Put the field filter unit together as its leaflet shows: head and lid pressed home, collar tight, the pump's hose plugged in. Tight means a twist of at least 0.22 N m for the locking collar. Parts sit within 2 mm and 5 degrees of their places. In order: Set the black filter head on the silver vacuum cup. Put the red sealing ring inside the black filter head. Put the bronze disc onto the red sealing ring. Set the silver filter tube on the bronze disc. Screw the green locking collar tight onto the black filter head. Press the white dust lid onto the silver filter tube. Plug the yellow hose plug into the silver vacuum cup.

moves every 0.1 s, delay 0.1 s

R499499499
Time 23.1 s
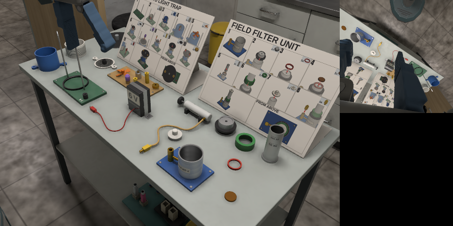C539 R445583416500600500413500549090e397477344

B504496500
B513487500
B525477500
B533469500
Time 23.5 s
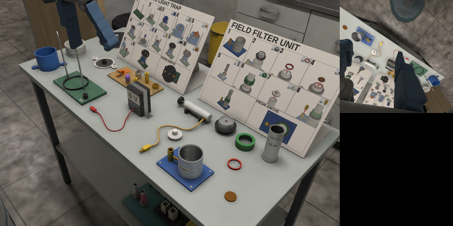C539 R450582418500600500413500549090e404477347

B535468501
B529472501
B519482500
hold
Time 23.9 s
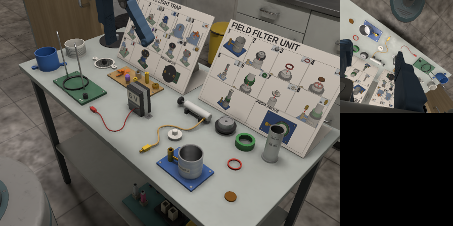C539 R467583423500600500413500548090e417477351

hold
hold
hold
hold
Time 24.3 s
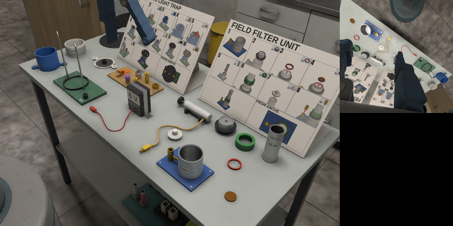C539 R467582423500600500413500549090e419477352

hold
hold
R508506502500499500471
R520515505500497500500
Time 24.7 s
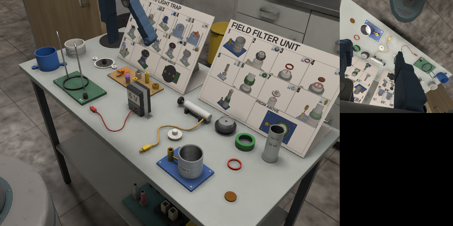C539 R468583423500600500412500548090e420477353

R533525507500493500500
R541530507500487500500
R545533508500482500500
R545534509501478499500
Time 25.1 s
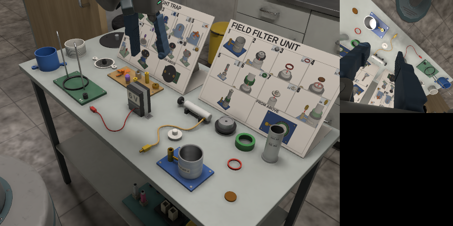C539 R484596427499600499405499533061e433483364

R544534510501477499500
R543534509501476499500
R543535510501476499500
R542536510501476499500
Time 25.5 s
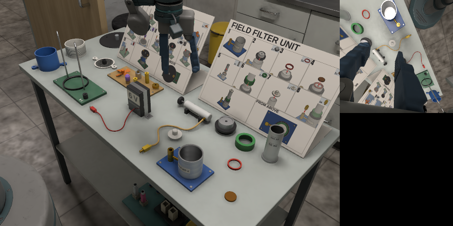C539 R503611431499600500400499499061e448493374

R542535510500476498500
R542534510500476498500
R542534510501476499500
R541536509501477499500
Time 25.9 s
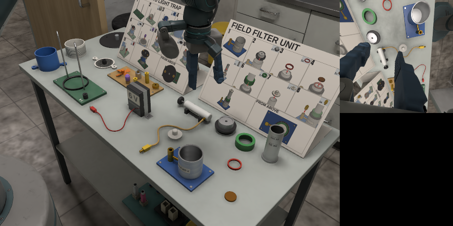C539 R521626435499600500406499465061e462508382

R539539509501477499500
R536542509501479499500
R531544507501484499500
R524544504500489498500
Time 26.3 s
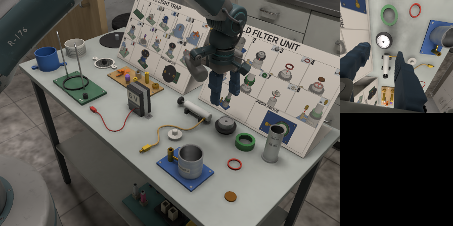C539 R536644438498600500420499440061e475527388

R513536501
R504525500
R500511500501500499500
R499503500
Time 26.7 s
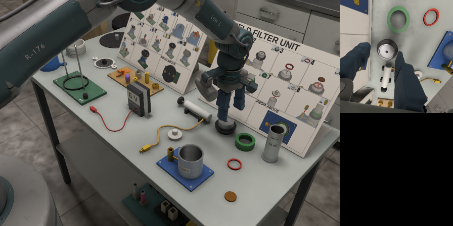C539 R540655438499600499423499436061e479535390

hold
hold
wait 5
R498497499
R497497499
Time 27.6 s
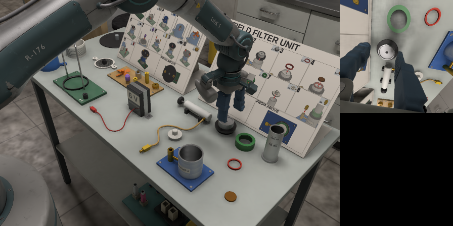C539 R540656439500600500423500436061e479536390

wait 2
R499498500
R499499500
R497506501
R494514502
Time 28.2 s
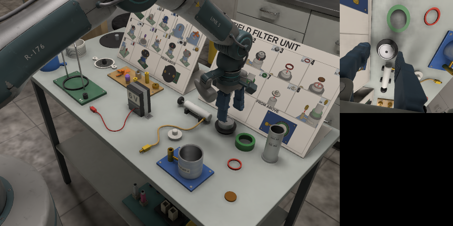C539 R540656439500600500423500436061e479536390

R494517502
R496516501
R499511501501500499500
R499508500
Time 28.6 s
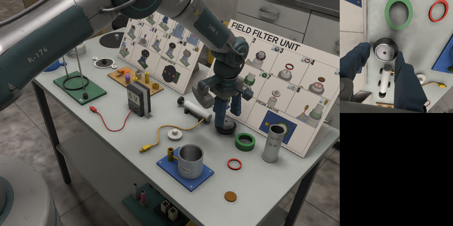C539 R538663440500600500423500436061e480540392

R500503500
R501500502
hold
hold
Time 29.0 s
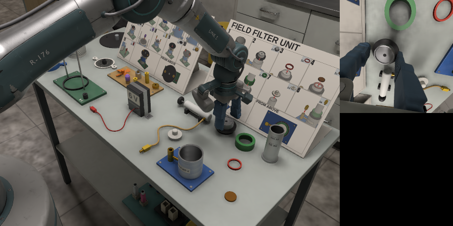C539 R539665440500600501423501436061e480541392

hold
R499498499500499500482
hold
R499499500500500500500
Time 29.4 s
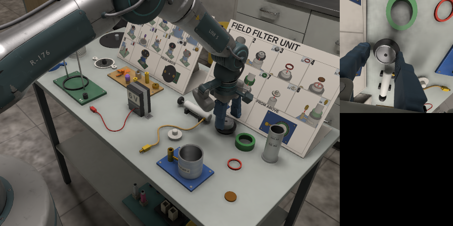C539 R539665440500600500423500436061e480541392

hold
R498498499
hold
R499498499500500500494
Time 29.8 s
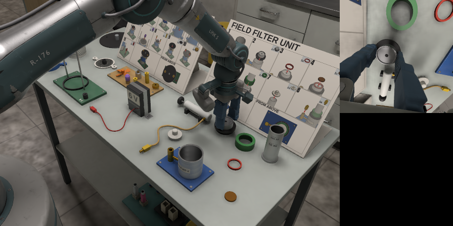C539 R539665440500600500423500436048e480541392

hold
hold
R498492500
R498486500
R499480500
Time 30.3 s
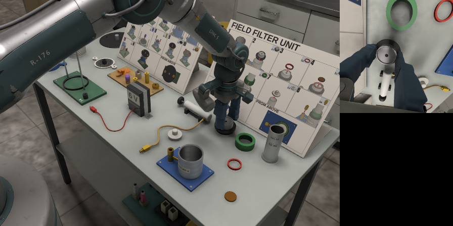C539 R539663440500600501423500436048e480540392

R499480500
R499485500
hold
hold
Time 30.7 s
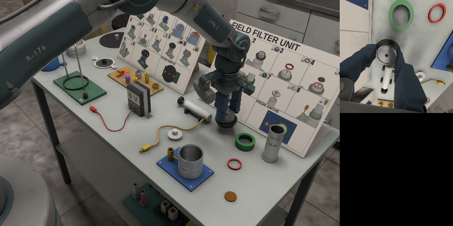C539 R539657440500600501423500436048e479537391

hold
R494493492
R489488483
R482479473
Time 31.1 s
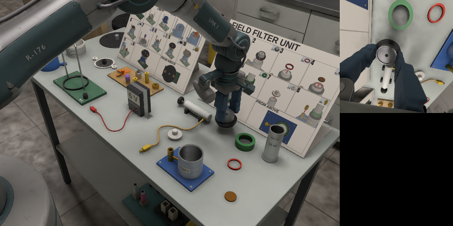C539 R538656439500600500423500436048e478532389

R476475466
R474472462
R474473461
R475474461
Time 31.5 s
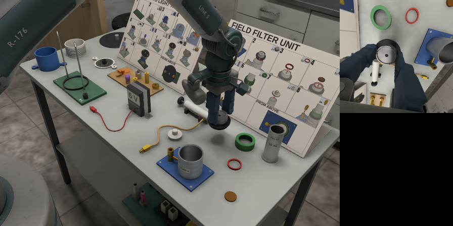C539 R529646425501600501423501436048e471515380

R474475461499499501500
R474477460
R473479459
R474482459
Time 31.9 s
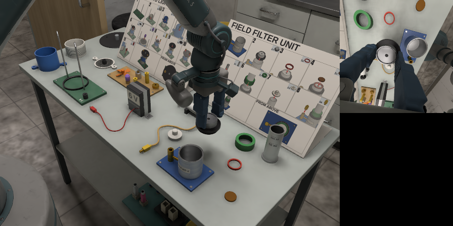C539 R518637409500600501424501435048e463501370

R474487461
R479498469
R484510479
R492517490
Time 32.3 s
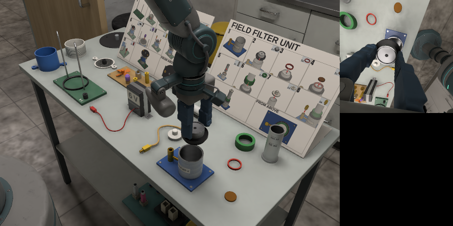C539 R509634394500600501424501435048e459495363

R497518497
R499510500
R499503500
hold
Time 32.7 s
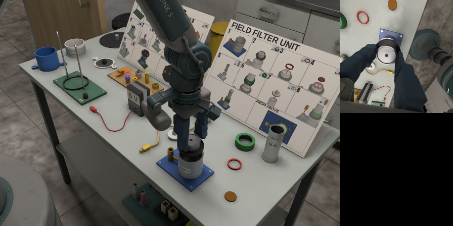C539 R508641393500600500424500435048e462497365

R498498499501500500500
hold
hold
hold
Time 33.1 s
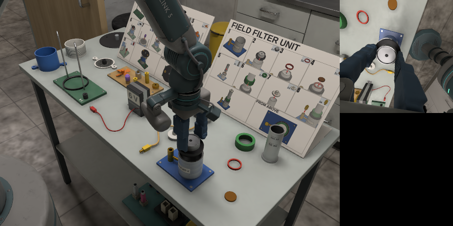C539 R508641393499600501424500435048e462497365

R500502500
R500507501
R500509501
R499508500
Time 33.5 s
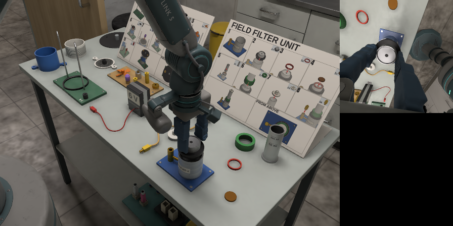C539 R508643393499600501424500435048e464499366

R499507499
R498507499500500499500
R498508499
R498511498
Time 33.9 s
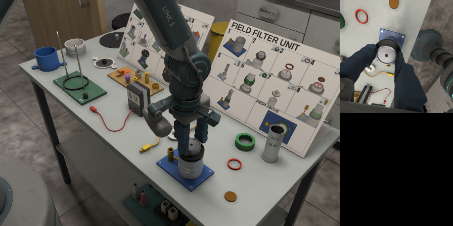C539 R508646394501600502424502435048e465500367

R497513496
R498513496
R498512496
hold
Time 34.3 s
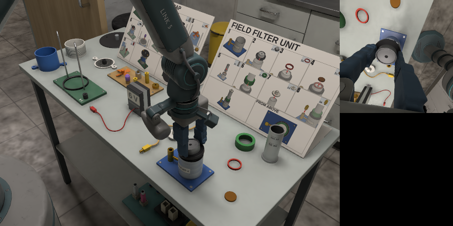C539 R508647394503600502424503435047e465501367

hold
R498508495
R498505495499501503514
R498505495499501503512
hold
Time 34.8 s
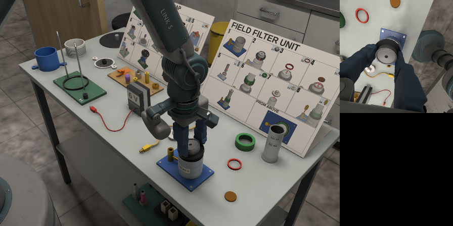C539 R508647394502600502424503435052e465501367

hold
hold
R497505495
R496505495
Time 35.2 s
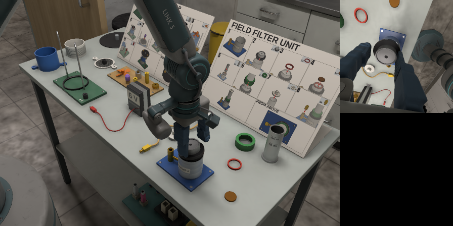C539 R508647394501600502424502435059e465501367

hold
R496505495
hold
hold
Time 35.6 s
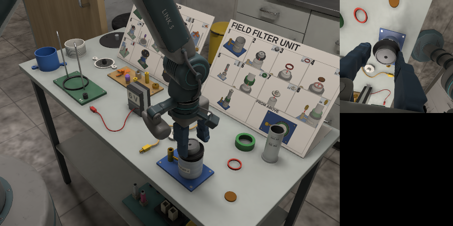C539 R507648393500600501424501435059e466501367

hold
hold
hold
R499498501
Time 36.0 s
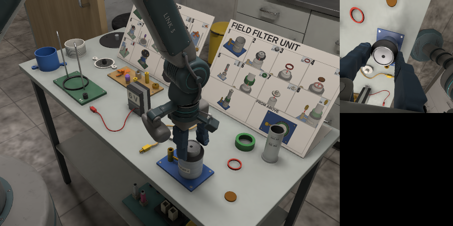C539 R507649393500600501424501435059e466502367

hold
hold
hold
R499487499
R500476499500499500492
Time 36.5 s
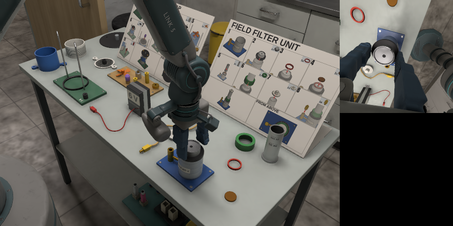C539 R507648393500600501424501435059e465501367

R509470502499498500500
R521474506499497502500
R537488510498495503500
R547504513498493504500
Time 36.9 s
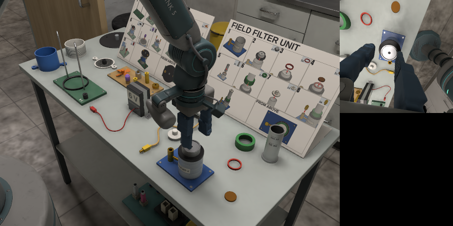C539 R514637395498600500426499433051e465500365

R550517514497491505500
R547525512498491504500
R535535509498492503500
R523542506498494502500
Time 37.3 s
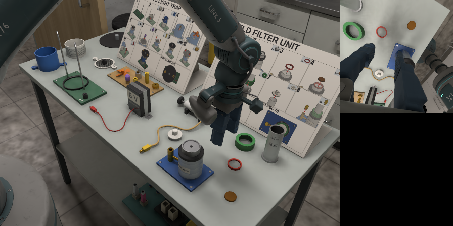C539 R534645400491600496435491425051e480518371

R511539503
R503529501
R499515500501500499500
hold
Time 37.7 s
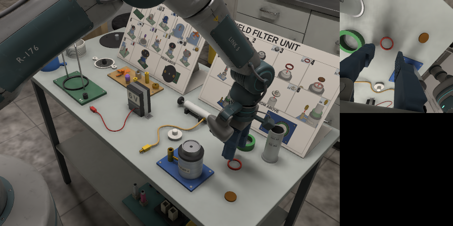C539 R539659401489599494438488422051e485528373

hold
hold
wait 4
R498499499
hold
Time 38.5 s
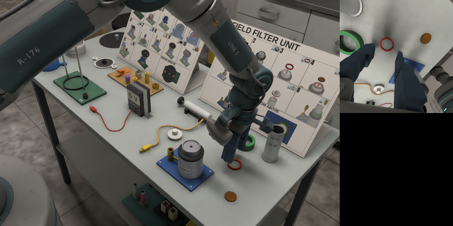C539 R539661401490599495438489422051e486529373

R499499499
hold
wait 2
R499506501
R499513502
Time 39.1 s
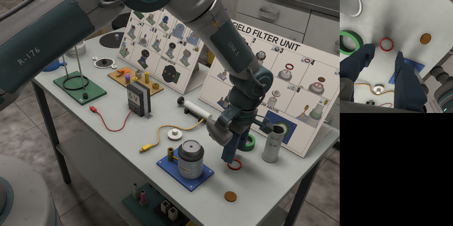C539 R539661401490599495438489422051e486529374

R499517503500499499500
R500516502
R499511501
R499506500
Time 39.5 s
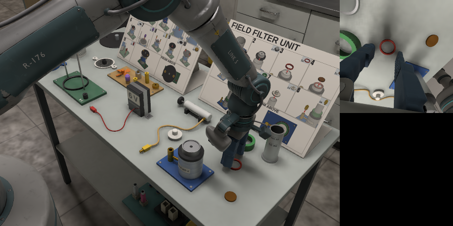C539 R539668402490599494439489422051e488534375

R500502502
R501501504
R501502503
R499505501
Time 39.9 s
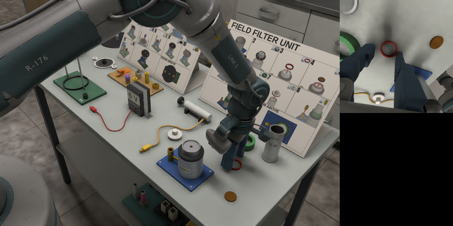C539 R540670403490599494439490422051e488536376

hold
R498503499500500500486
R498503500499500501500
hold
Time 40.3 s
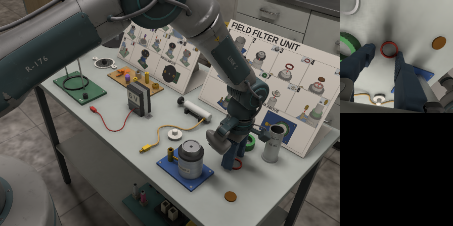C539 R540671403491600495439491422051e489536376

hold
hold
R497502498499500501496
hold
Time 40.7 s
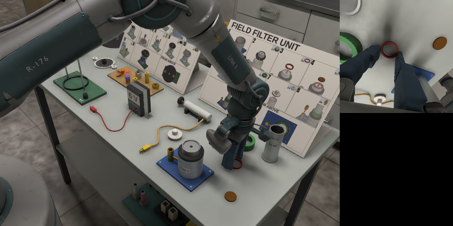C539 R540671404491600495439491422039e489537376

hold
R497496497
R497489497
R498482499
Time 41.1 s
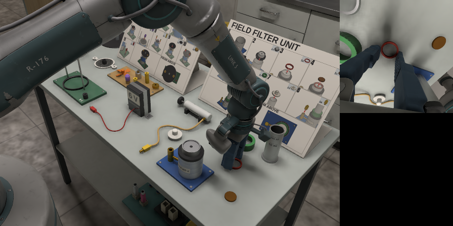C539 R540670403491599494439490422039e489536376

R499480500
R499487500
hold
hold
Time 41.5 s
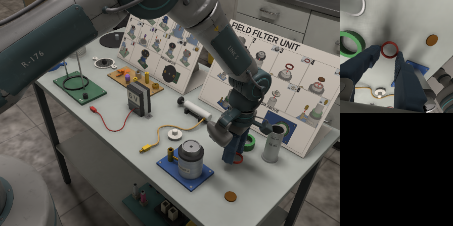C539 R540664403490599494439489422039e487532375

R499488500
R497477499
R491464497500501500500
R483458495500502501500
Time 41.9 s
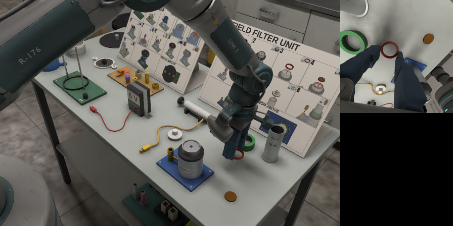C539 R539657403491599494438490422039e484526374

R475457494500502501500
R468462493500502501500
R461467491500502500500
R457471489500502501500
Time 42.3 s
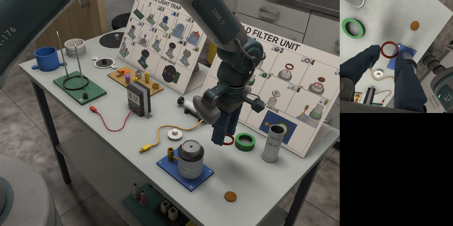C539 R529642401490599495436490423039e477514371

R455477488500502501500
R457485489499502501500
R465497491
R475508494
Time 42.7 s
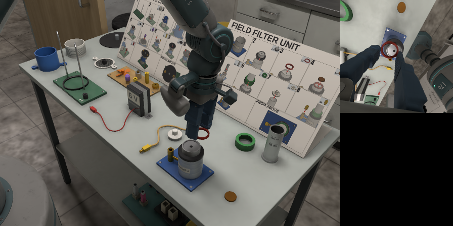C539 R510635396490599495434490425039e463499367

R487516497
R495517499
R499510500
hold
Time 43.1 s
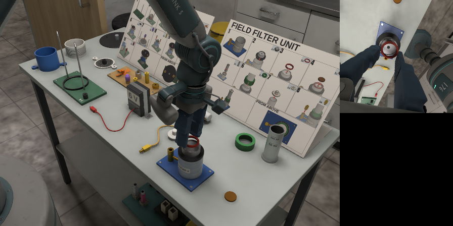C539 R507641396489599494434489425039e465501368

hold
R498498499
hold
hold
hold
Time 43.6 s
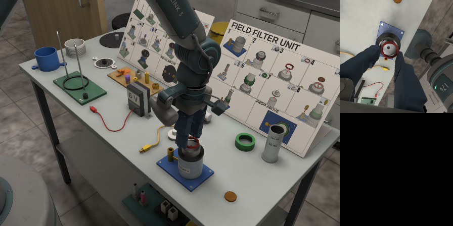C539 R507641396490599495434489425039e465501368

R499503501501500500500
R499507503
R499508503
R499506502
hold
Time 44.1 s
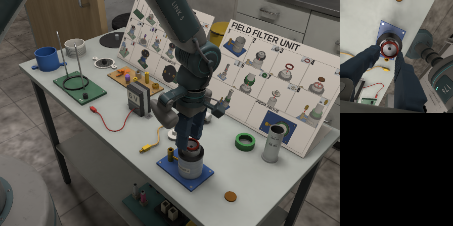C539 R507644397489599495434489425039e466503370

hold
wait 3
R498500499500500500514
R498500499500500500510
hold
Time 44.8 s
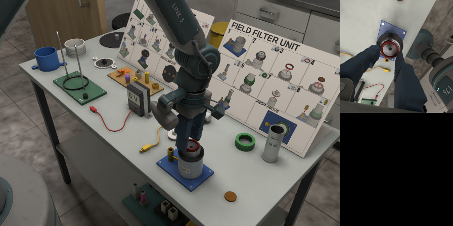C539 R507645397490599496434490425040e466503370

hold
hold
hold
R499499500
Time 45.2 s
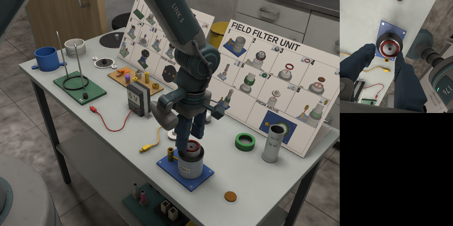C539 R507645397490599495434490425049e466503370

hold
R499498500
R499496499
R498494499
R497493498
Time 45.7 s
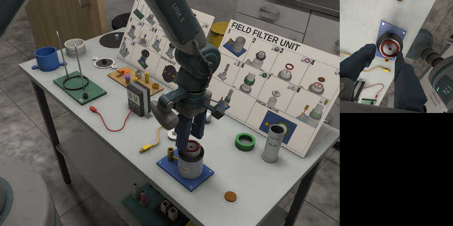C539 R507644397490599495434490425049e466502369

R497495498
R498497498
hold
hold
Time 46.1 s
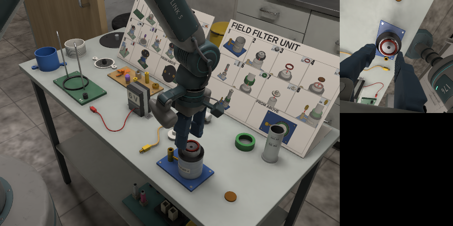C539 R506643396490599495434490425049e465502369

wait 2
R500488498500501500490
R504479495500502500500
R516482485499505500500
R527494476498508500500
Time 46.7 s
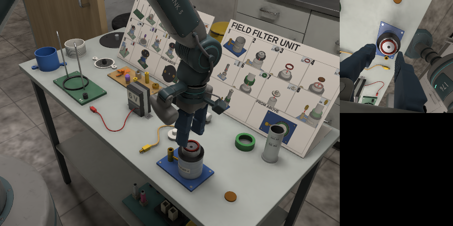C539 R508637395490599496433490427039e464499366

R536506470497512500500
R537515467497513499500
R536523468496514499500
R535528470496514499500
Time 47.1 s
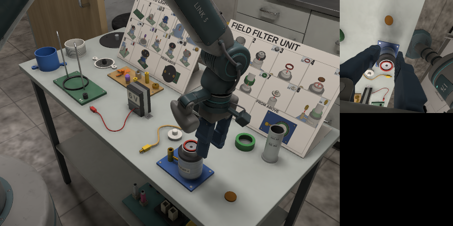C539 R523641382488599494422487439039e475506360

R530534475497512499500
R524537479498509499500
R513533488499505499500
R504524496
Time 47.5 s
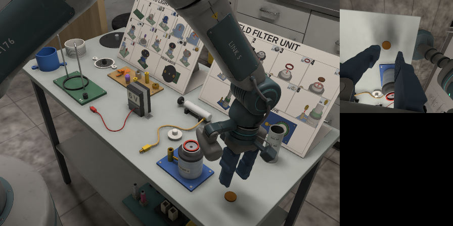C539 R534654373487599492413485452039e484516358

R499512500
hold
hold
hold
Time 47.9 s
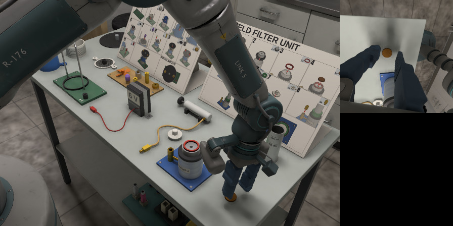C539 R535661372487599492413485454039e488521358

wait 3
R500506500499500500500
R501513500
R500518500
R500517500
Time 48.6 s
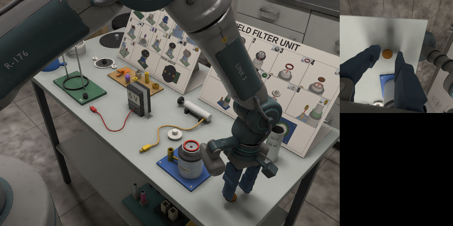C539 R536665372487599491413485454039e490525360

R500512500
R500507500
R501502500
R502500501
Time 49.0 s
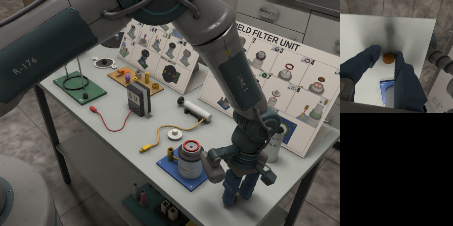C539 R536670372487599491413485454039e491528360

R502502501
R500505501
R499505500
R498504500499500500488
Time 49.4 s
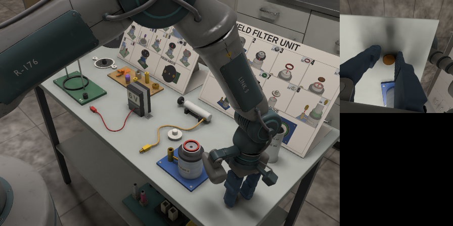C539 R537670373488599492413486454038e492529360

hold
hold
R496503499499500502500
hold
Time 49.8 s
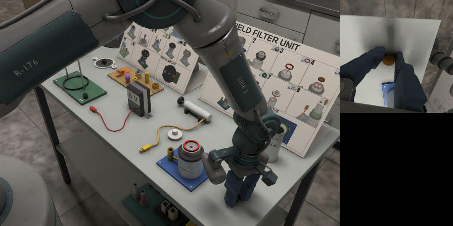C539 R538671373489599491412486454029e492529360

hold
R496496498
R496489499
R498482500
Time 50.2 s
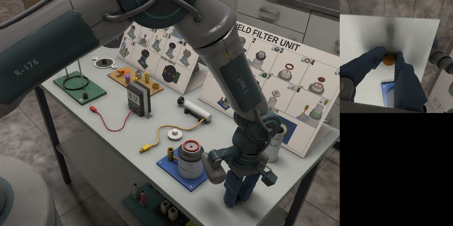C539 R537670373488599491412485454028e492529360

R499480500
R499486499
hold
hold
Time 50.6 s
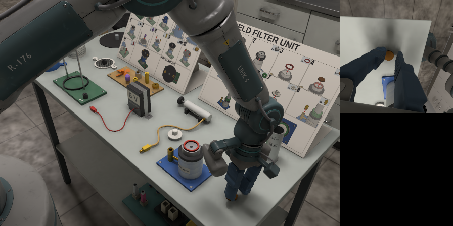C539 R537664373488599491413485454026e490525360

R499499500
R499499500500500500513
hold
hold
hold
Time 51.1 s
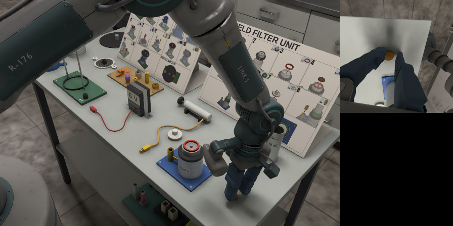C539 R537664373487599491413484454034e490525360

hold
hold
R497500500501505500500
R495503501501511499500
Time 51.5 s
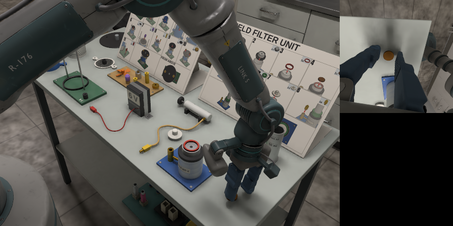C539 R537664373487599491412485456039e490525360

R495507501501514499500
R495510501500513500500
R496510500500508500500
R498507500
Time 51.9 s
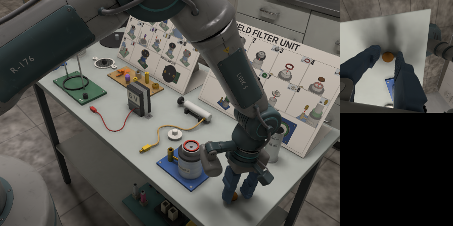C539 R535669373486599494405485472039e491527360

R500503500
R502500500
R502502500
R501505499
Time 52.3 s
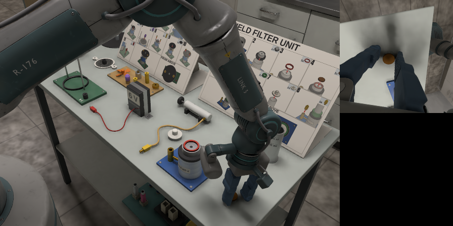C539 R536670373486599494405485472039e492529360

R499505499
R498504499500500500488
hold
hold
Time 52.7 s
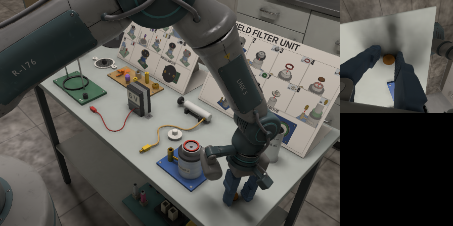C539 R537671374488599495405487471036e492529359

hold
hold
hold
R496496499
R496489499
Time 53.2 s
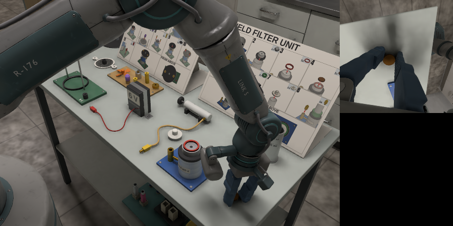C539 R536671373487599495405486472029e492529360

R499482500
R499480500
R499486500
R499493500
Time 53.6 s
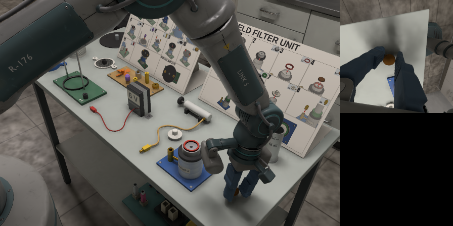C539 R536664374487599494405486472029e490525359

hold
hold
R497487500500499500500
R494474503500497500500
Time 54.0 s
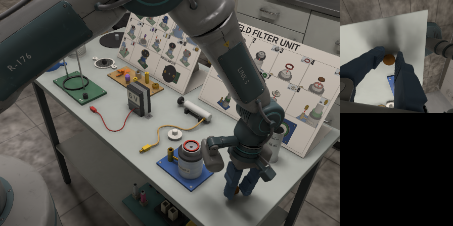C539 R536663374486599494405485471029e489523359

R488461509500491500500
R480457516500486500500
R472457521500484500500
R467460523500483501500
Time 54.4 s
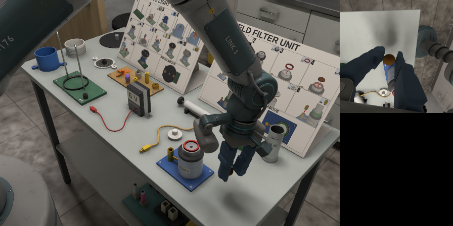C539 R529646380489599492412486455029e478510361

R465465525500483501500
R466470526500484501500
R471484523500489501500
R478498517500494501500
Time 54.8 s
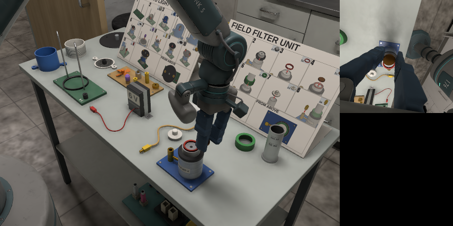C539 R516635390490599489423486437029e466501365

R488512509500497501500
R495517503
R498512499
hold
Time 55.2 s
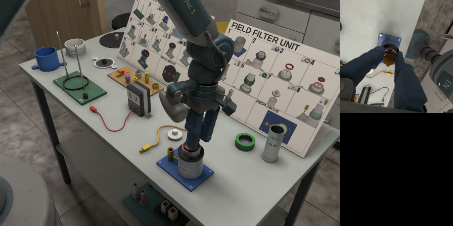C539 R513641393489599489425485435029e467503368

hold
R499498500
hold
hold
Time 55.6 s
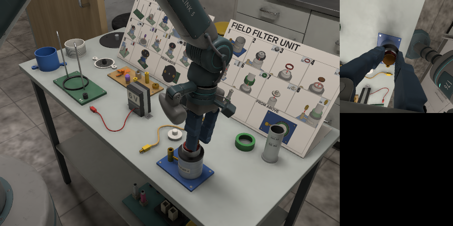C539 R513641393490599489425485435029e467503368

hold
R497500500
R496503501
R496504501
R497504501
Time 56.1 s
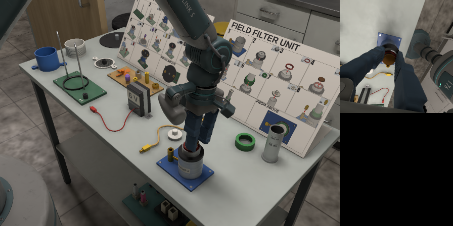C539 R512642393490599489425485435029e468504369

hold
hold
hold
hold
hold
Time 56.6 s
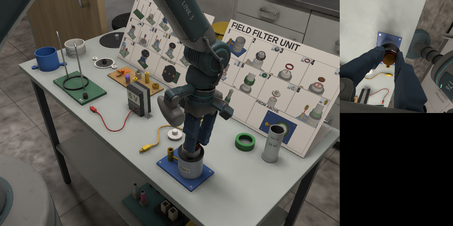C539 R512643393490599489425485435029e468504369

R499499499
hold
R499499499
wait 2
R499499500499500499515
R499499500499500499508
R499499500500500500500
hold
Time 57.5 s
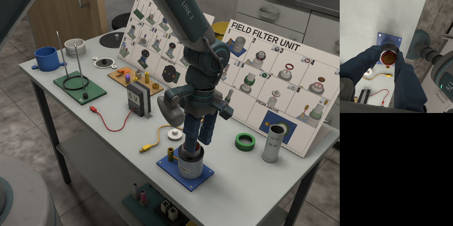C539 R512643393490599488425485435039e468504369

R499498499
R498496499
R498494499
R497494499
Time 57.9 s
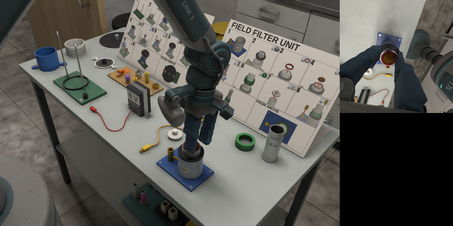C539 R512642393490599489425485435037e468504369

R497494499
R497495499
hold
hold
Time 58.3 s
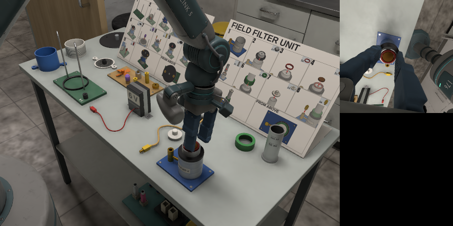C539 R512641393490599489425485435037e467503368

hold
hold
R501489500500500500517
R505478501
R518471505501500498500
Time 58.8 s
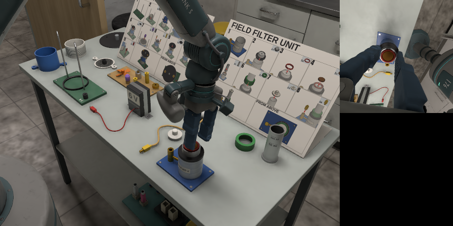C539 R513637393490599489425485435054e465501367

R531472510502500498500
R543477513503500498500
R549483515503500498500
R551487515503499497500
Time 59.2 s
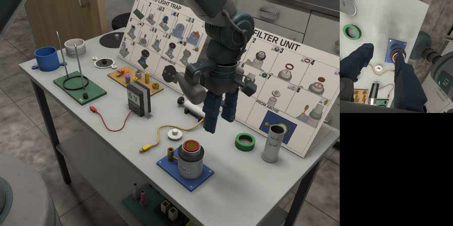C539 R529627398492599492425489435054e469504366

R551490514503499497500
R551492514504499496500
R551495514504499496500
R551500513503500496500
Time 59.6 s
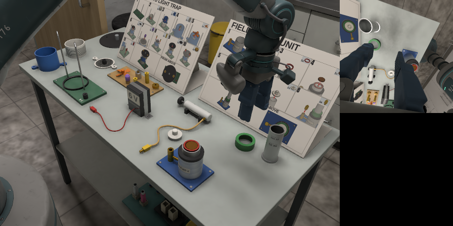C539 R549624403496600496425494434054e476511368

R548508511503500497500
R538518508503500497500
R525526505
R511526502
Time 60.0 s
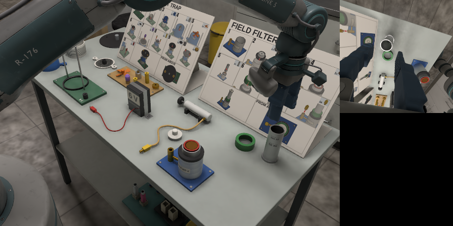C539 R568631407499600500425499433054e489530370

R502522501
R498512500
hold
hold
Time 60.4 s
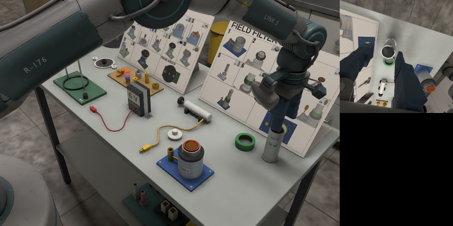C539 R569638408500600500425500433054e490534371

hold
hold
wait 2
R496507499
R495516499500499499500
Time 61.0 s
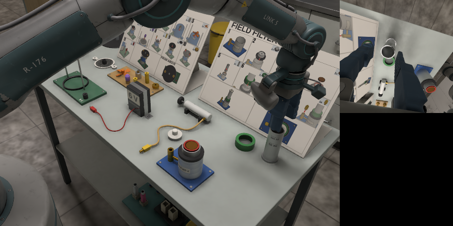C539 R569638407500600500425500433054e490534371

R496522499
R498521500
R499519499
R498515499
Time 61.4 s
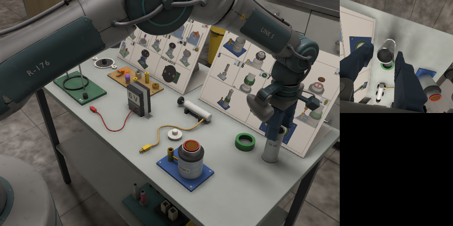C539 R568648407500600500426500433054e492538372

R498510499
R499506500
R501503502
R501500503
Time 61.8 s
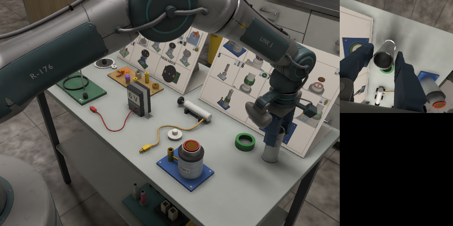C539 R568652407500600500426500433054e492540372

R501498502
hold
hold
R498498500500500500481
hold
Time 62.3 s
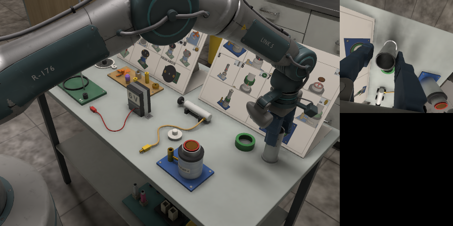C539 R569652408500600500426500433054e493541372

hold
hold
hold
hold
R499498499500500500493
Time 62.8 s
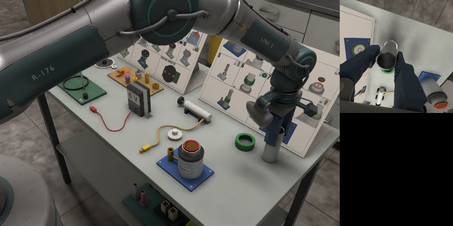C539 R569652409500600500426500433040e493541372

R499498499500500500504
hold
hold
hold
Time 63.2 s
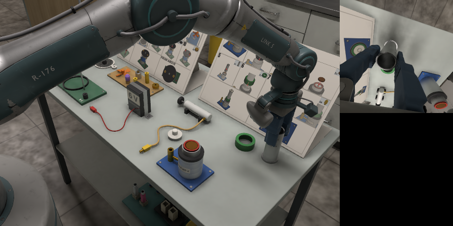C539 R569652408500600500426500433040e493542372

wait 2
R498492500
R498486500
R498480500
R498481499
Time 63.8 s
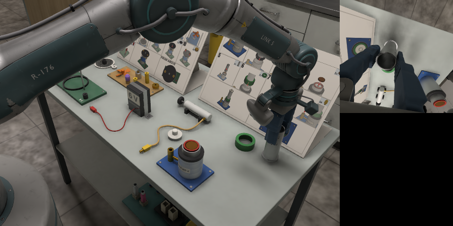C539 R569648409500600500426500433040e492539372

R499487499
R499494499
hold
R498498500
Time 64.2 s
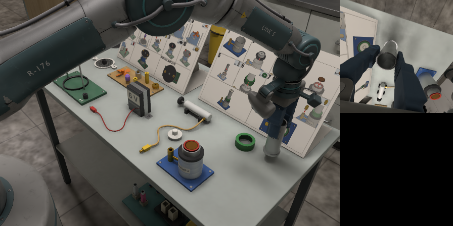C539 R569645408500600500426500433040e491537372

hold
hold
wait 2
R498498499
hold
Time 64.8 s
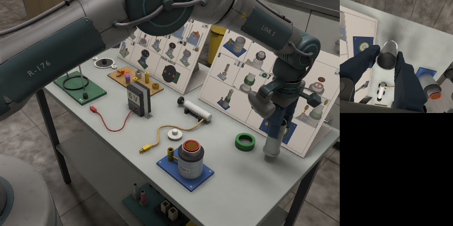C539 R569644408500600500426500433040e491537372

hold
hold
R489492497
R479484494501499500500
R466474491501496499500
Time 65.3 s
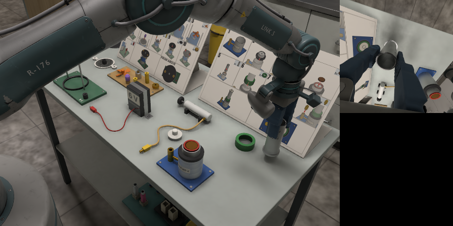C539 R566643408500600500426500433040e489531371

R457470489500493500500
R454468489499491500500
R455468490499490501500
R454469489499489501500
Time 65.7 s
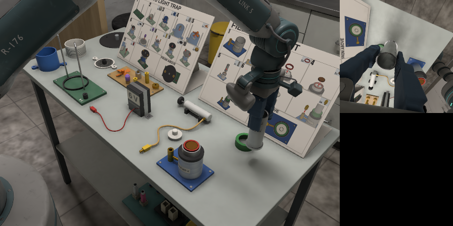C539 R549631404502600501433501425040e476511367

R453471488499489501500
R452471487499490501500
R452472488499490501500
R452475488500490501500
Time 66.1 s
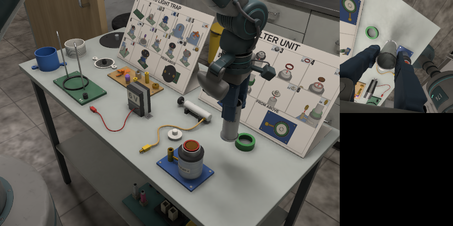C539 R530620399501600500445501416040e461495362

R453480488500491501500
R460492489499494501500
R469505492499496501500
R483516496
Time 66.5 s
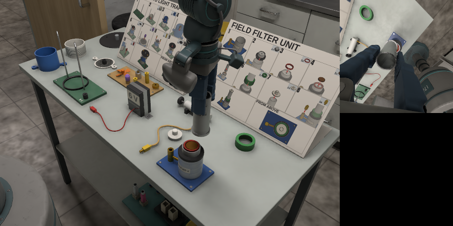C539 R513615395501600500455500411040e450488358

R493519498
R497513499
hold
hold
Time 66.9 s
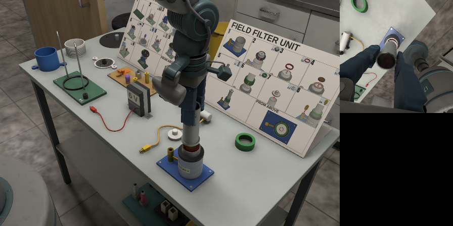C539 R510621394500600499456500410040e452489359

hold
hold
hold
hold
hold
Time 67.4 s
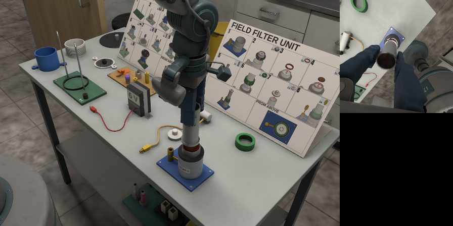C539 R510621394500600500456500410040e452489359

hold
hold
R499499499
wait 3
R501501499
R502505497
R501506497
R499505498
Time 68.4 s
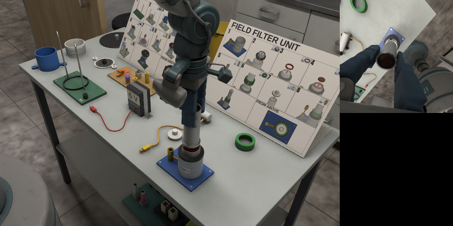C539 R511623393500600499456500410040e454490360

R498504499500500499500
R498504499
R498502499
R498501499500500500514
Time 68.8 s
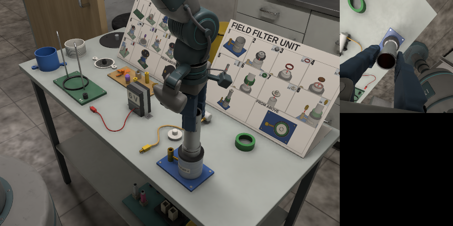C539 R511625393501600500456500410040e454490360

hold
hold
hold
hold
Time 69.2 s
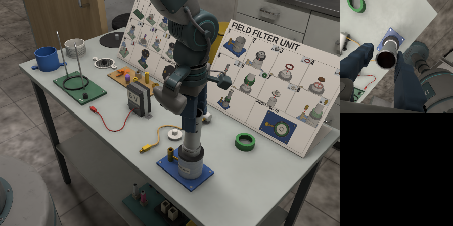C539 R511625393501600500456500410054e454491360

R498499498
hold
R498499498
hold
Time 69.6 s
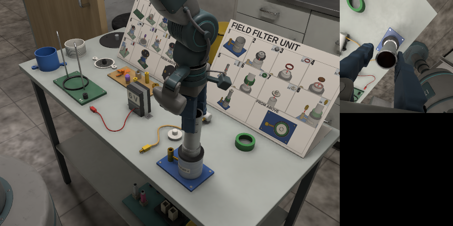C539 R510626393501600500456500410054e454491360

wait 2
R499498500
R499498501500500500481
R499498501
hold
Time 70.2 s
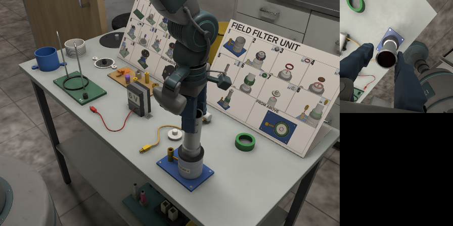C539 R510625393501600500456500410054e454491360

R499499500
hold
hold
R499498500500500500493
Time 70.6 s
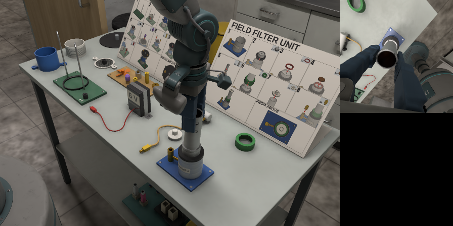C539 R511625393501600500456500410040e454491360

R499496499500500499504
R498494500
R497493501499500498500
R497494501498500497500
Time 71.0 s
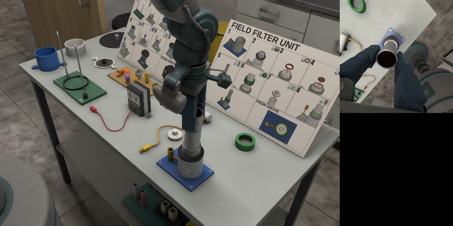C539 R510624393502600500456500410040e453490360

R497495501499500497500
hold
hold
hold
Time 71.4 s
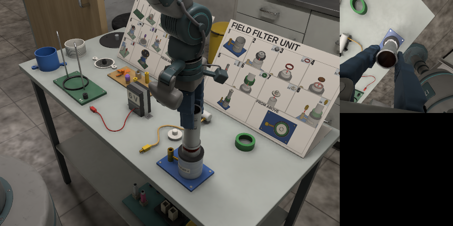C539 R510623393505600498456500410040e451489360

R499499500
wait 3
R499500500
R499502500
R499504500
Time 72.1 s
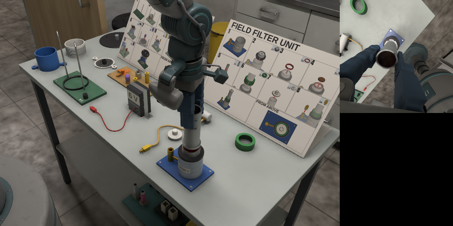C539 R510624394505600498456500410040e452489360

R499503500
R498503500
R498502500
hold
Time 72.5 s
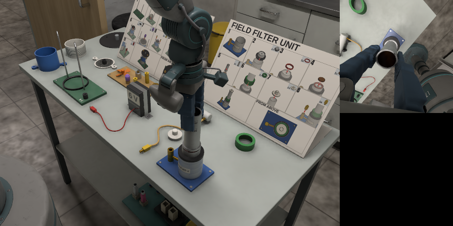C539 R510626394505600498456500410040e453490361

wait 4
R499500499500500500514
hold
hold
hold
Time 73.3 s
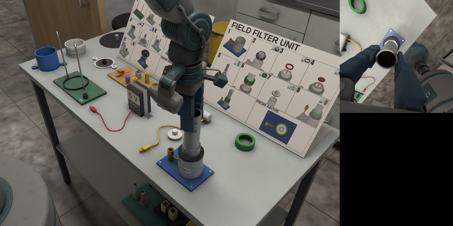C539 R510626394504600498456500410053e453490361

hold
R498498500
R498498499
R498498498
R498499497
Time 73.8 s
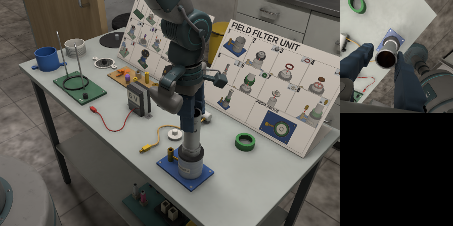C539 R510626394504600498456500410054e453490361

hold
hold
hold
R498488500
R498476500500500500515
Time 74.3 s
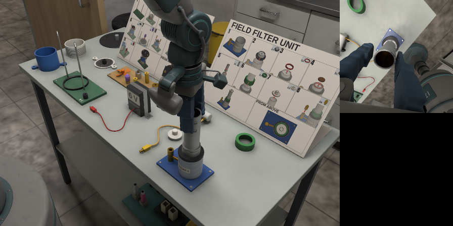C539 R510626393504600498456500410054e452490360

R500464501
R503460503
R511466507
R519478512499501501500
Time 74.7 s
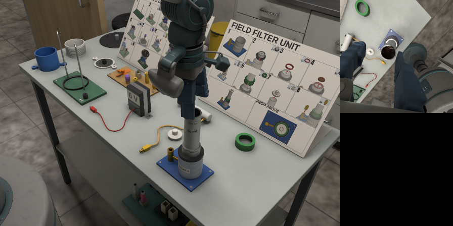C539 R511611394505600498456501410069e446485357

R530496518
R537511523499500502500
R540523525499500502500
R539528524
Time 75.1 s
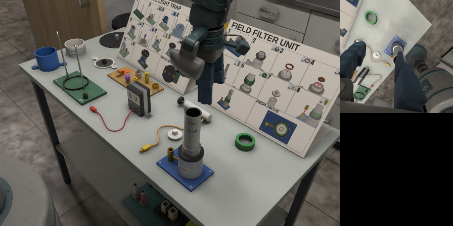C539 R522610401503600497455498411069e454491361

R537531522500500501500
R535532520500500501500
R533535519499500501500
R530537518
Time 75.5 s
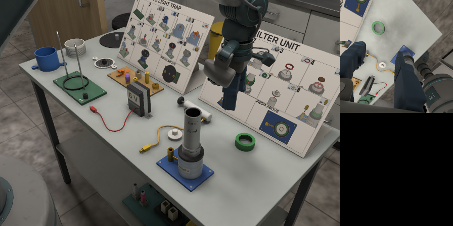C539 R538623410499600495455495411069e470507371

R525541517500500500500
R521545514500500501500
R514547509
R508546505
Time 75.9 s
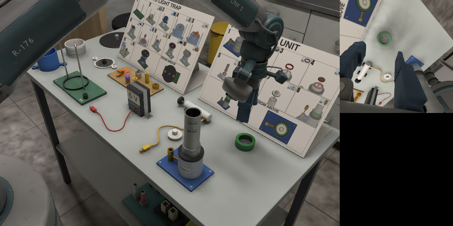C539 R551643418496600494455493411069e484532379

R503537502
R500526500
R499512500500500499500
hold
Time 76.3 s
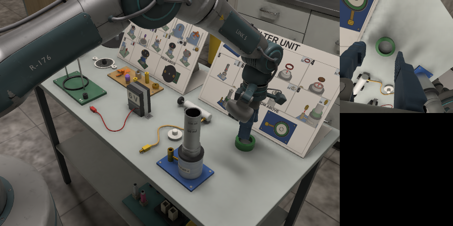C539 R553658419496600494455493411069e487540381

hold
R499499499
R499499499
hold
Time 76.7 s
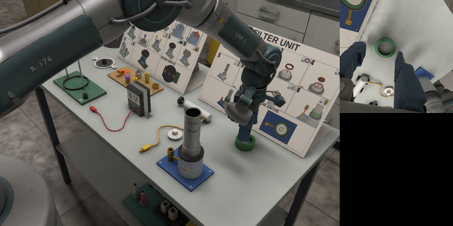C539 R553658419497600494455493411069e487540381

hold
R499507498
R499516496
R499520496
R500516497
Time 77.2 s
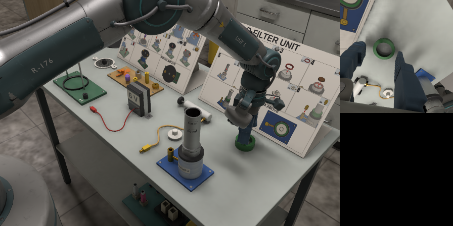C539 R553663418497600494455493411069e489543381

R499512498
R499508499
R499503501
R500500503
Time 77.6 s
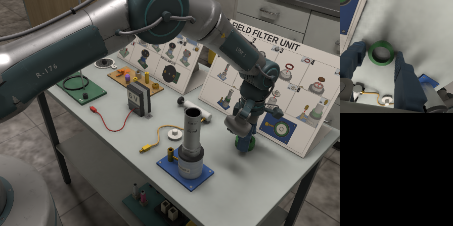C539 R553668417497600494455493411069e489546382

hold
hold
hold
R498498500501501500484
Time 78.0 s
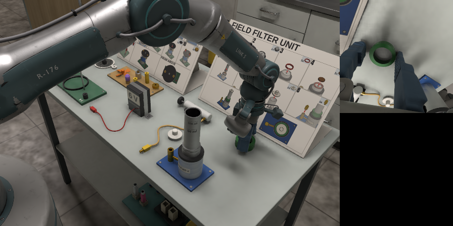C539 R553668418497600494455493411069e489547382

hold
R499498499500500500500
hold
hold
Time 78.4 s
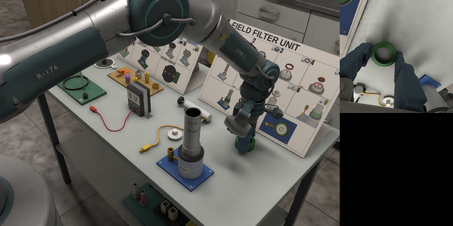C539 R553668418496600494455493411058e489547382

R499498500500500499494
hold
R498498500500500500500
hold
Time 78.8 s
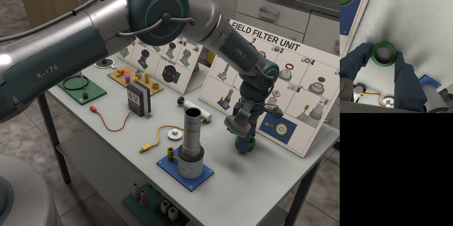C539 R553668418497600494455493411058e489547382

R499499499
R499495499
R499489499
R499483499
R499481499
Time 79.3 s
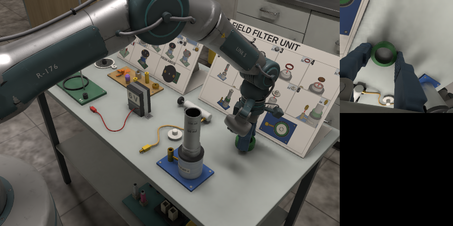C539 R553665418497600494455493411058e489544382

R499484499
R499491499
hold
hold
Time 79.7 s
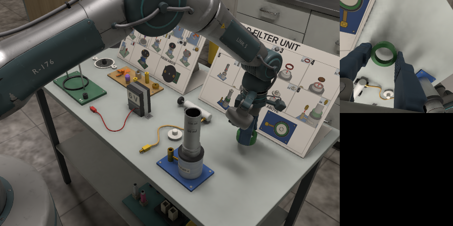C539 R553661418497600494455493411058e488542381

hold
R497486499500499500500
R496472497500498500500
R491457493499493500500
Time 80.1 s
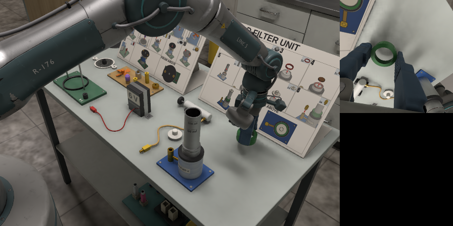C539 R553658418497600494456493411058e487538380

R486450489497488501500
R480447486496484501500
R475449483495483502500
R471451481495482502500
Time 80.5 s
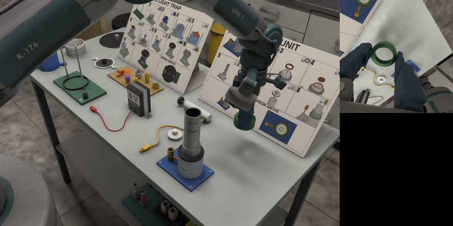C539 R547638413498599490472490404058e479520377

R470453480495482501500
R469454479495481501500
R468455478495482501500
R467455478495482501500
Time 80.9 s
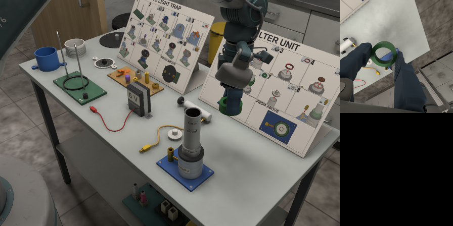C539 R537622406500599484495484401058e469507372

R466457478495482500500
R466460477495483500500
R467466477496486500500
R473485481497491500500
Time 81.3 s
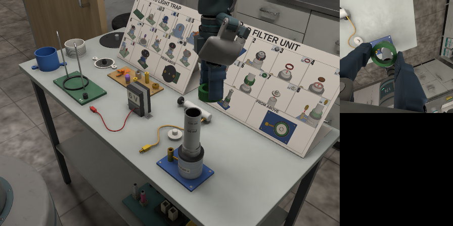C539 R522603396506597478523477405058e449489362

R480505487498495500500
R490519493
R497521498
R499513499
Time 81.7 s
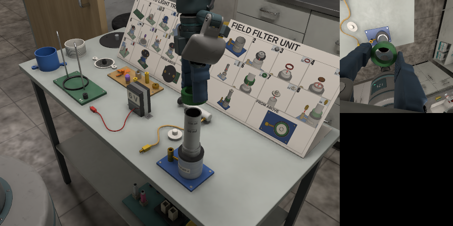C539 R515605391507597476529475407058e448488362

hold
R498498499
hold
hold
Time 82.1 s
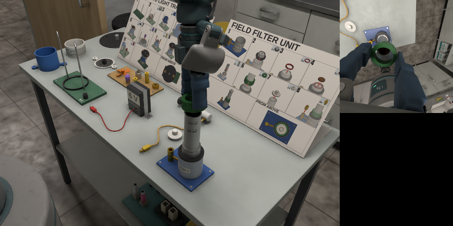C539 R515608391507597477529475407058e449488362

hold
hold
R498505500
R497512500
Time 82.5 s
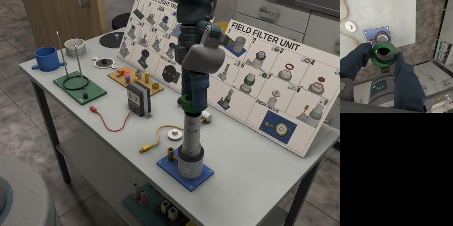C539 R515609391507597477529475407058e449489362

R498516501
R498515501
R498511500
R497506499
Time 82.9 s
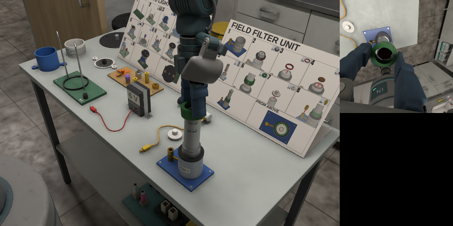C539 R515615392507597476529475407058e452491364

R498502498
R499500498
R500499497
R500499497501500501500
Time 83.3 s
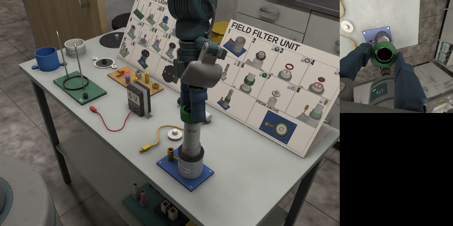C539 R515616391507597476529475407058e452491364

R499501498504499501500
R498503499508500502500
R498504499510500503500
R499505499510500503500
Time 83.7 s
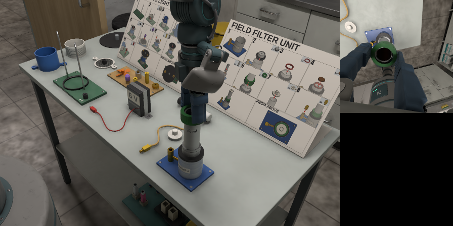C539 R515618391504599486530485406058e453490361

R499506501508500502500
R498506501505500501500
hold
R498501500
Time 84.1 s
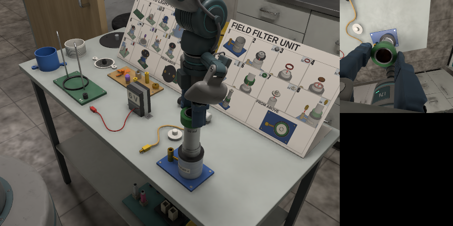C539 R515620391502600494530493405058e454490360

hold
hold
R498508499
R498518498499500501500
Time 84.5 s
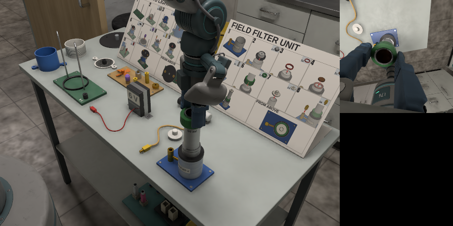C539 R515622391502600493530493405058e455491360

R498526498
R499527500
R499526500
R499524500
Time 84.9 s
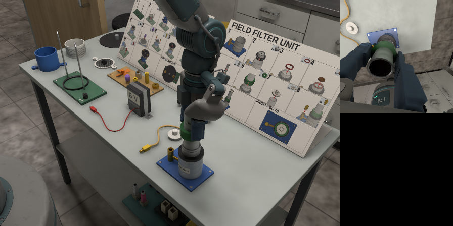C539 R515633391501600492530492405058e461496364

R499519500
R499513500
R498509500
R498508500
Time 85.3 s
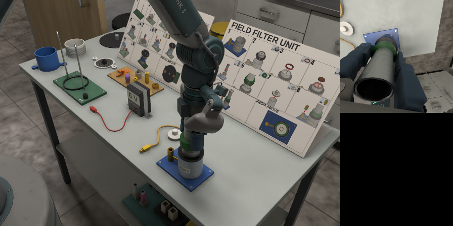C539 R515640391501600492530492405058e465500366

R498508499
R499507499
R499504499
hold
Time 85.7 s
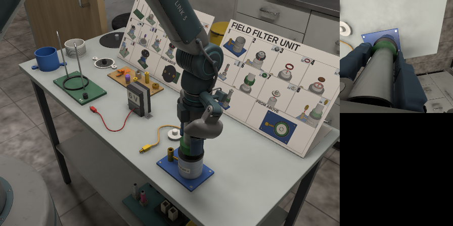C539 R515643391501600493530493405058e466501367

hold
R495500499500512500500
R492500498500525500500
R488500498499539500500
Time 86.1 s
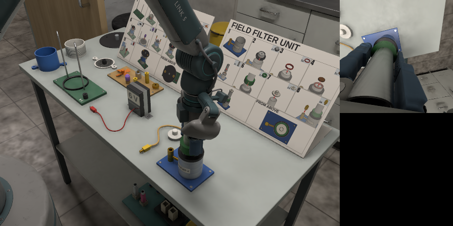C539 R514643391500600493513493401058e466501367

R485500500499550500500
R484500503500556500500
R484499505500557501500
R486499508500556501500
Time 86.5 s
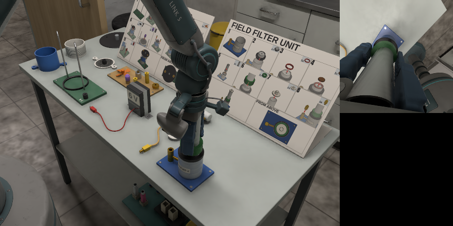C539 R508643392496600495442493419058e465500367

R488499511500556501500
R491499512500557501500
R493500514500557501500
R496499514501556500500
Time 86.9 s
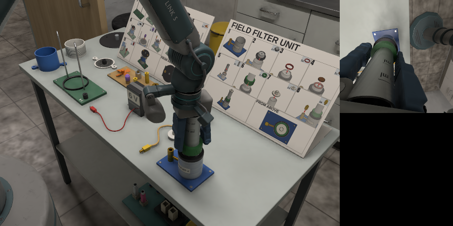C539 R505643397493600499401493487058e464500368

R499499514501556500500
R502499514501556501500
R505499513501556501500
R507499511501556500500
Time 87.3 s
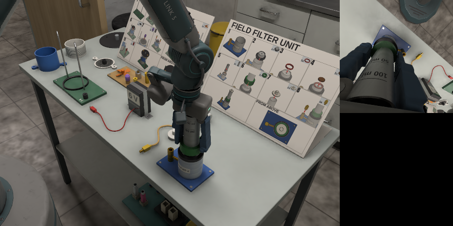C539 R507643403495600505423493563058e464501369

R510499509501557500500
R511499507501557500500
R513499505501557499500
R513499501501556499500
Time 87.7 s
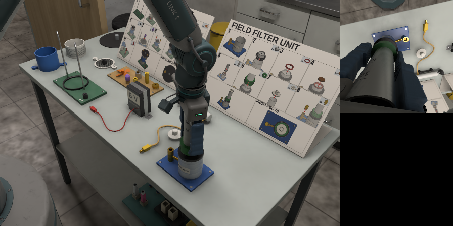C539 R512643405500600507493493600058e465502370

R513499498501556499500
R513499495500557500500
R512499492500557500500
R510499489500557499500
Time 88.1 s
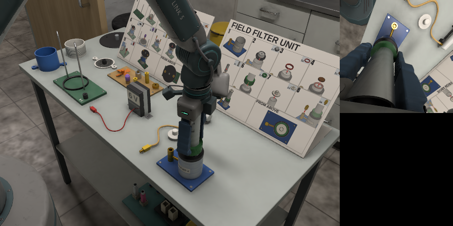C539 R518643404504600505568493573058e466503370

R508499487500556499500
R505499486499556499500
R503499485499557499500
R499499485499557500500
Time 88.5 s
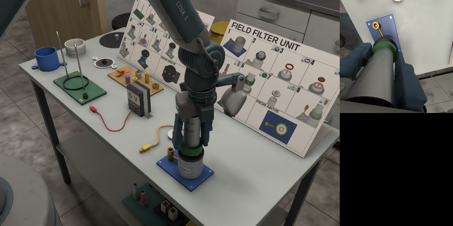C539 R520644398507600500600493500058e467503368

R497499485500554500500
R495499488500545500500
R495499492499533500500
R496499495499518500500
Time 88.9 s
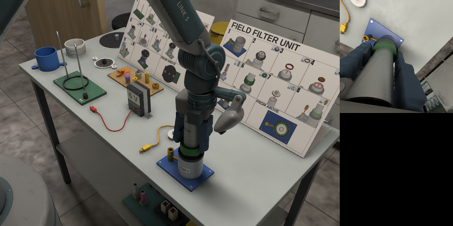C539 R519644394505600496580493440058e467502368

R498499498499507500515
R499499499500501500511
hold
hold
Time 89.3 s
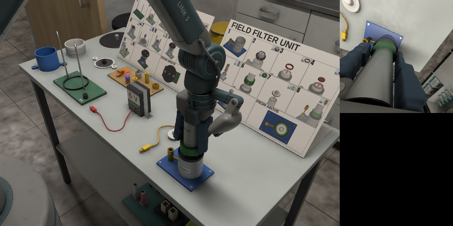C539 R519644393505600495576493435072e467502367

R499498500
R499495500500495499500
R501493501501489499500
R503492504501477500500
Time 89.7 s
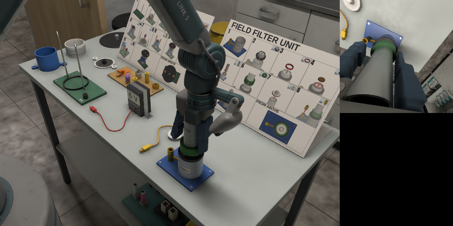C539 R519642393506600496580493441069e466502367

R505492508500466500500
R504493513500454500500
R502495515500447500500
R498498515500443500500
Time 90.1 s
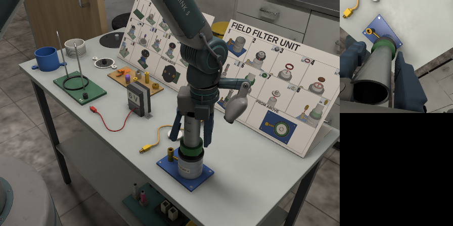C539 R521640398506600500600494498069e466501367

R495499515501443500500
R491499515501443500500
R489499513501443500500
R486498511501442500500
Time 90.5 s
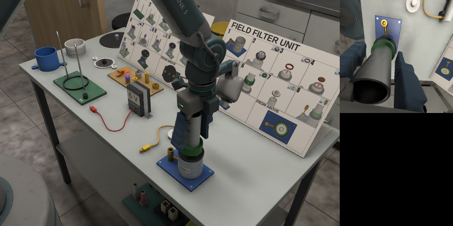C539 R518640404504600505569494572069e465502369

R484498508501442500500
R483497504500443500500
R482498500500443500500
R482498497500443500500
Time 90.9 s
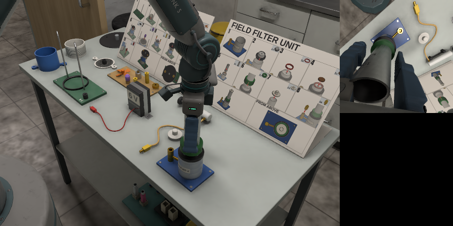C539 R513640407500600506503494600069e464501369

R482499494501442500500
R484499492500442501500
R487499489500443501500
R490498487500443500500
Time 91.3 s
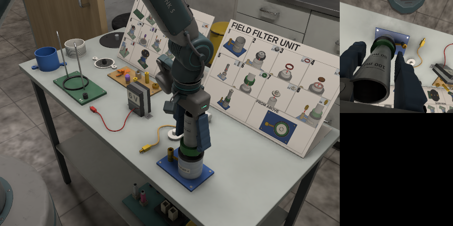C539 R506640404495600504421493562069e462499369

R492498484500443500500
R495499483500443500500
R499500483500443500500
R503499483500443500500
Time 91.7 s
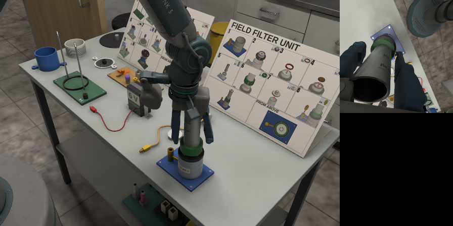C539 R504640397493600500402493484069e462498367

R506499484499443500500
R508499486499442500500
R510499489500442500500
R513499492500443500500
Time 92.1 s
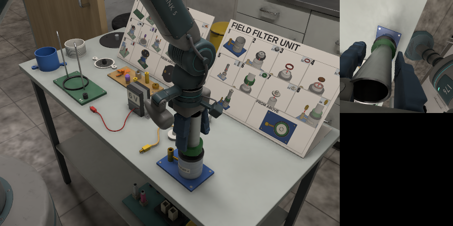C539 R508640391496600495446493416069e463499366

R515499494500444499500
R514500498500449499500
R512500500500455499500
R508502501500465499500
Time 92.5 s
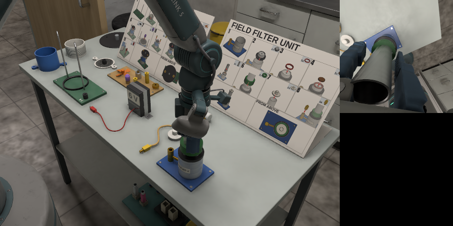C539 R514641390501600493517493402069e465500366

R505503502500474499500
R502503502500483500500
R501502503500490500500
R499502502
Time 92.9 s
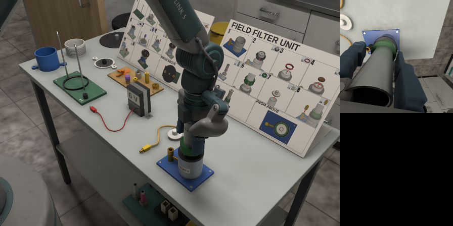C539 R516642391502600494544493410069e466501366

R498501502500499499500
hold
hold
hold
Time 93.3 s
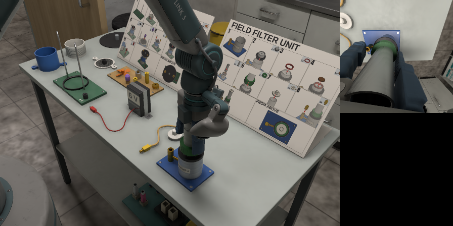C539 R516643391503600494545493411069e466501367

R498499500500500500485
hold
hold
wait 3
R497500499500506500495
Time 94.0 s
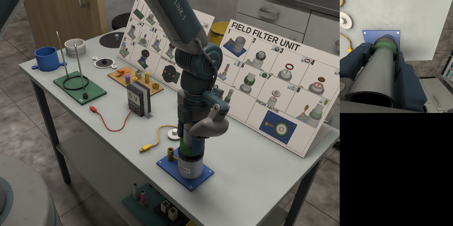C539 R516643391503600494545493411058e466501367

R495501498500517500500
R492501497500531500500
R488501497500544500500
R486501498500552500500
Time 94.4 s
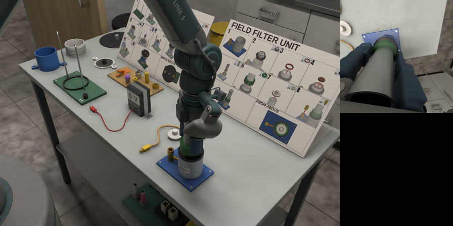C539 R514643391501600493516493402058e465501367

R485501501500555500500
R485501503500555501500
R486501506501555501500
R487502508501555501500
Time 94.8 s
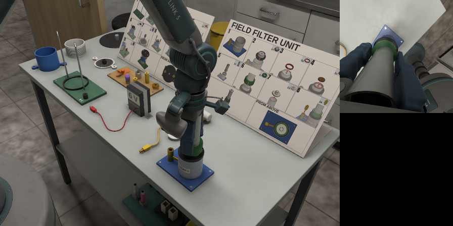C539 R508643392496600494443493418058e464500367

R489502511500555500500
R492502512500555501500
R494502513501555501500
R497502514501555501500
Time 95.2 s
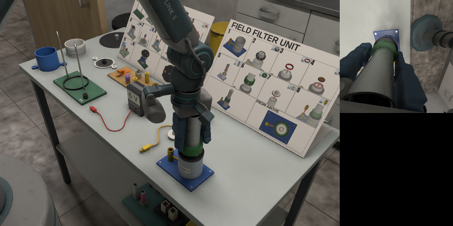C539 R506643396494600498404494473058e464500368

R500502514500555501500
R503502513501555501500
R506502512501555500500
R508501510501555500500
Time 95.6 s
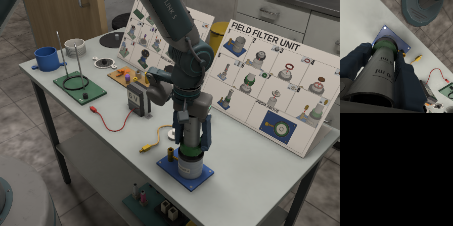C539 R507643402494600503418494557058e464501370

R510501509501555500500
R511501506501555500500
R512501503501555499500
R512501500501555499500
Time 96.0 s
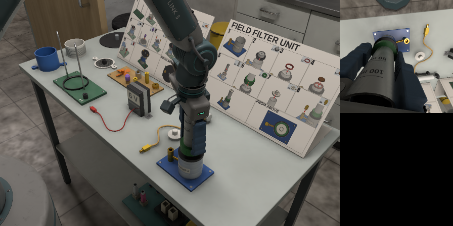C539 R512643405498600506483494598058e465502370

R512501498501555499500
R511501495500555500500
R511501493500555499500
R509501490500555499500
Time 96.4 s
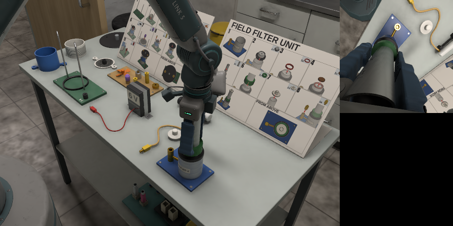C539 R516643404503600506549494587058e466503370

R508501488500555499500
R505501487500555499500
R503501486500555499500
R500501485500555499500
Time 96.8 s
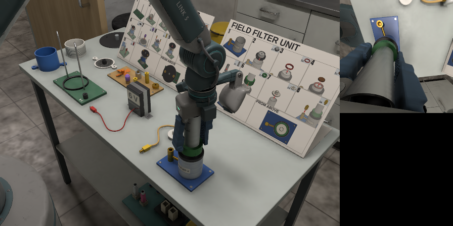C539 R520643399506600502598494518058e467503368

R497501485499555499500
R495501487499550500500
R495501491499539500500
R496501494499525500500
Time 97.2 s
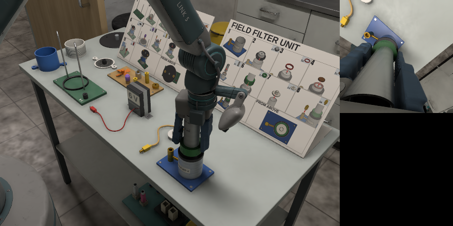C539 R519643395506600498589494454058e467502367

R498501497499512500500
R499501499499504499515
R499501500500501499511
hold
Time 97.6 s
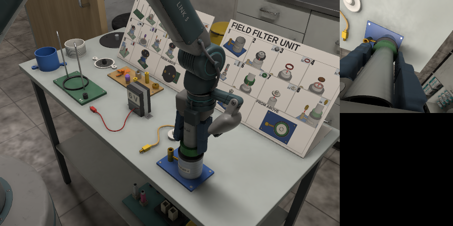C539 R518644393505600496576493436062e467502367

hold
R499498499500498500500
R501495500500493500500
R503492502500484500500
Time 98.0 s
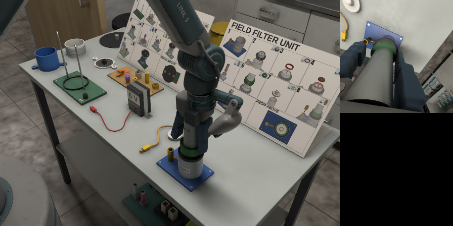C539 R519644393505600496578494437069e467502367

R505491506500472500500
R505492510500460499500
R504495514500450499500
R500496515500444500500
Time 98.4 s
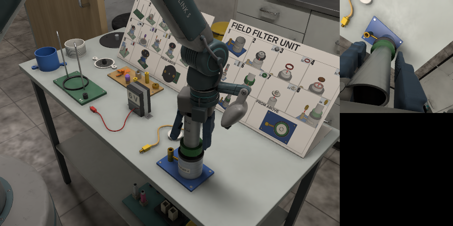C539 R521641396507600499597493478069e466502367

R497497516500443500500
R494498515501443500500
R490499514501443500500
R487499512501442500500
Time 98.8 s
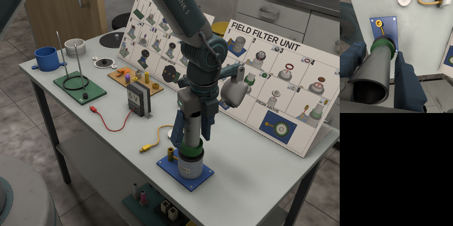C539 R520641403505600504582494557069e465502369

R485498510500442500500
R484498506500443500500
R482498503501443500500
R482499499501442500500
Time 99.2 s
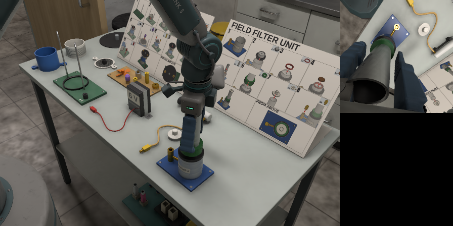C539 R514640407501600506514494599069e464501370

R482499496500442500500
R483499493500443500500
R485498490500443501500
R488498486500443501500
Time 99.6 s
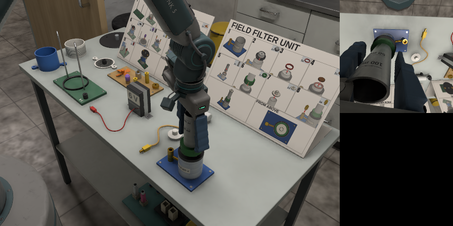C539 R507640405496600505436493577069e462500369

R491499484500443500500
R493499483500443500500
R496499482500442500500
R501499483500442500500
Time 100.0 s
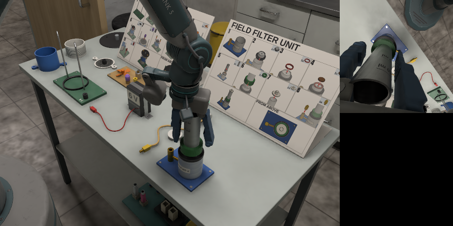C539 R504640399493600501400493504069e462499367

R504499483499443500500
R507499485499443500500
R509499488500443500500
R512499491500443500500
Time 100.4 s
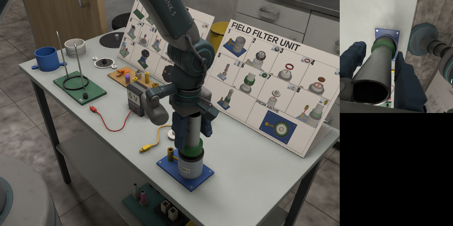C539 R507640392495600496430493429069e463499366

R514499493500443499500
R515499496500446499500
R513500499500451499500
R510501501500460499500
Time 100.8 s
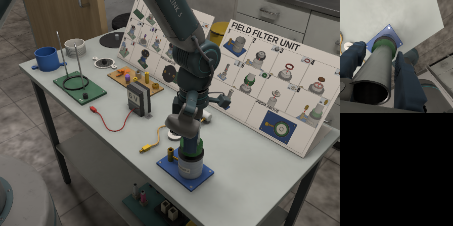C539 R513641390499600494502494400069e465500366

R507503501500469499500
R504503502500479500500
R501503503500487500500
R499502503500494499500
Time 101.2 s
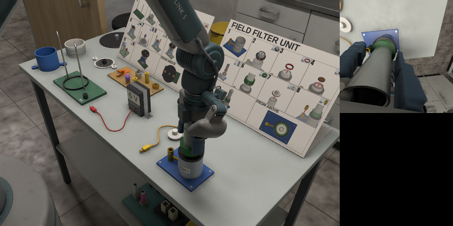C539 R516642391502600494541494409069e466501366

R498502502500498499500
hold
R498500501500500500500
hold
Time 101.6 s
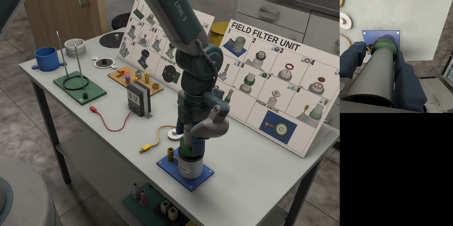C539 R516643391503600494545493411069e466501367

hold
R499500501500500500486
hold
hold
R498499500
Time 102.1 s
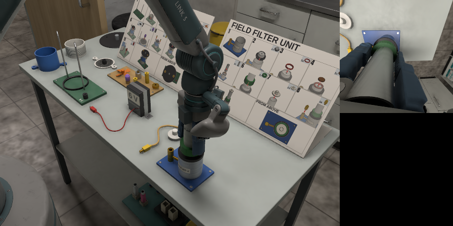C539 R516643391503600493545493411058e466502367

R497499500500506500500
R494500498500517500500
R491500498500531500500
R487500497500544500500
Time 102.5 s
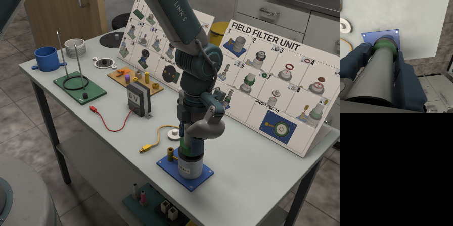C539 R515643391502600493524493403058e466501367

R485500499500552500500
R484500502500555500500
R485500505500555501500
R486500507501554501500
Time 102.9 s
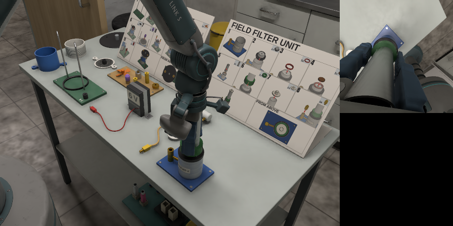C539 R510643391498600493459493409058e465501367

R488501510501554501500
R490501512501555500500
R492501514500555500500
R495501515501555501500
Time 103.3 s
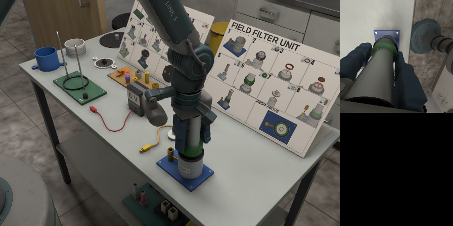C539 R506644396494600497404494474058e464501369

R498500516501555501500
R501500516501554500500
R504500515501554500500
R507500513501554500500
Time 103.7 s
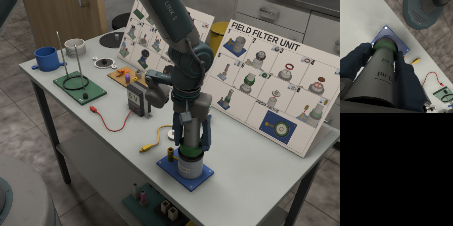C539 R506644402494600502413494549058e464502370

R509500511501555500500
R511500509501555499500
R512500507501555499500
R513500504501554499500
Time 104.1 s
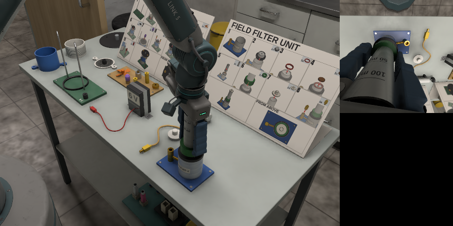C539 R510644405497600505464494593058e465502370

R513500501501554499500
R513500498501555499500
R512500495500555499500
R511500493500556498500
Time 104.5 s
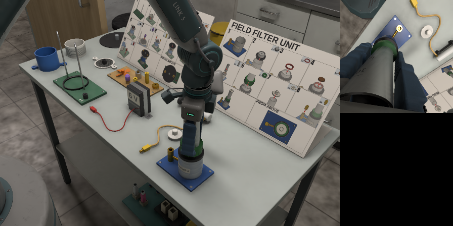C539 R517644404502600506549494587058e467503370

R509500491500555498500
R508500489500555499500
R505500487500555499500
R503500486500556499500
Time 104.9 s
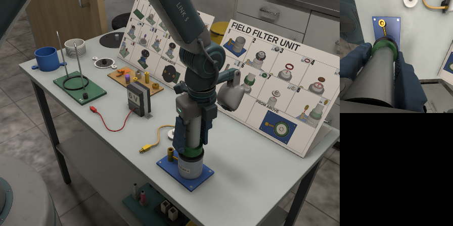C539 R520644400506600502596494528058e467503369

R500500486499556499500
R496500486499556499500
R494500488499549499500
R494500491499539499500
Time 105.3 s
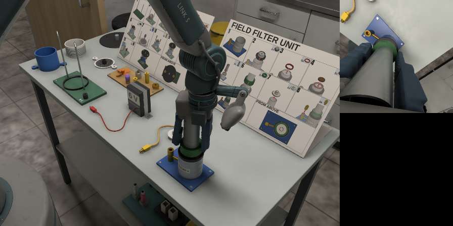C539 R519644395506600498589494454058e467502367

R495500494499526500500
hold
R498500499498504500515
R498500500499501500511
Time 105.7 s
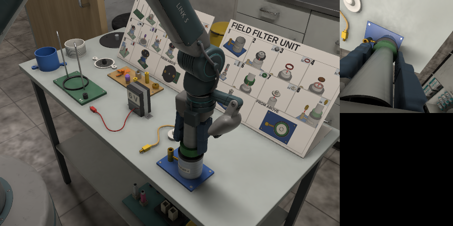C539 R518644393505600496577494436058e467502367

R498500500499501500500
hold
R499498499499499499500
R500495500499494499500
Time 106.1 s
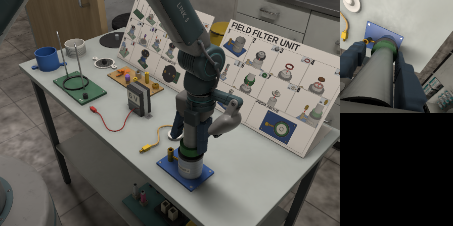C539 R518644393505600496577493436069e467502367

R502491502500485500500
R505488504500474500500
R506488507500464500500
R504489511500455500500
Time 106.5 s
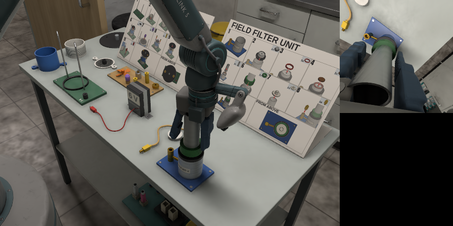C539 R520640395506600498594493466069e466501367

R501493514500450500500
R498496515500448500500
R496498514501448500500
R493498513503448501500
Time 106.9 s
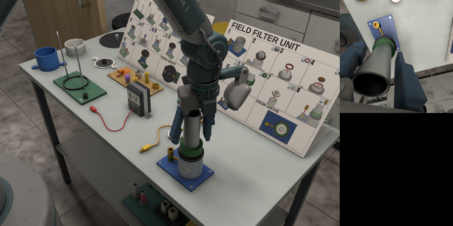C539 R521639401506600502592494538069e465501368

R490498512505449504500
R487499510506449507500
R485499508506449511500
R483499505505448515500
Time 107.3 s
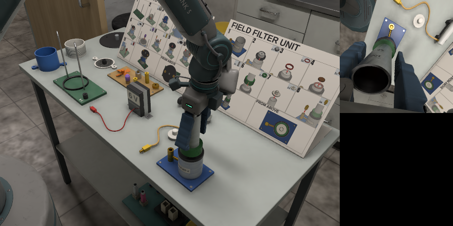C539 R516638406492599509543495590069e467503367

R481499502503448518500
R480499498500448518500
R481498494496448518500
R482497490492447517500
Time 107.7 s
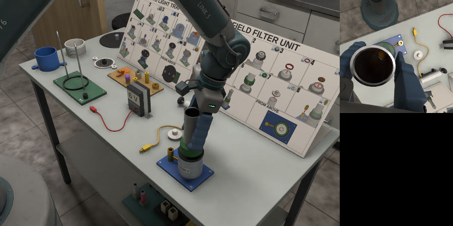C539 R509638405465593492471497596069e473512374

R485497488490449515500
R489498486488454512500
R493498485488457508500
R496498485488458505500
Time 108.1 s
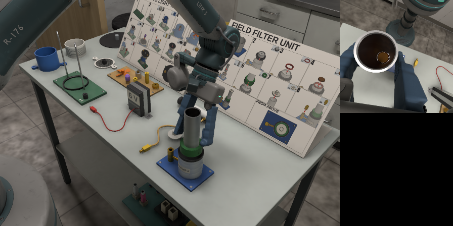C539 R505638400467583454417498556069e472520385

R498497486489460503500
R499497487491462501500
R501498489494464500500
R502500490496466499500
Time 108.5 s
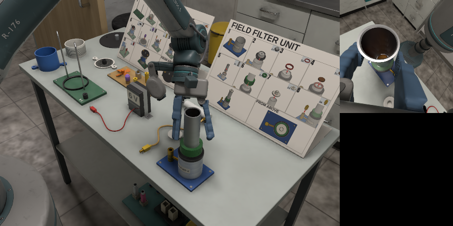C539 R505637395497575434400499503069e463517392

R503503491498469499500
R504506493499473499500
R504508495500478499500
R503510496500483500500
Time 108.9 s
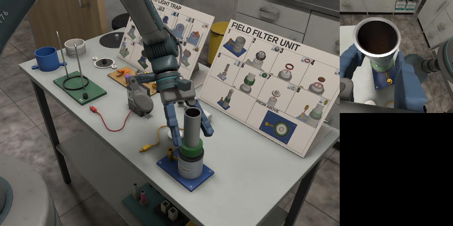C539 R506640392524573436407500464069e457513393

R502509497500488500500
R501508498500492500500
R500505500501495500500
R501503501
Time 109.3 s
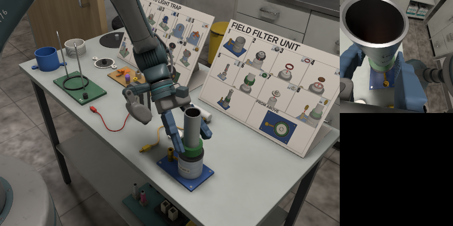C539 R507644392532573440412499452069e457514394

R501501500
R501500500
hold
hold
hold
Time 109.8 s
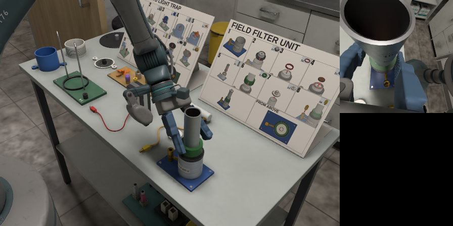C539 R508644392532574440412500452069e457514394

R499499500500500499484
hold
hold
hold
hold
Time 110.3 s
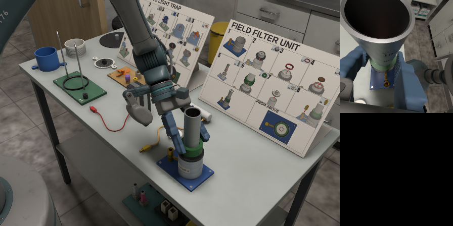C539 R508645392533573440412500452058e457514394

hold
R499499500500502500494
R498499501500506500500
R497500502500512500500
R496500503500518500500
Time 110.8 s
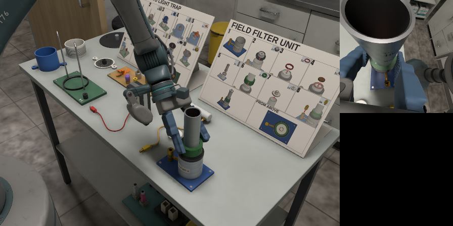C539 R508644392531573439411500455058e458515395

R496501505500524500500
R495502506500528500500
R495502507500530500500
R496502508500531500500
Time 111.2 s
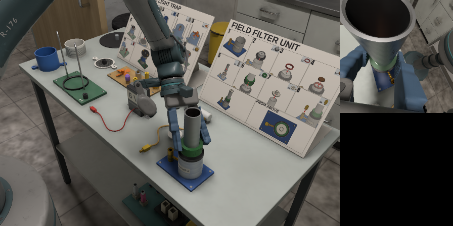C539 R506645394506573432400500492058e465523396

R497502508501531500500
R498502508501531500500
R499501509501531500500
R499501509501531500500
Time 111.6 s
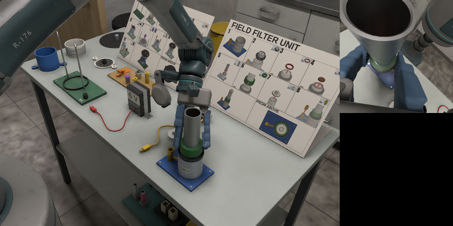C539 R505645398475573436407500537058e473531393

R500501509501531500500
R501501508501531500500
R502501508500531500500
R503501508500531500500
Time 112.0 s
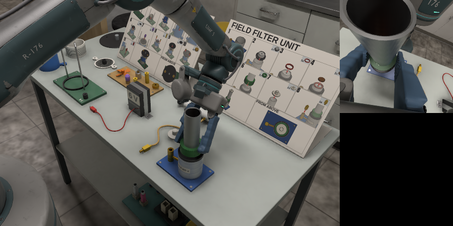C539 R506645401449573454433500574058e482536387

R504501508501532499500
R505501507501532499500
R506501506500531499500
R506501505500531499500
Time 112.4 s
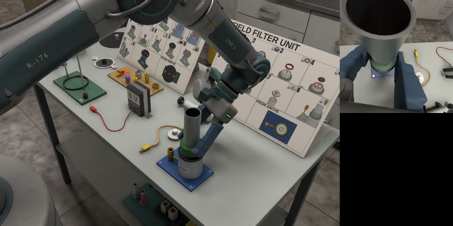C539 R508645404434573481472500596058e488537378

R506501504500532499500
R507501503500532500500
R507501502500531500500
R507501502500531499500
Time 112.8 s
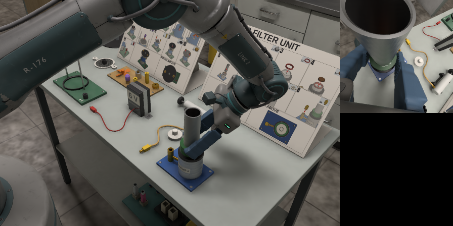C539 R511645406432573512518500598058e491533368

R507501501500532499500
R508500500500532499500
R508500499500532500500
R508500498499532500500
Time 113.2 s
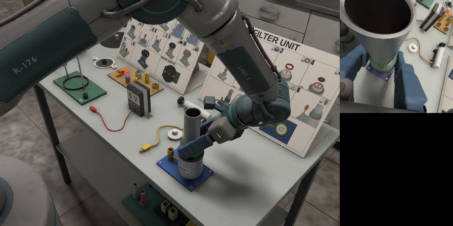C539 R514645406442573537554500584058e491527361

R508500497499533500500
R507499497499533500505
R506499496500531499504
R505499496500528500500
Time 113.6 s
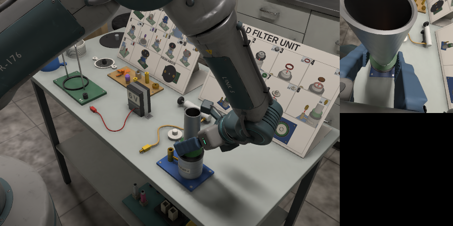C539 R518645404468573560589500546058e487518351

R504500496500524500500
R503500497500520500500
R502500497500516500500
R501500497500512499500
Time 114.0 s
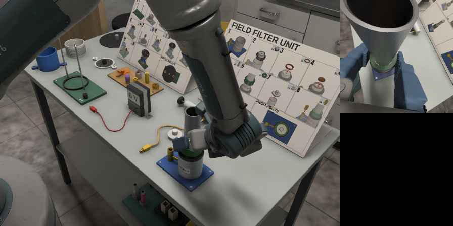C539 R519645403487573567598501519058e485514349

R501500498499510499500
R501500497499510500500
R501500498499508500500
hold
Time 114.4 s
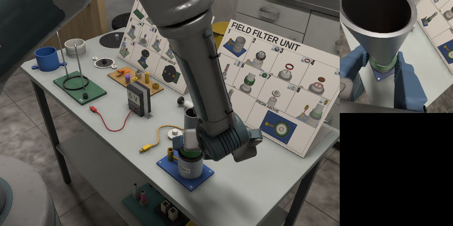C539 R520645402497573568600500504058e483512349

hold
hold
R500500499500502500515
R500500499500502500511
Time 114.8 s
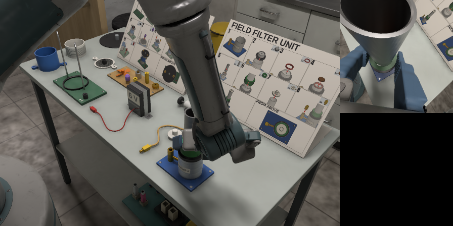C539 R520645401498573568600501503058e483511348

hold
hold
hold
R498498500
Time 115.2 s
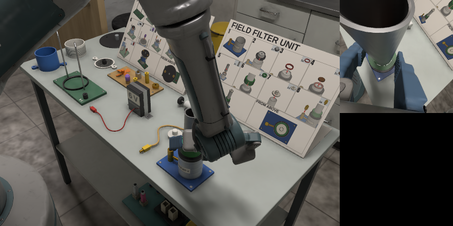C539 R520646401499573568600501501069e483511348

hold
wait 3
R505489497
R512480495
R518472492
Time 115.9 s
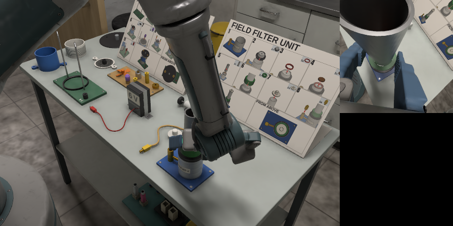C539 R522643401499573568600501501069e482509347

R519470490
R514469488
R504471486498501500488
R497466485493502499500
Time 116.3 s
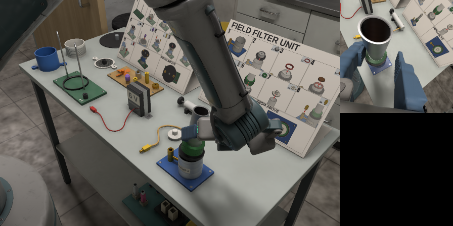C539 R528632396499573568600501501069e477503343

R495460486488504499500
R496461496486504500500
R500470510485504501500
R503485527482505501500
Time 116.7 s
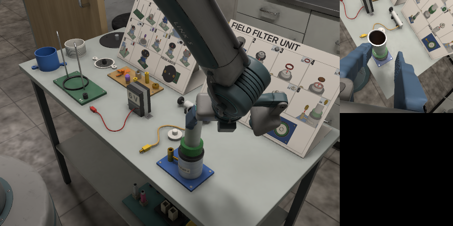C539 R527617393502583555600500496057e462492345

R504498540480506500500
R502510547478507499500
R500518546477507499500
R494524543477507500500
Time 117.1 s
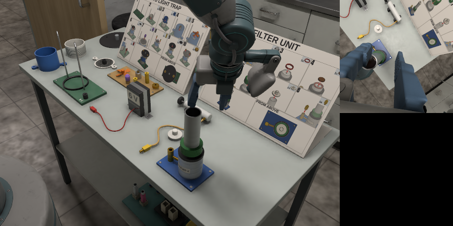C539 R529618409505596528599498488057e461495361

R488527540479507500500
R480531536484506499500
R473534532490504499500
R466537525
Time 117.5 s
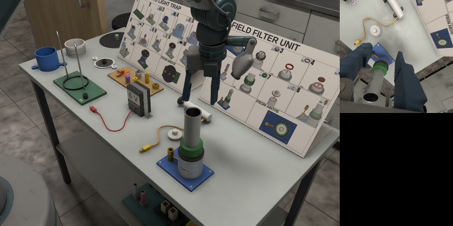C539 R525628425506600503598494481057e463504376

R465540519
R470545513500500500500
R479546509
R488539506
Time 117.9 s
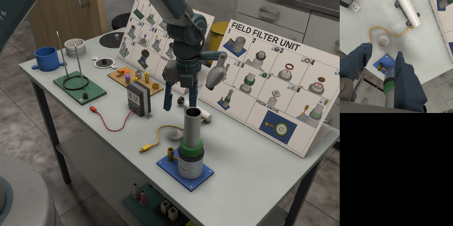C539 R511648434506600498598493480057e463515390

R495527502
R499513500
hold
hold
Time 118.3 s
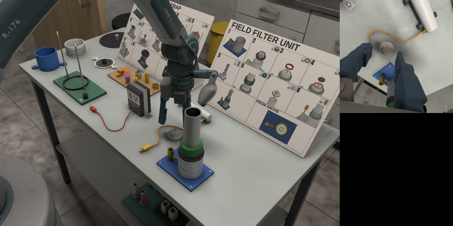C539 R510659435506600498598493480057e465520393

hold
hold
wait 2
R498509498
R498520497500500499500
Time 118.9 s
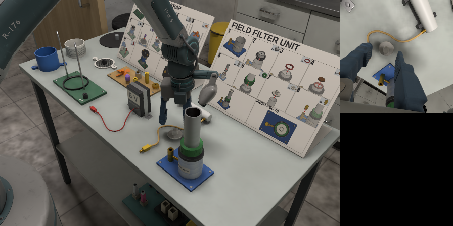C539 R510660435506600499598493480057e465520393

R498525497
R499522499
R499516499
R498510500
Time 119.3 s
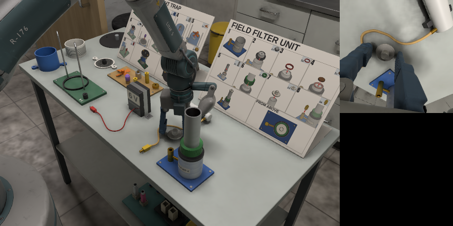C539 R510670434507600498598493479057e468527396

R496503501
R495499501
R496498500
hold
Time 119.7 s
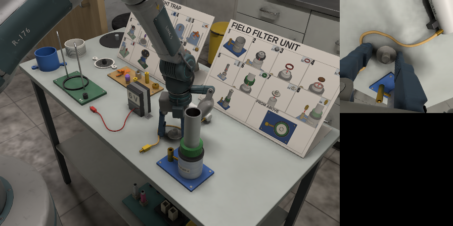C539 R508671435507600498598493480057e467527397

hold
R499499500500500500483
hold
hold
hold
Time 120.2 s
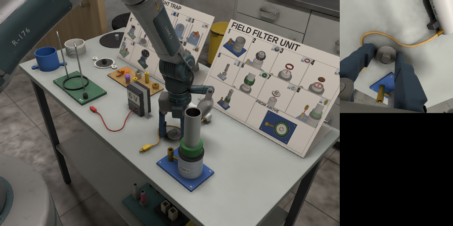C539 R508671435507600498598493480045e467527397

hold
hold
R499498499501500500493
R499498499501500500504
hold
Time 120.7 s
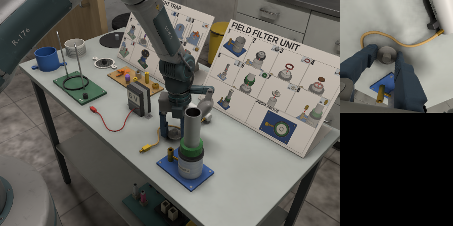C539 R508671435507600499598493479045e467527396

hold
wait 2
R499493500
R500486500
R500480500
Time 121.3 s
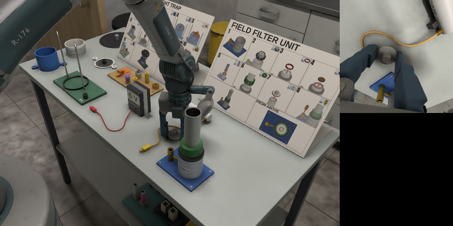C539 R509669435507600499598493479045e467525396

R499480499
R499486499
R499494499499500500500
R499499500
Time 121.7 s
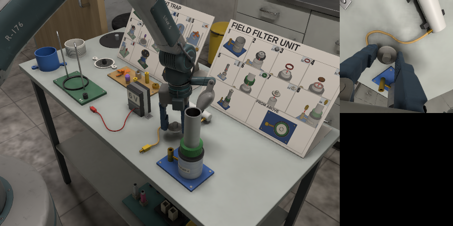C539 R509663435507600499598493480045e465522394

hold
R499496500
R499486499
R499474498
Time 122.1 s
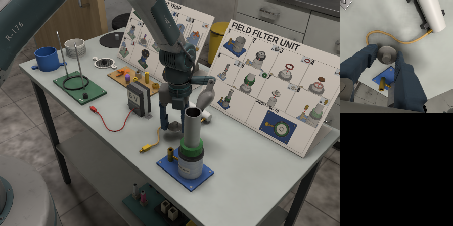C539 R509662435507600498598493480045e465521394

R499459495
R499450493
R500445491500496500500
R501447490500490500500
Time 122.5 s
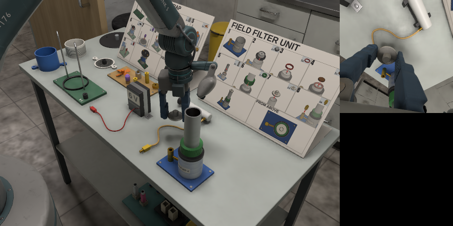C539 R509645433507600499598493480045e459508386

R502453489500481500500
R501460488500473501500
R501466486500469501500
R501468484500468500500
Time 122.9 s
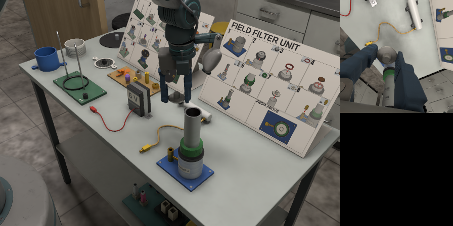C539 R510627428507600502599493511045e454498377

R503469480500469500500
R504471477500469500500
R505474475500468500500
R504477473500468500500
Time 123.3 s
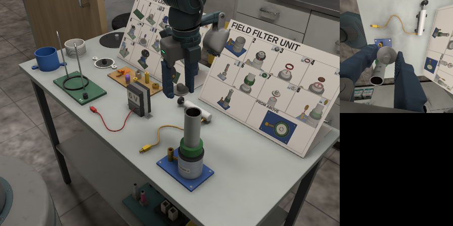C539 R511615420506600505584493553045e450491367

R505478472500469500500
R505480471500470501500
R504490472499476501500
R504501476499484500500
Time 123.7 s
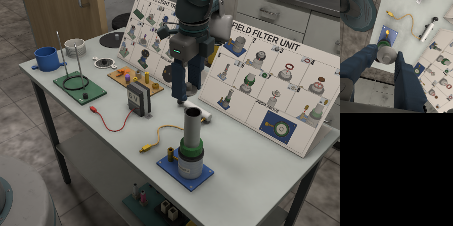C539 R513607410503600507557492582045e448488361

R502513485
R501518494500498500500
R499513499
R499504500
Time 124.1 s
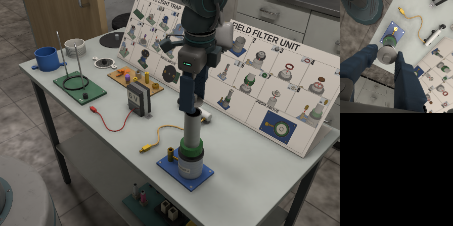C539 R515612403501600507545493589045e451488359

hold
hold
hold
hold
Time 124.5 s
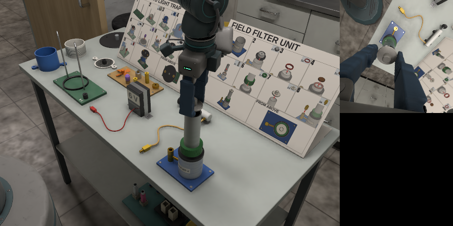C539 R515613403501600507545493589045e451489359

hold
R499502499
R500506499
R500508499500500499500
R500507500
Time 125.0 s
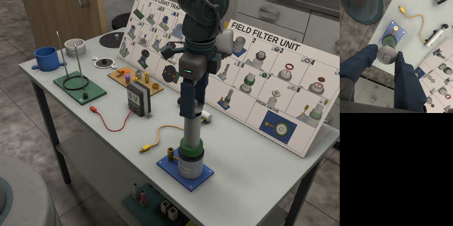C539 R516615403501600507545493589045e452490360

R499506500
R499506500
hold
hold
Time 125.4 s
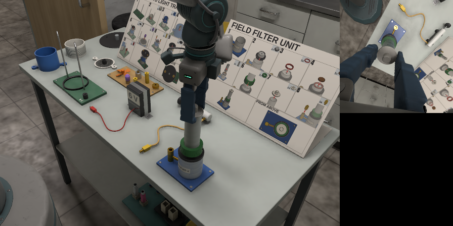C539 R515618403502600507545493589045e453490361

hold
R499499499500500500514
R499499500500500500508
R500498501
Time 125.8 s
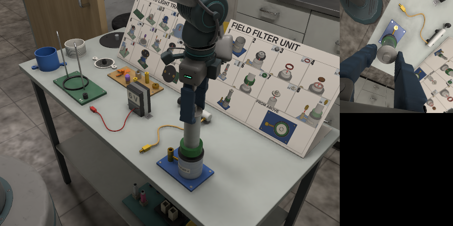C539 R516618403502600507545493589059e454491361

R500496502
R500488502
R499479500
R496476494498500500500
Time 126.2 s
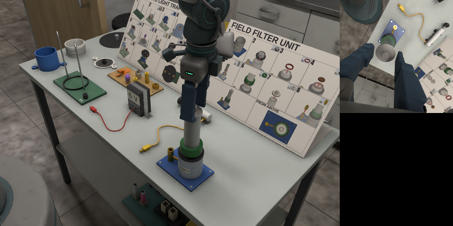C539 R516615404502600507545493589053e453490361

R493479489497500500500
R490490484496499501500
R489499482495500501500
R492506487496500501500
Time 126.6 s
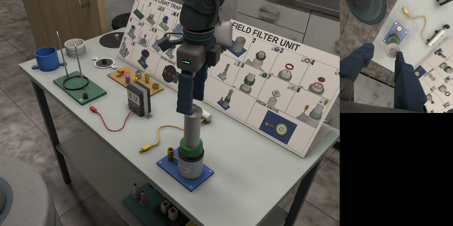C539 R513609398501600502545498589053e448487357

R496508494
R498510498
R499508499
R499508499
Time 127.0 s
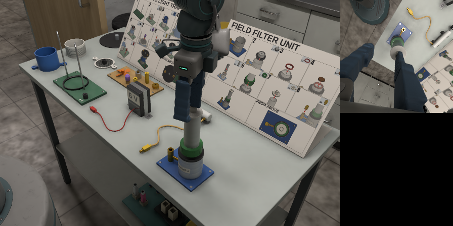C539 R512611397501600500545499590053e449487358

hold
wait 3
R498505499
R498502499
R498501499
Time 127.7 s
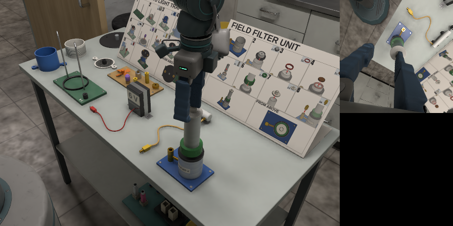C539 R512611397501600500545499589053e449487358

hold
hold
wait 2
R498491500
R497482501500500501473
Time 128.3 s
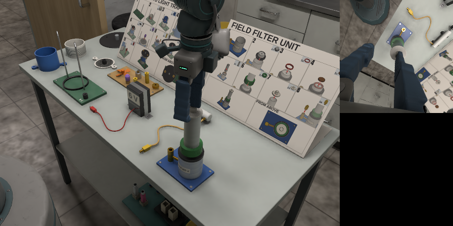C539 R512611397500600500545500589053e449487358

R490478506500497501500
R482484511500494503500
R473498519501487507500
R468512524502480511500
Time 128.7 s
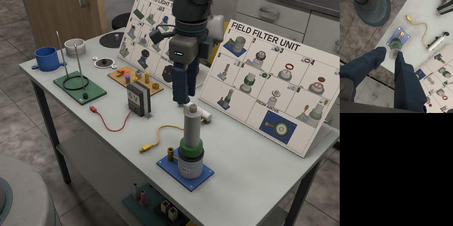C539 R506605401495600500536501593026e445485358

R465521525502476514500
R466523523502475515500
R467526521503474515500
R469529519504474515500
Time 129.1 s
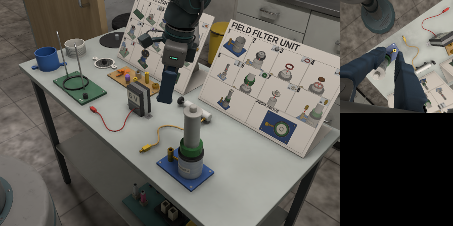C539 R494613411478598498505503600026e449489365

R471532516503474515500
R474534514503474514500
R478536511503475514500
R482538509503475515500
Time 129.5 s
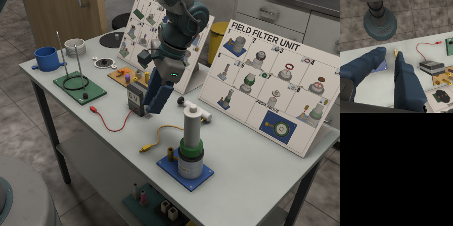C539 R482629418459590489463495593026e459504380

R486540506503475515500
R489542505503476514500
R492543503502480510500
R496542502501486507500
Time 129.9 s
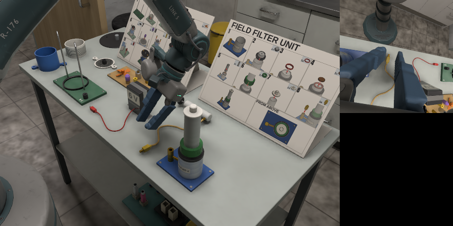C539 R478647421448582475437482575026e468522392

R498534500501493503500
R499525499
R499512499
hold
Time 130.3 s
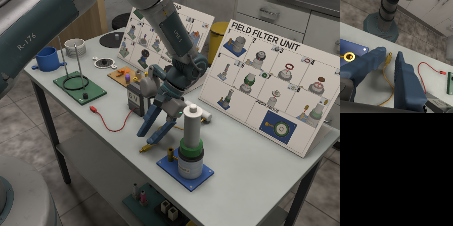C539 R478659421447580473433479571026e471532396

hold
hold
hold
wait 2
R497508502500505500500
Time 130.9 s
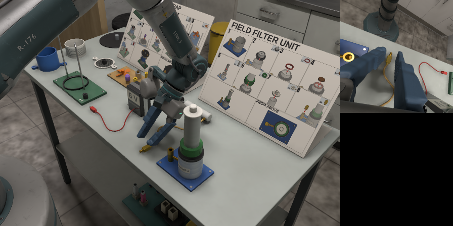C539 R478659421447580473433479571026e471532396

R496517503500509501500
R496521502500507501500
R498517500500503500500
R498512500
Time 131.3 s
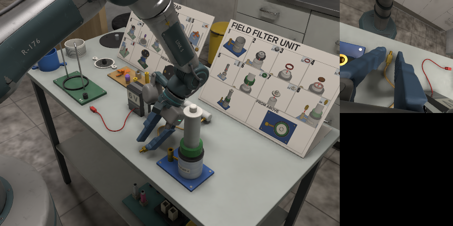C539 R477665422444580477439479577026e473537397

R498508500
R498504500
hold
hold
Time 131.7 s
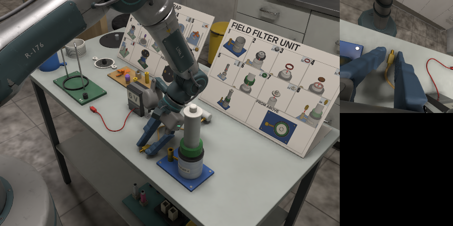C539 R477668422444580477439480577026e474539398

hold
R498500500501500500482
hold
hold
hold
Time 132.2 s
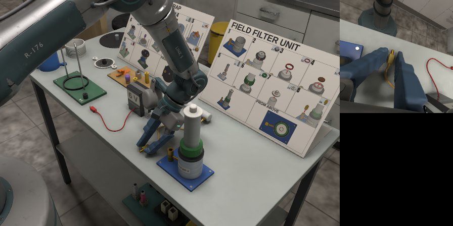C539 R477669422444580478440479577013e474539398

R499499499
hold
hold
hold
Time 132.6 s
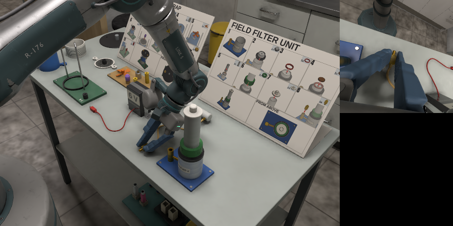C539 R477669422444580478440479577013e474539398

R499493499
R499487499
R499481499
R498481499
R498487500
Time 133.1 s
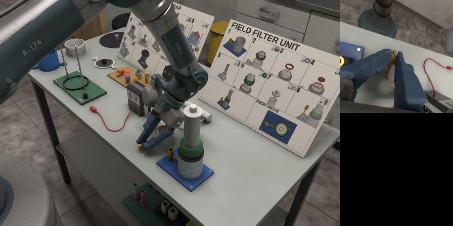C539 R477665421444580478439479577013e473535397

hold
hold
hold
R504495497499505495500
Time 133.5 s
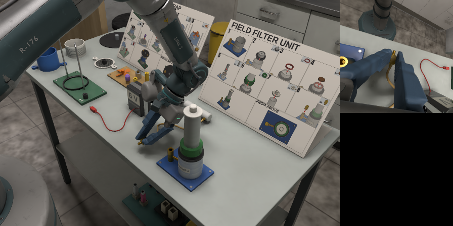C539 R477662422444580478439479577013e472533396

R509491496498510489500
R511490495496514482500
R510492496495517478500
R509494497495519476500
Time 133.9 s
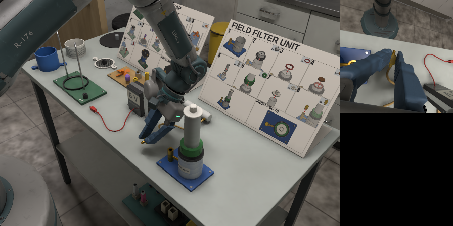C539 R480659420456588482450493586013e468523392

R510494497495519476500
R510493496495519476500
R510493496495520476500
R510493495494520476500
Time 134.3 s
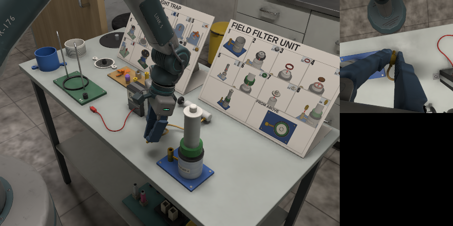C539 R485657419483597484477512596013e460513391

R511492495494519476500
R511492495494519476500
R510492496495520476500
R510492495494520476500
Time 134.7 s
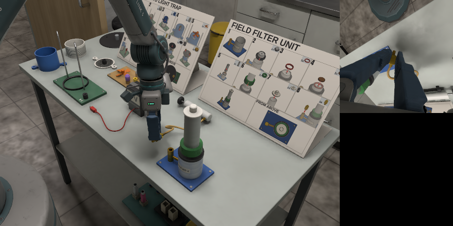C539 R490654417510597477511522597013e453510394

R510491494494519476500
R510491494494519476500
R510491493494520475500
R510491493494520475500
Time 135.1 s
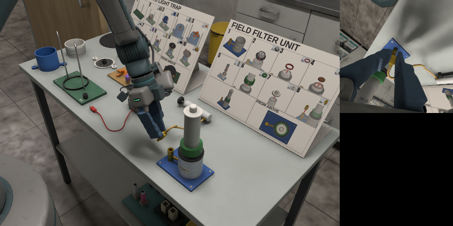C539 R494651415532587463544520587013e447513400

R509491493494520475500
R509491492494520476500
R509492492494519477500
R510494492495515481500
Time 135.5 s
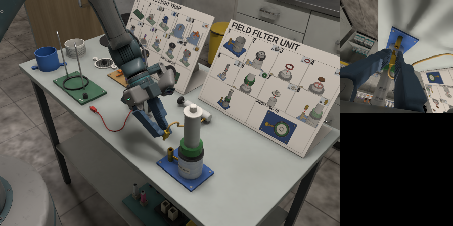C539 R498648412546570445572507569013e446521408

R509497493497511486500
R506505494498506492500
R503511497
R500509499
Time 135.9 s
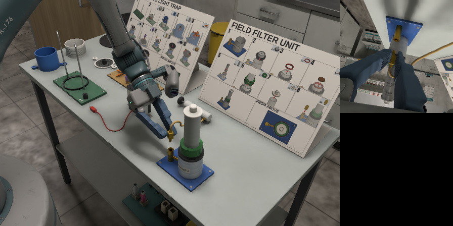C539 R501649410549559435581497558013e448528411

hold
R499499499501500500500
hold
hold
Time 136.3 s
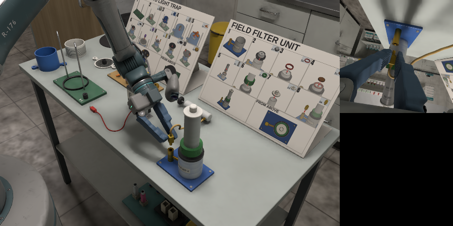C539 R501651410549559435581497558013e448529411

hold
hold
hold
R500499499
hold
hold
R500499499
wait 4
R498503499
R497507500
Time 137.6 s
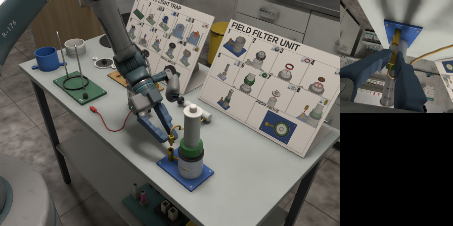C539 R501651410549559436581497558013e448529412

R498509500
R498509500
R499509499
R499507499
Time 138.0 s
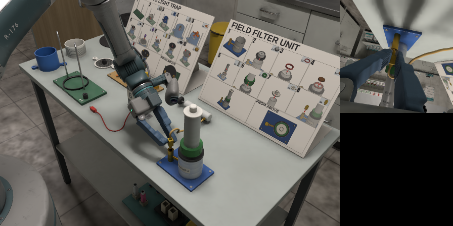C539 R501655410549559435581497558013e449533413

R499505499
hold
hold
R500504498
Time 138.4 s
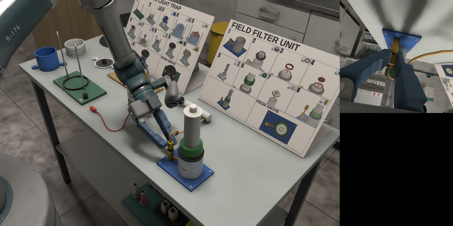C539 R501657410549559435581497558013e449534414

R500508497
R500510497
R500511496
R500509496
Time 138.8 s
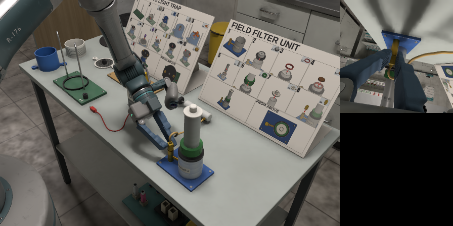C539 R501658410549558435581497558013e449536415

hold
hold
hold
hold
R499505497
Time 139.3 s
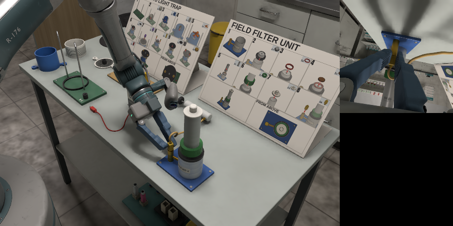C539 R501658410550558435581496559013e449536415

R498501498
R498500498
R498500498501500500514
R498500498500500500511
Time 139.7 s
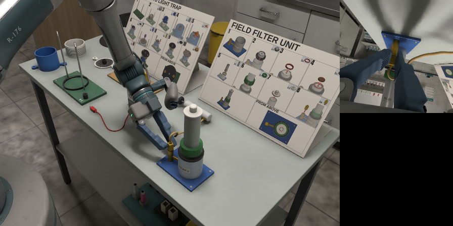C539 R501658410549558436581496559013e449535414

hold
hold
hold
R500500499
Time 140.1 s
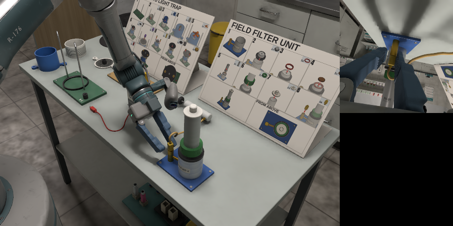C539 R501658410549558436581496559024e449535414

R500499501
R497494506
R492488511
R488484515
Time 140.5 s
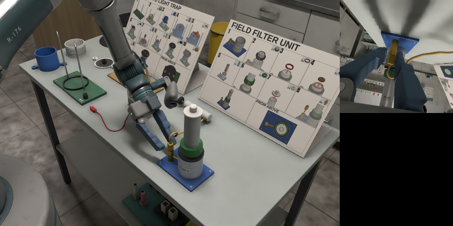C539 R499657413549558435581497559024e447535415

R486482517
R485476518
R485471518
R488473514
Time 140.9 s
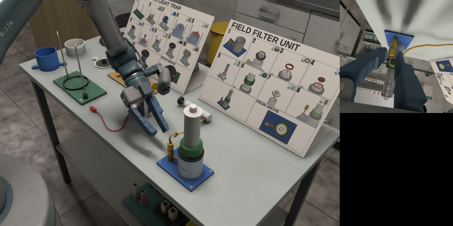C539 R494647421549559436581497559024e441529415

R492480509500501500500
R496489504
hold
hold
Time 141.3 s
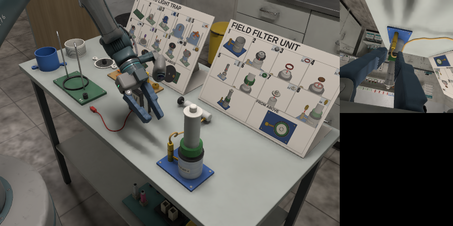C539 R491642424549559435581497558024e439526414

hold
hold
hold
hold
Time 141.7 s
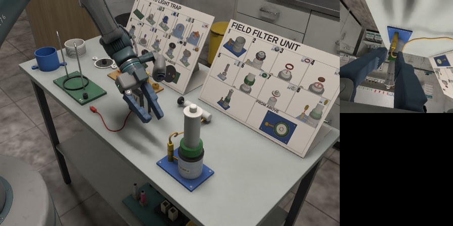C539 R491642423549559435581497558024e439527414

hold
hold
hold
hold
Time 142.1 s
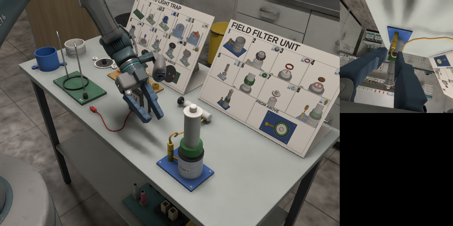C539 R491642423549559435581497558024e439527414

done
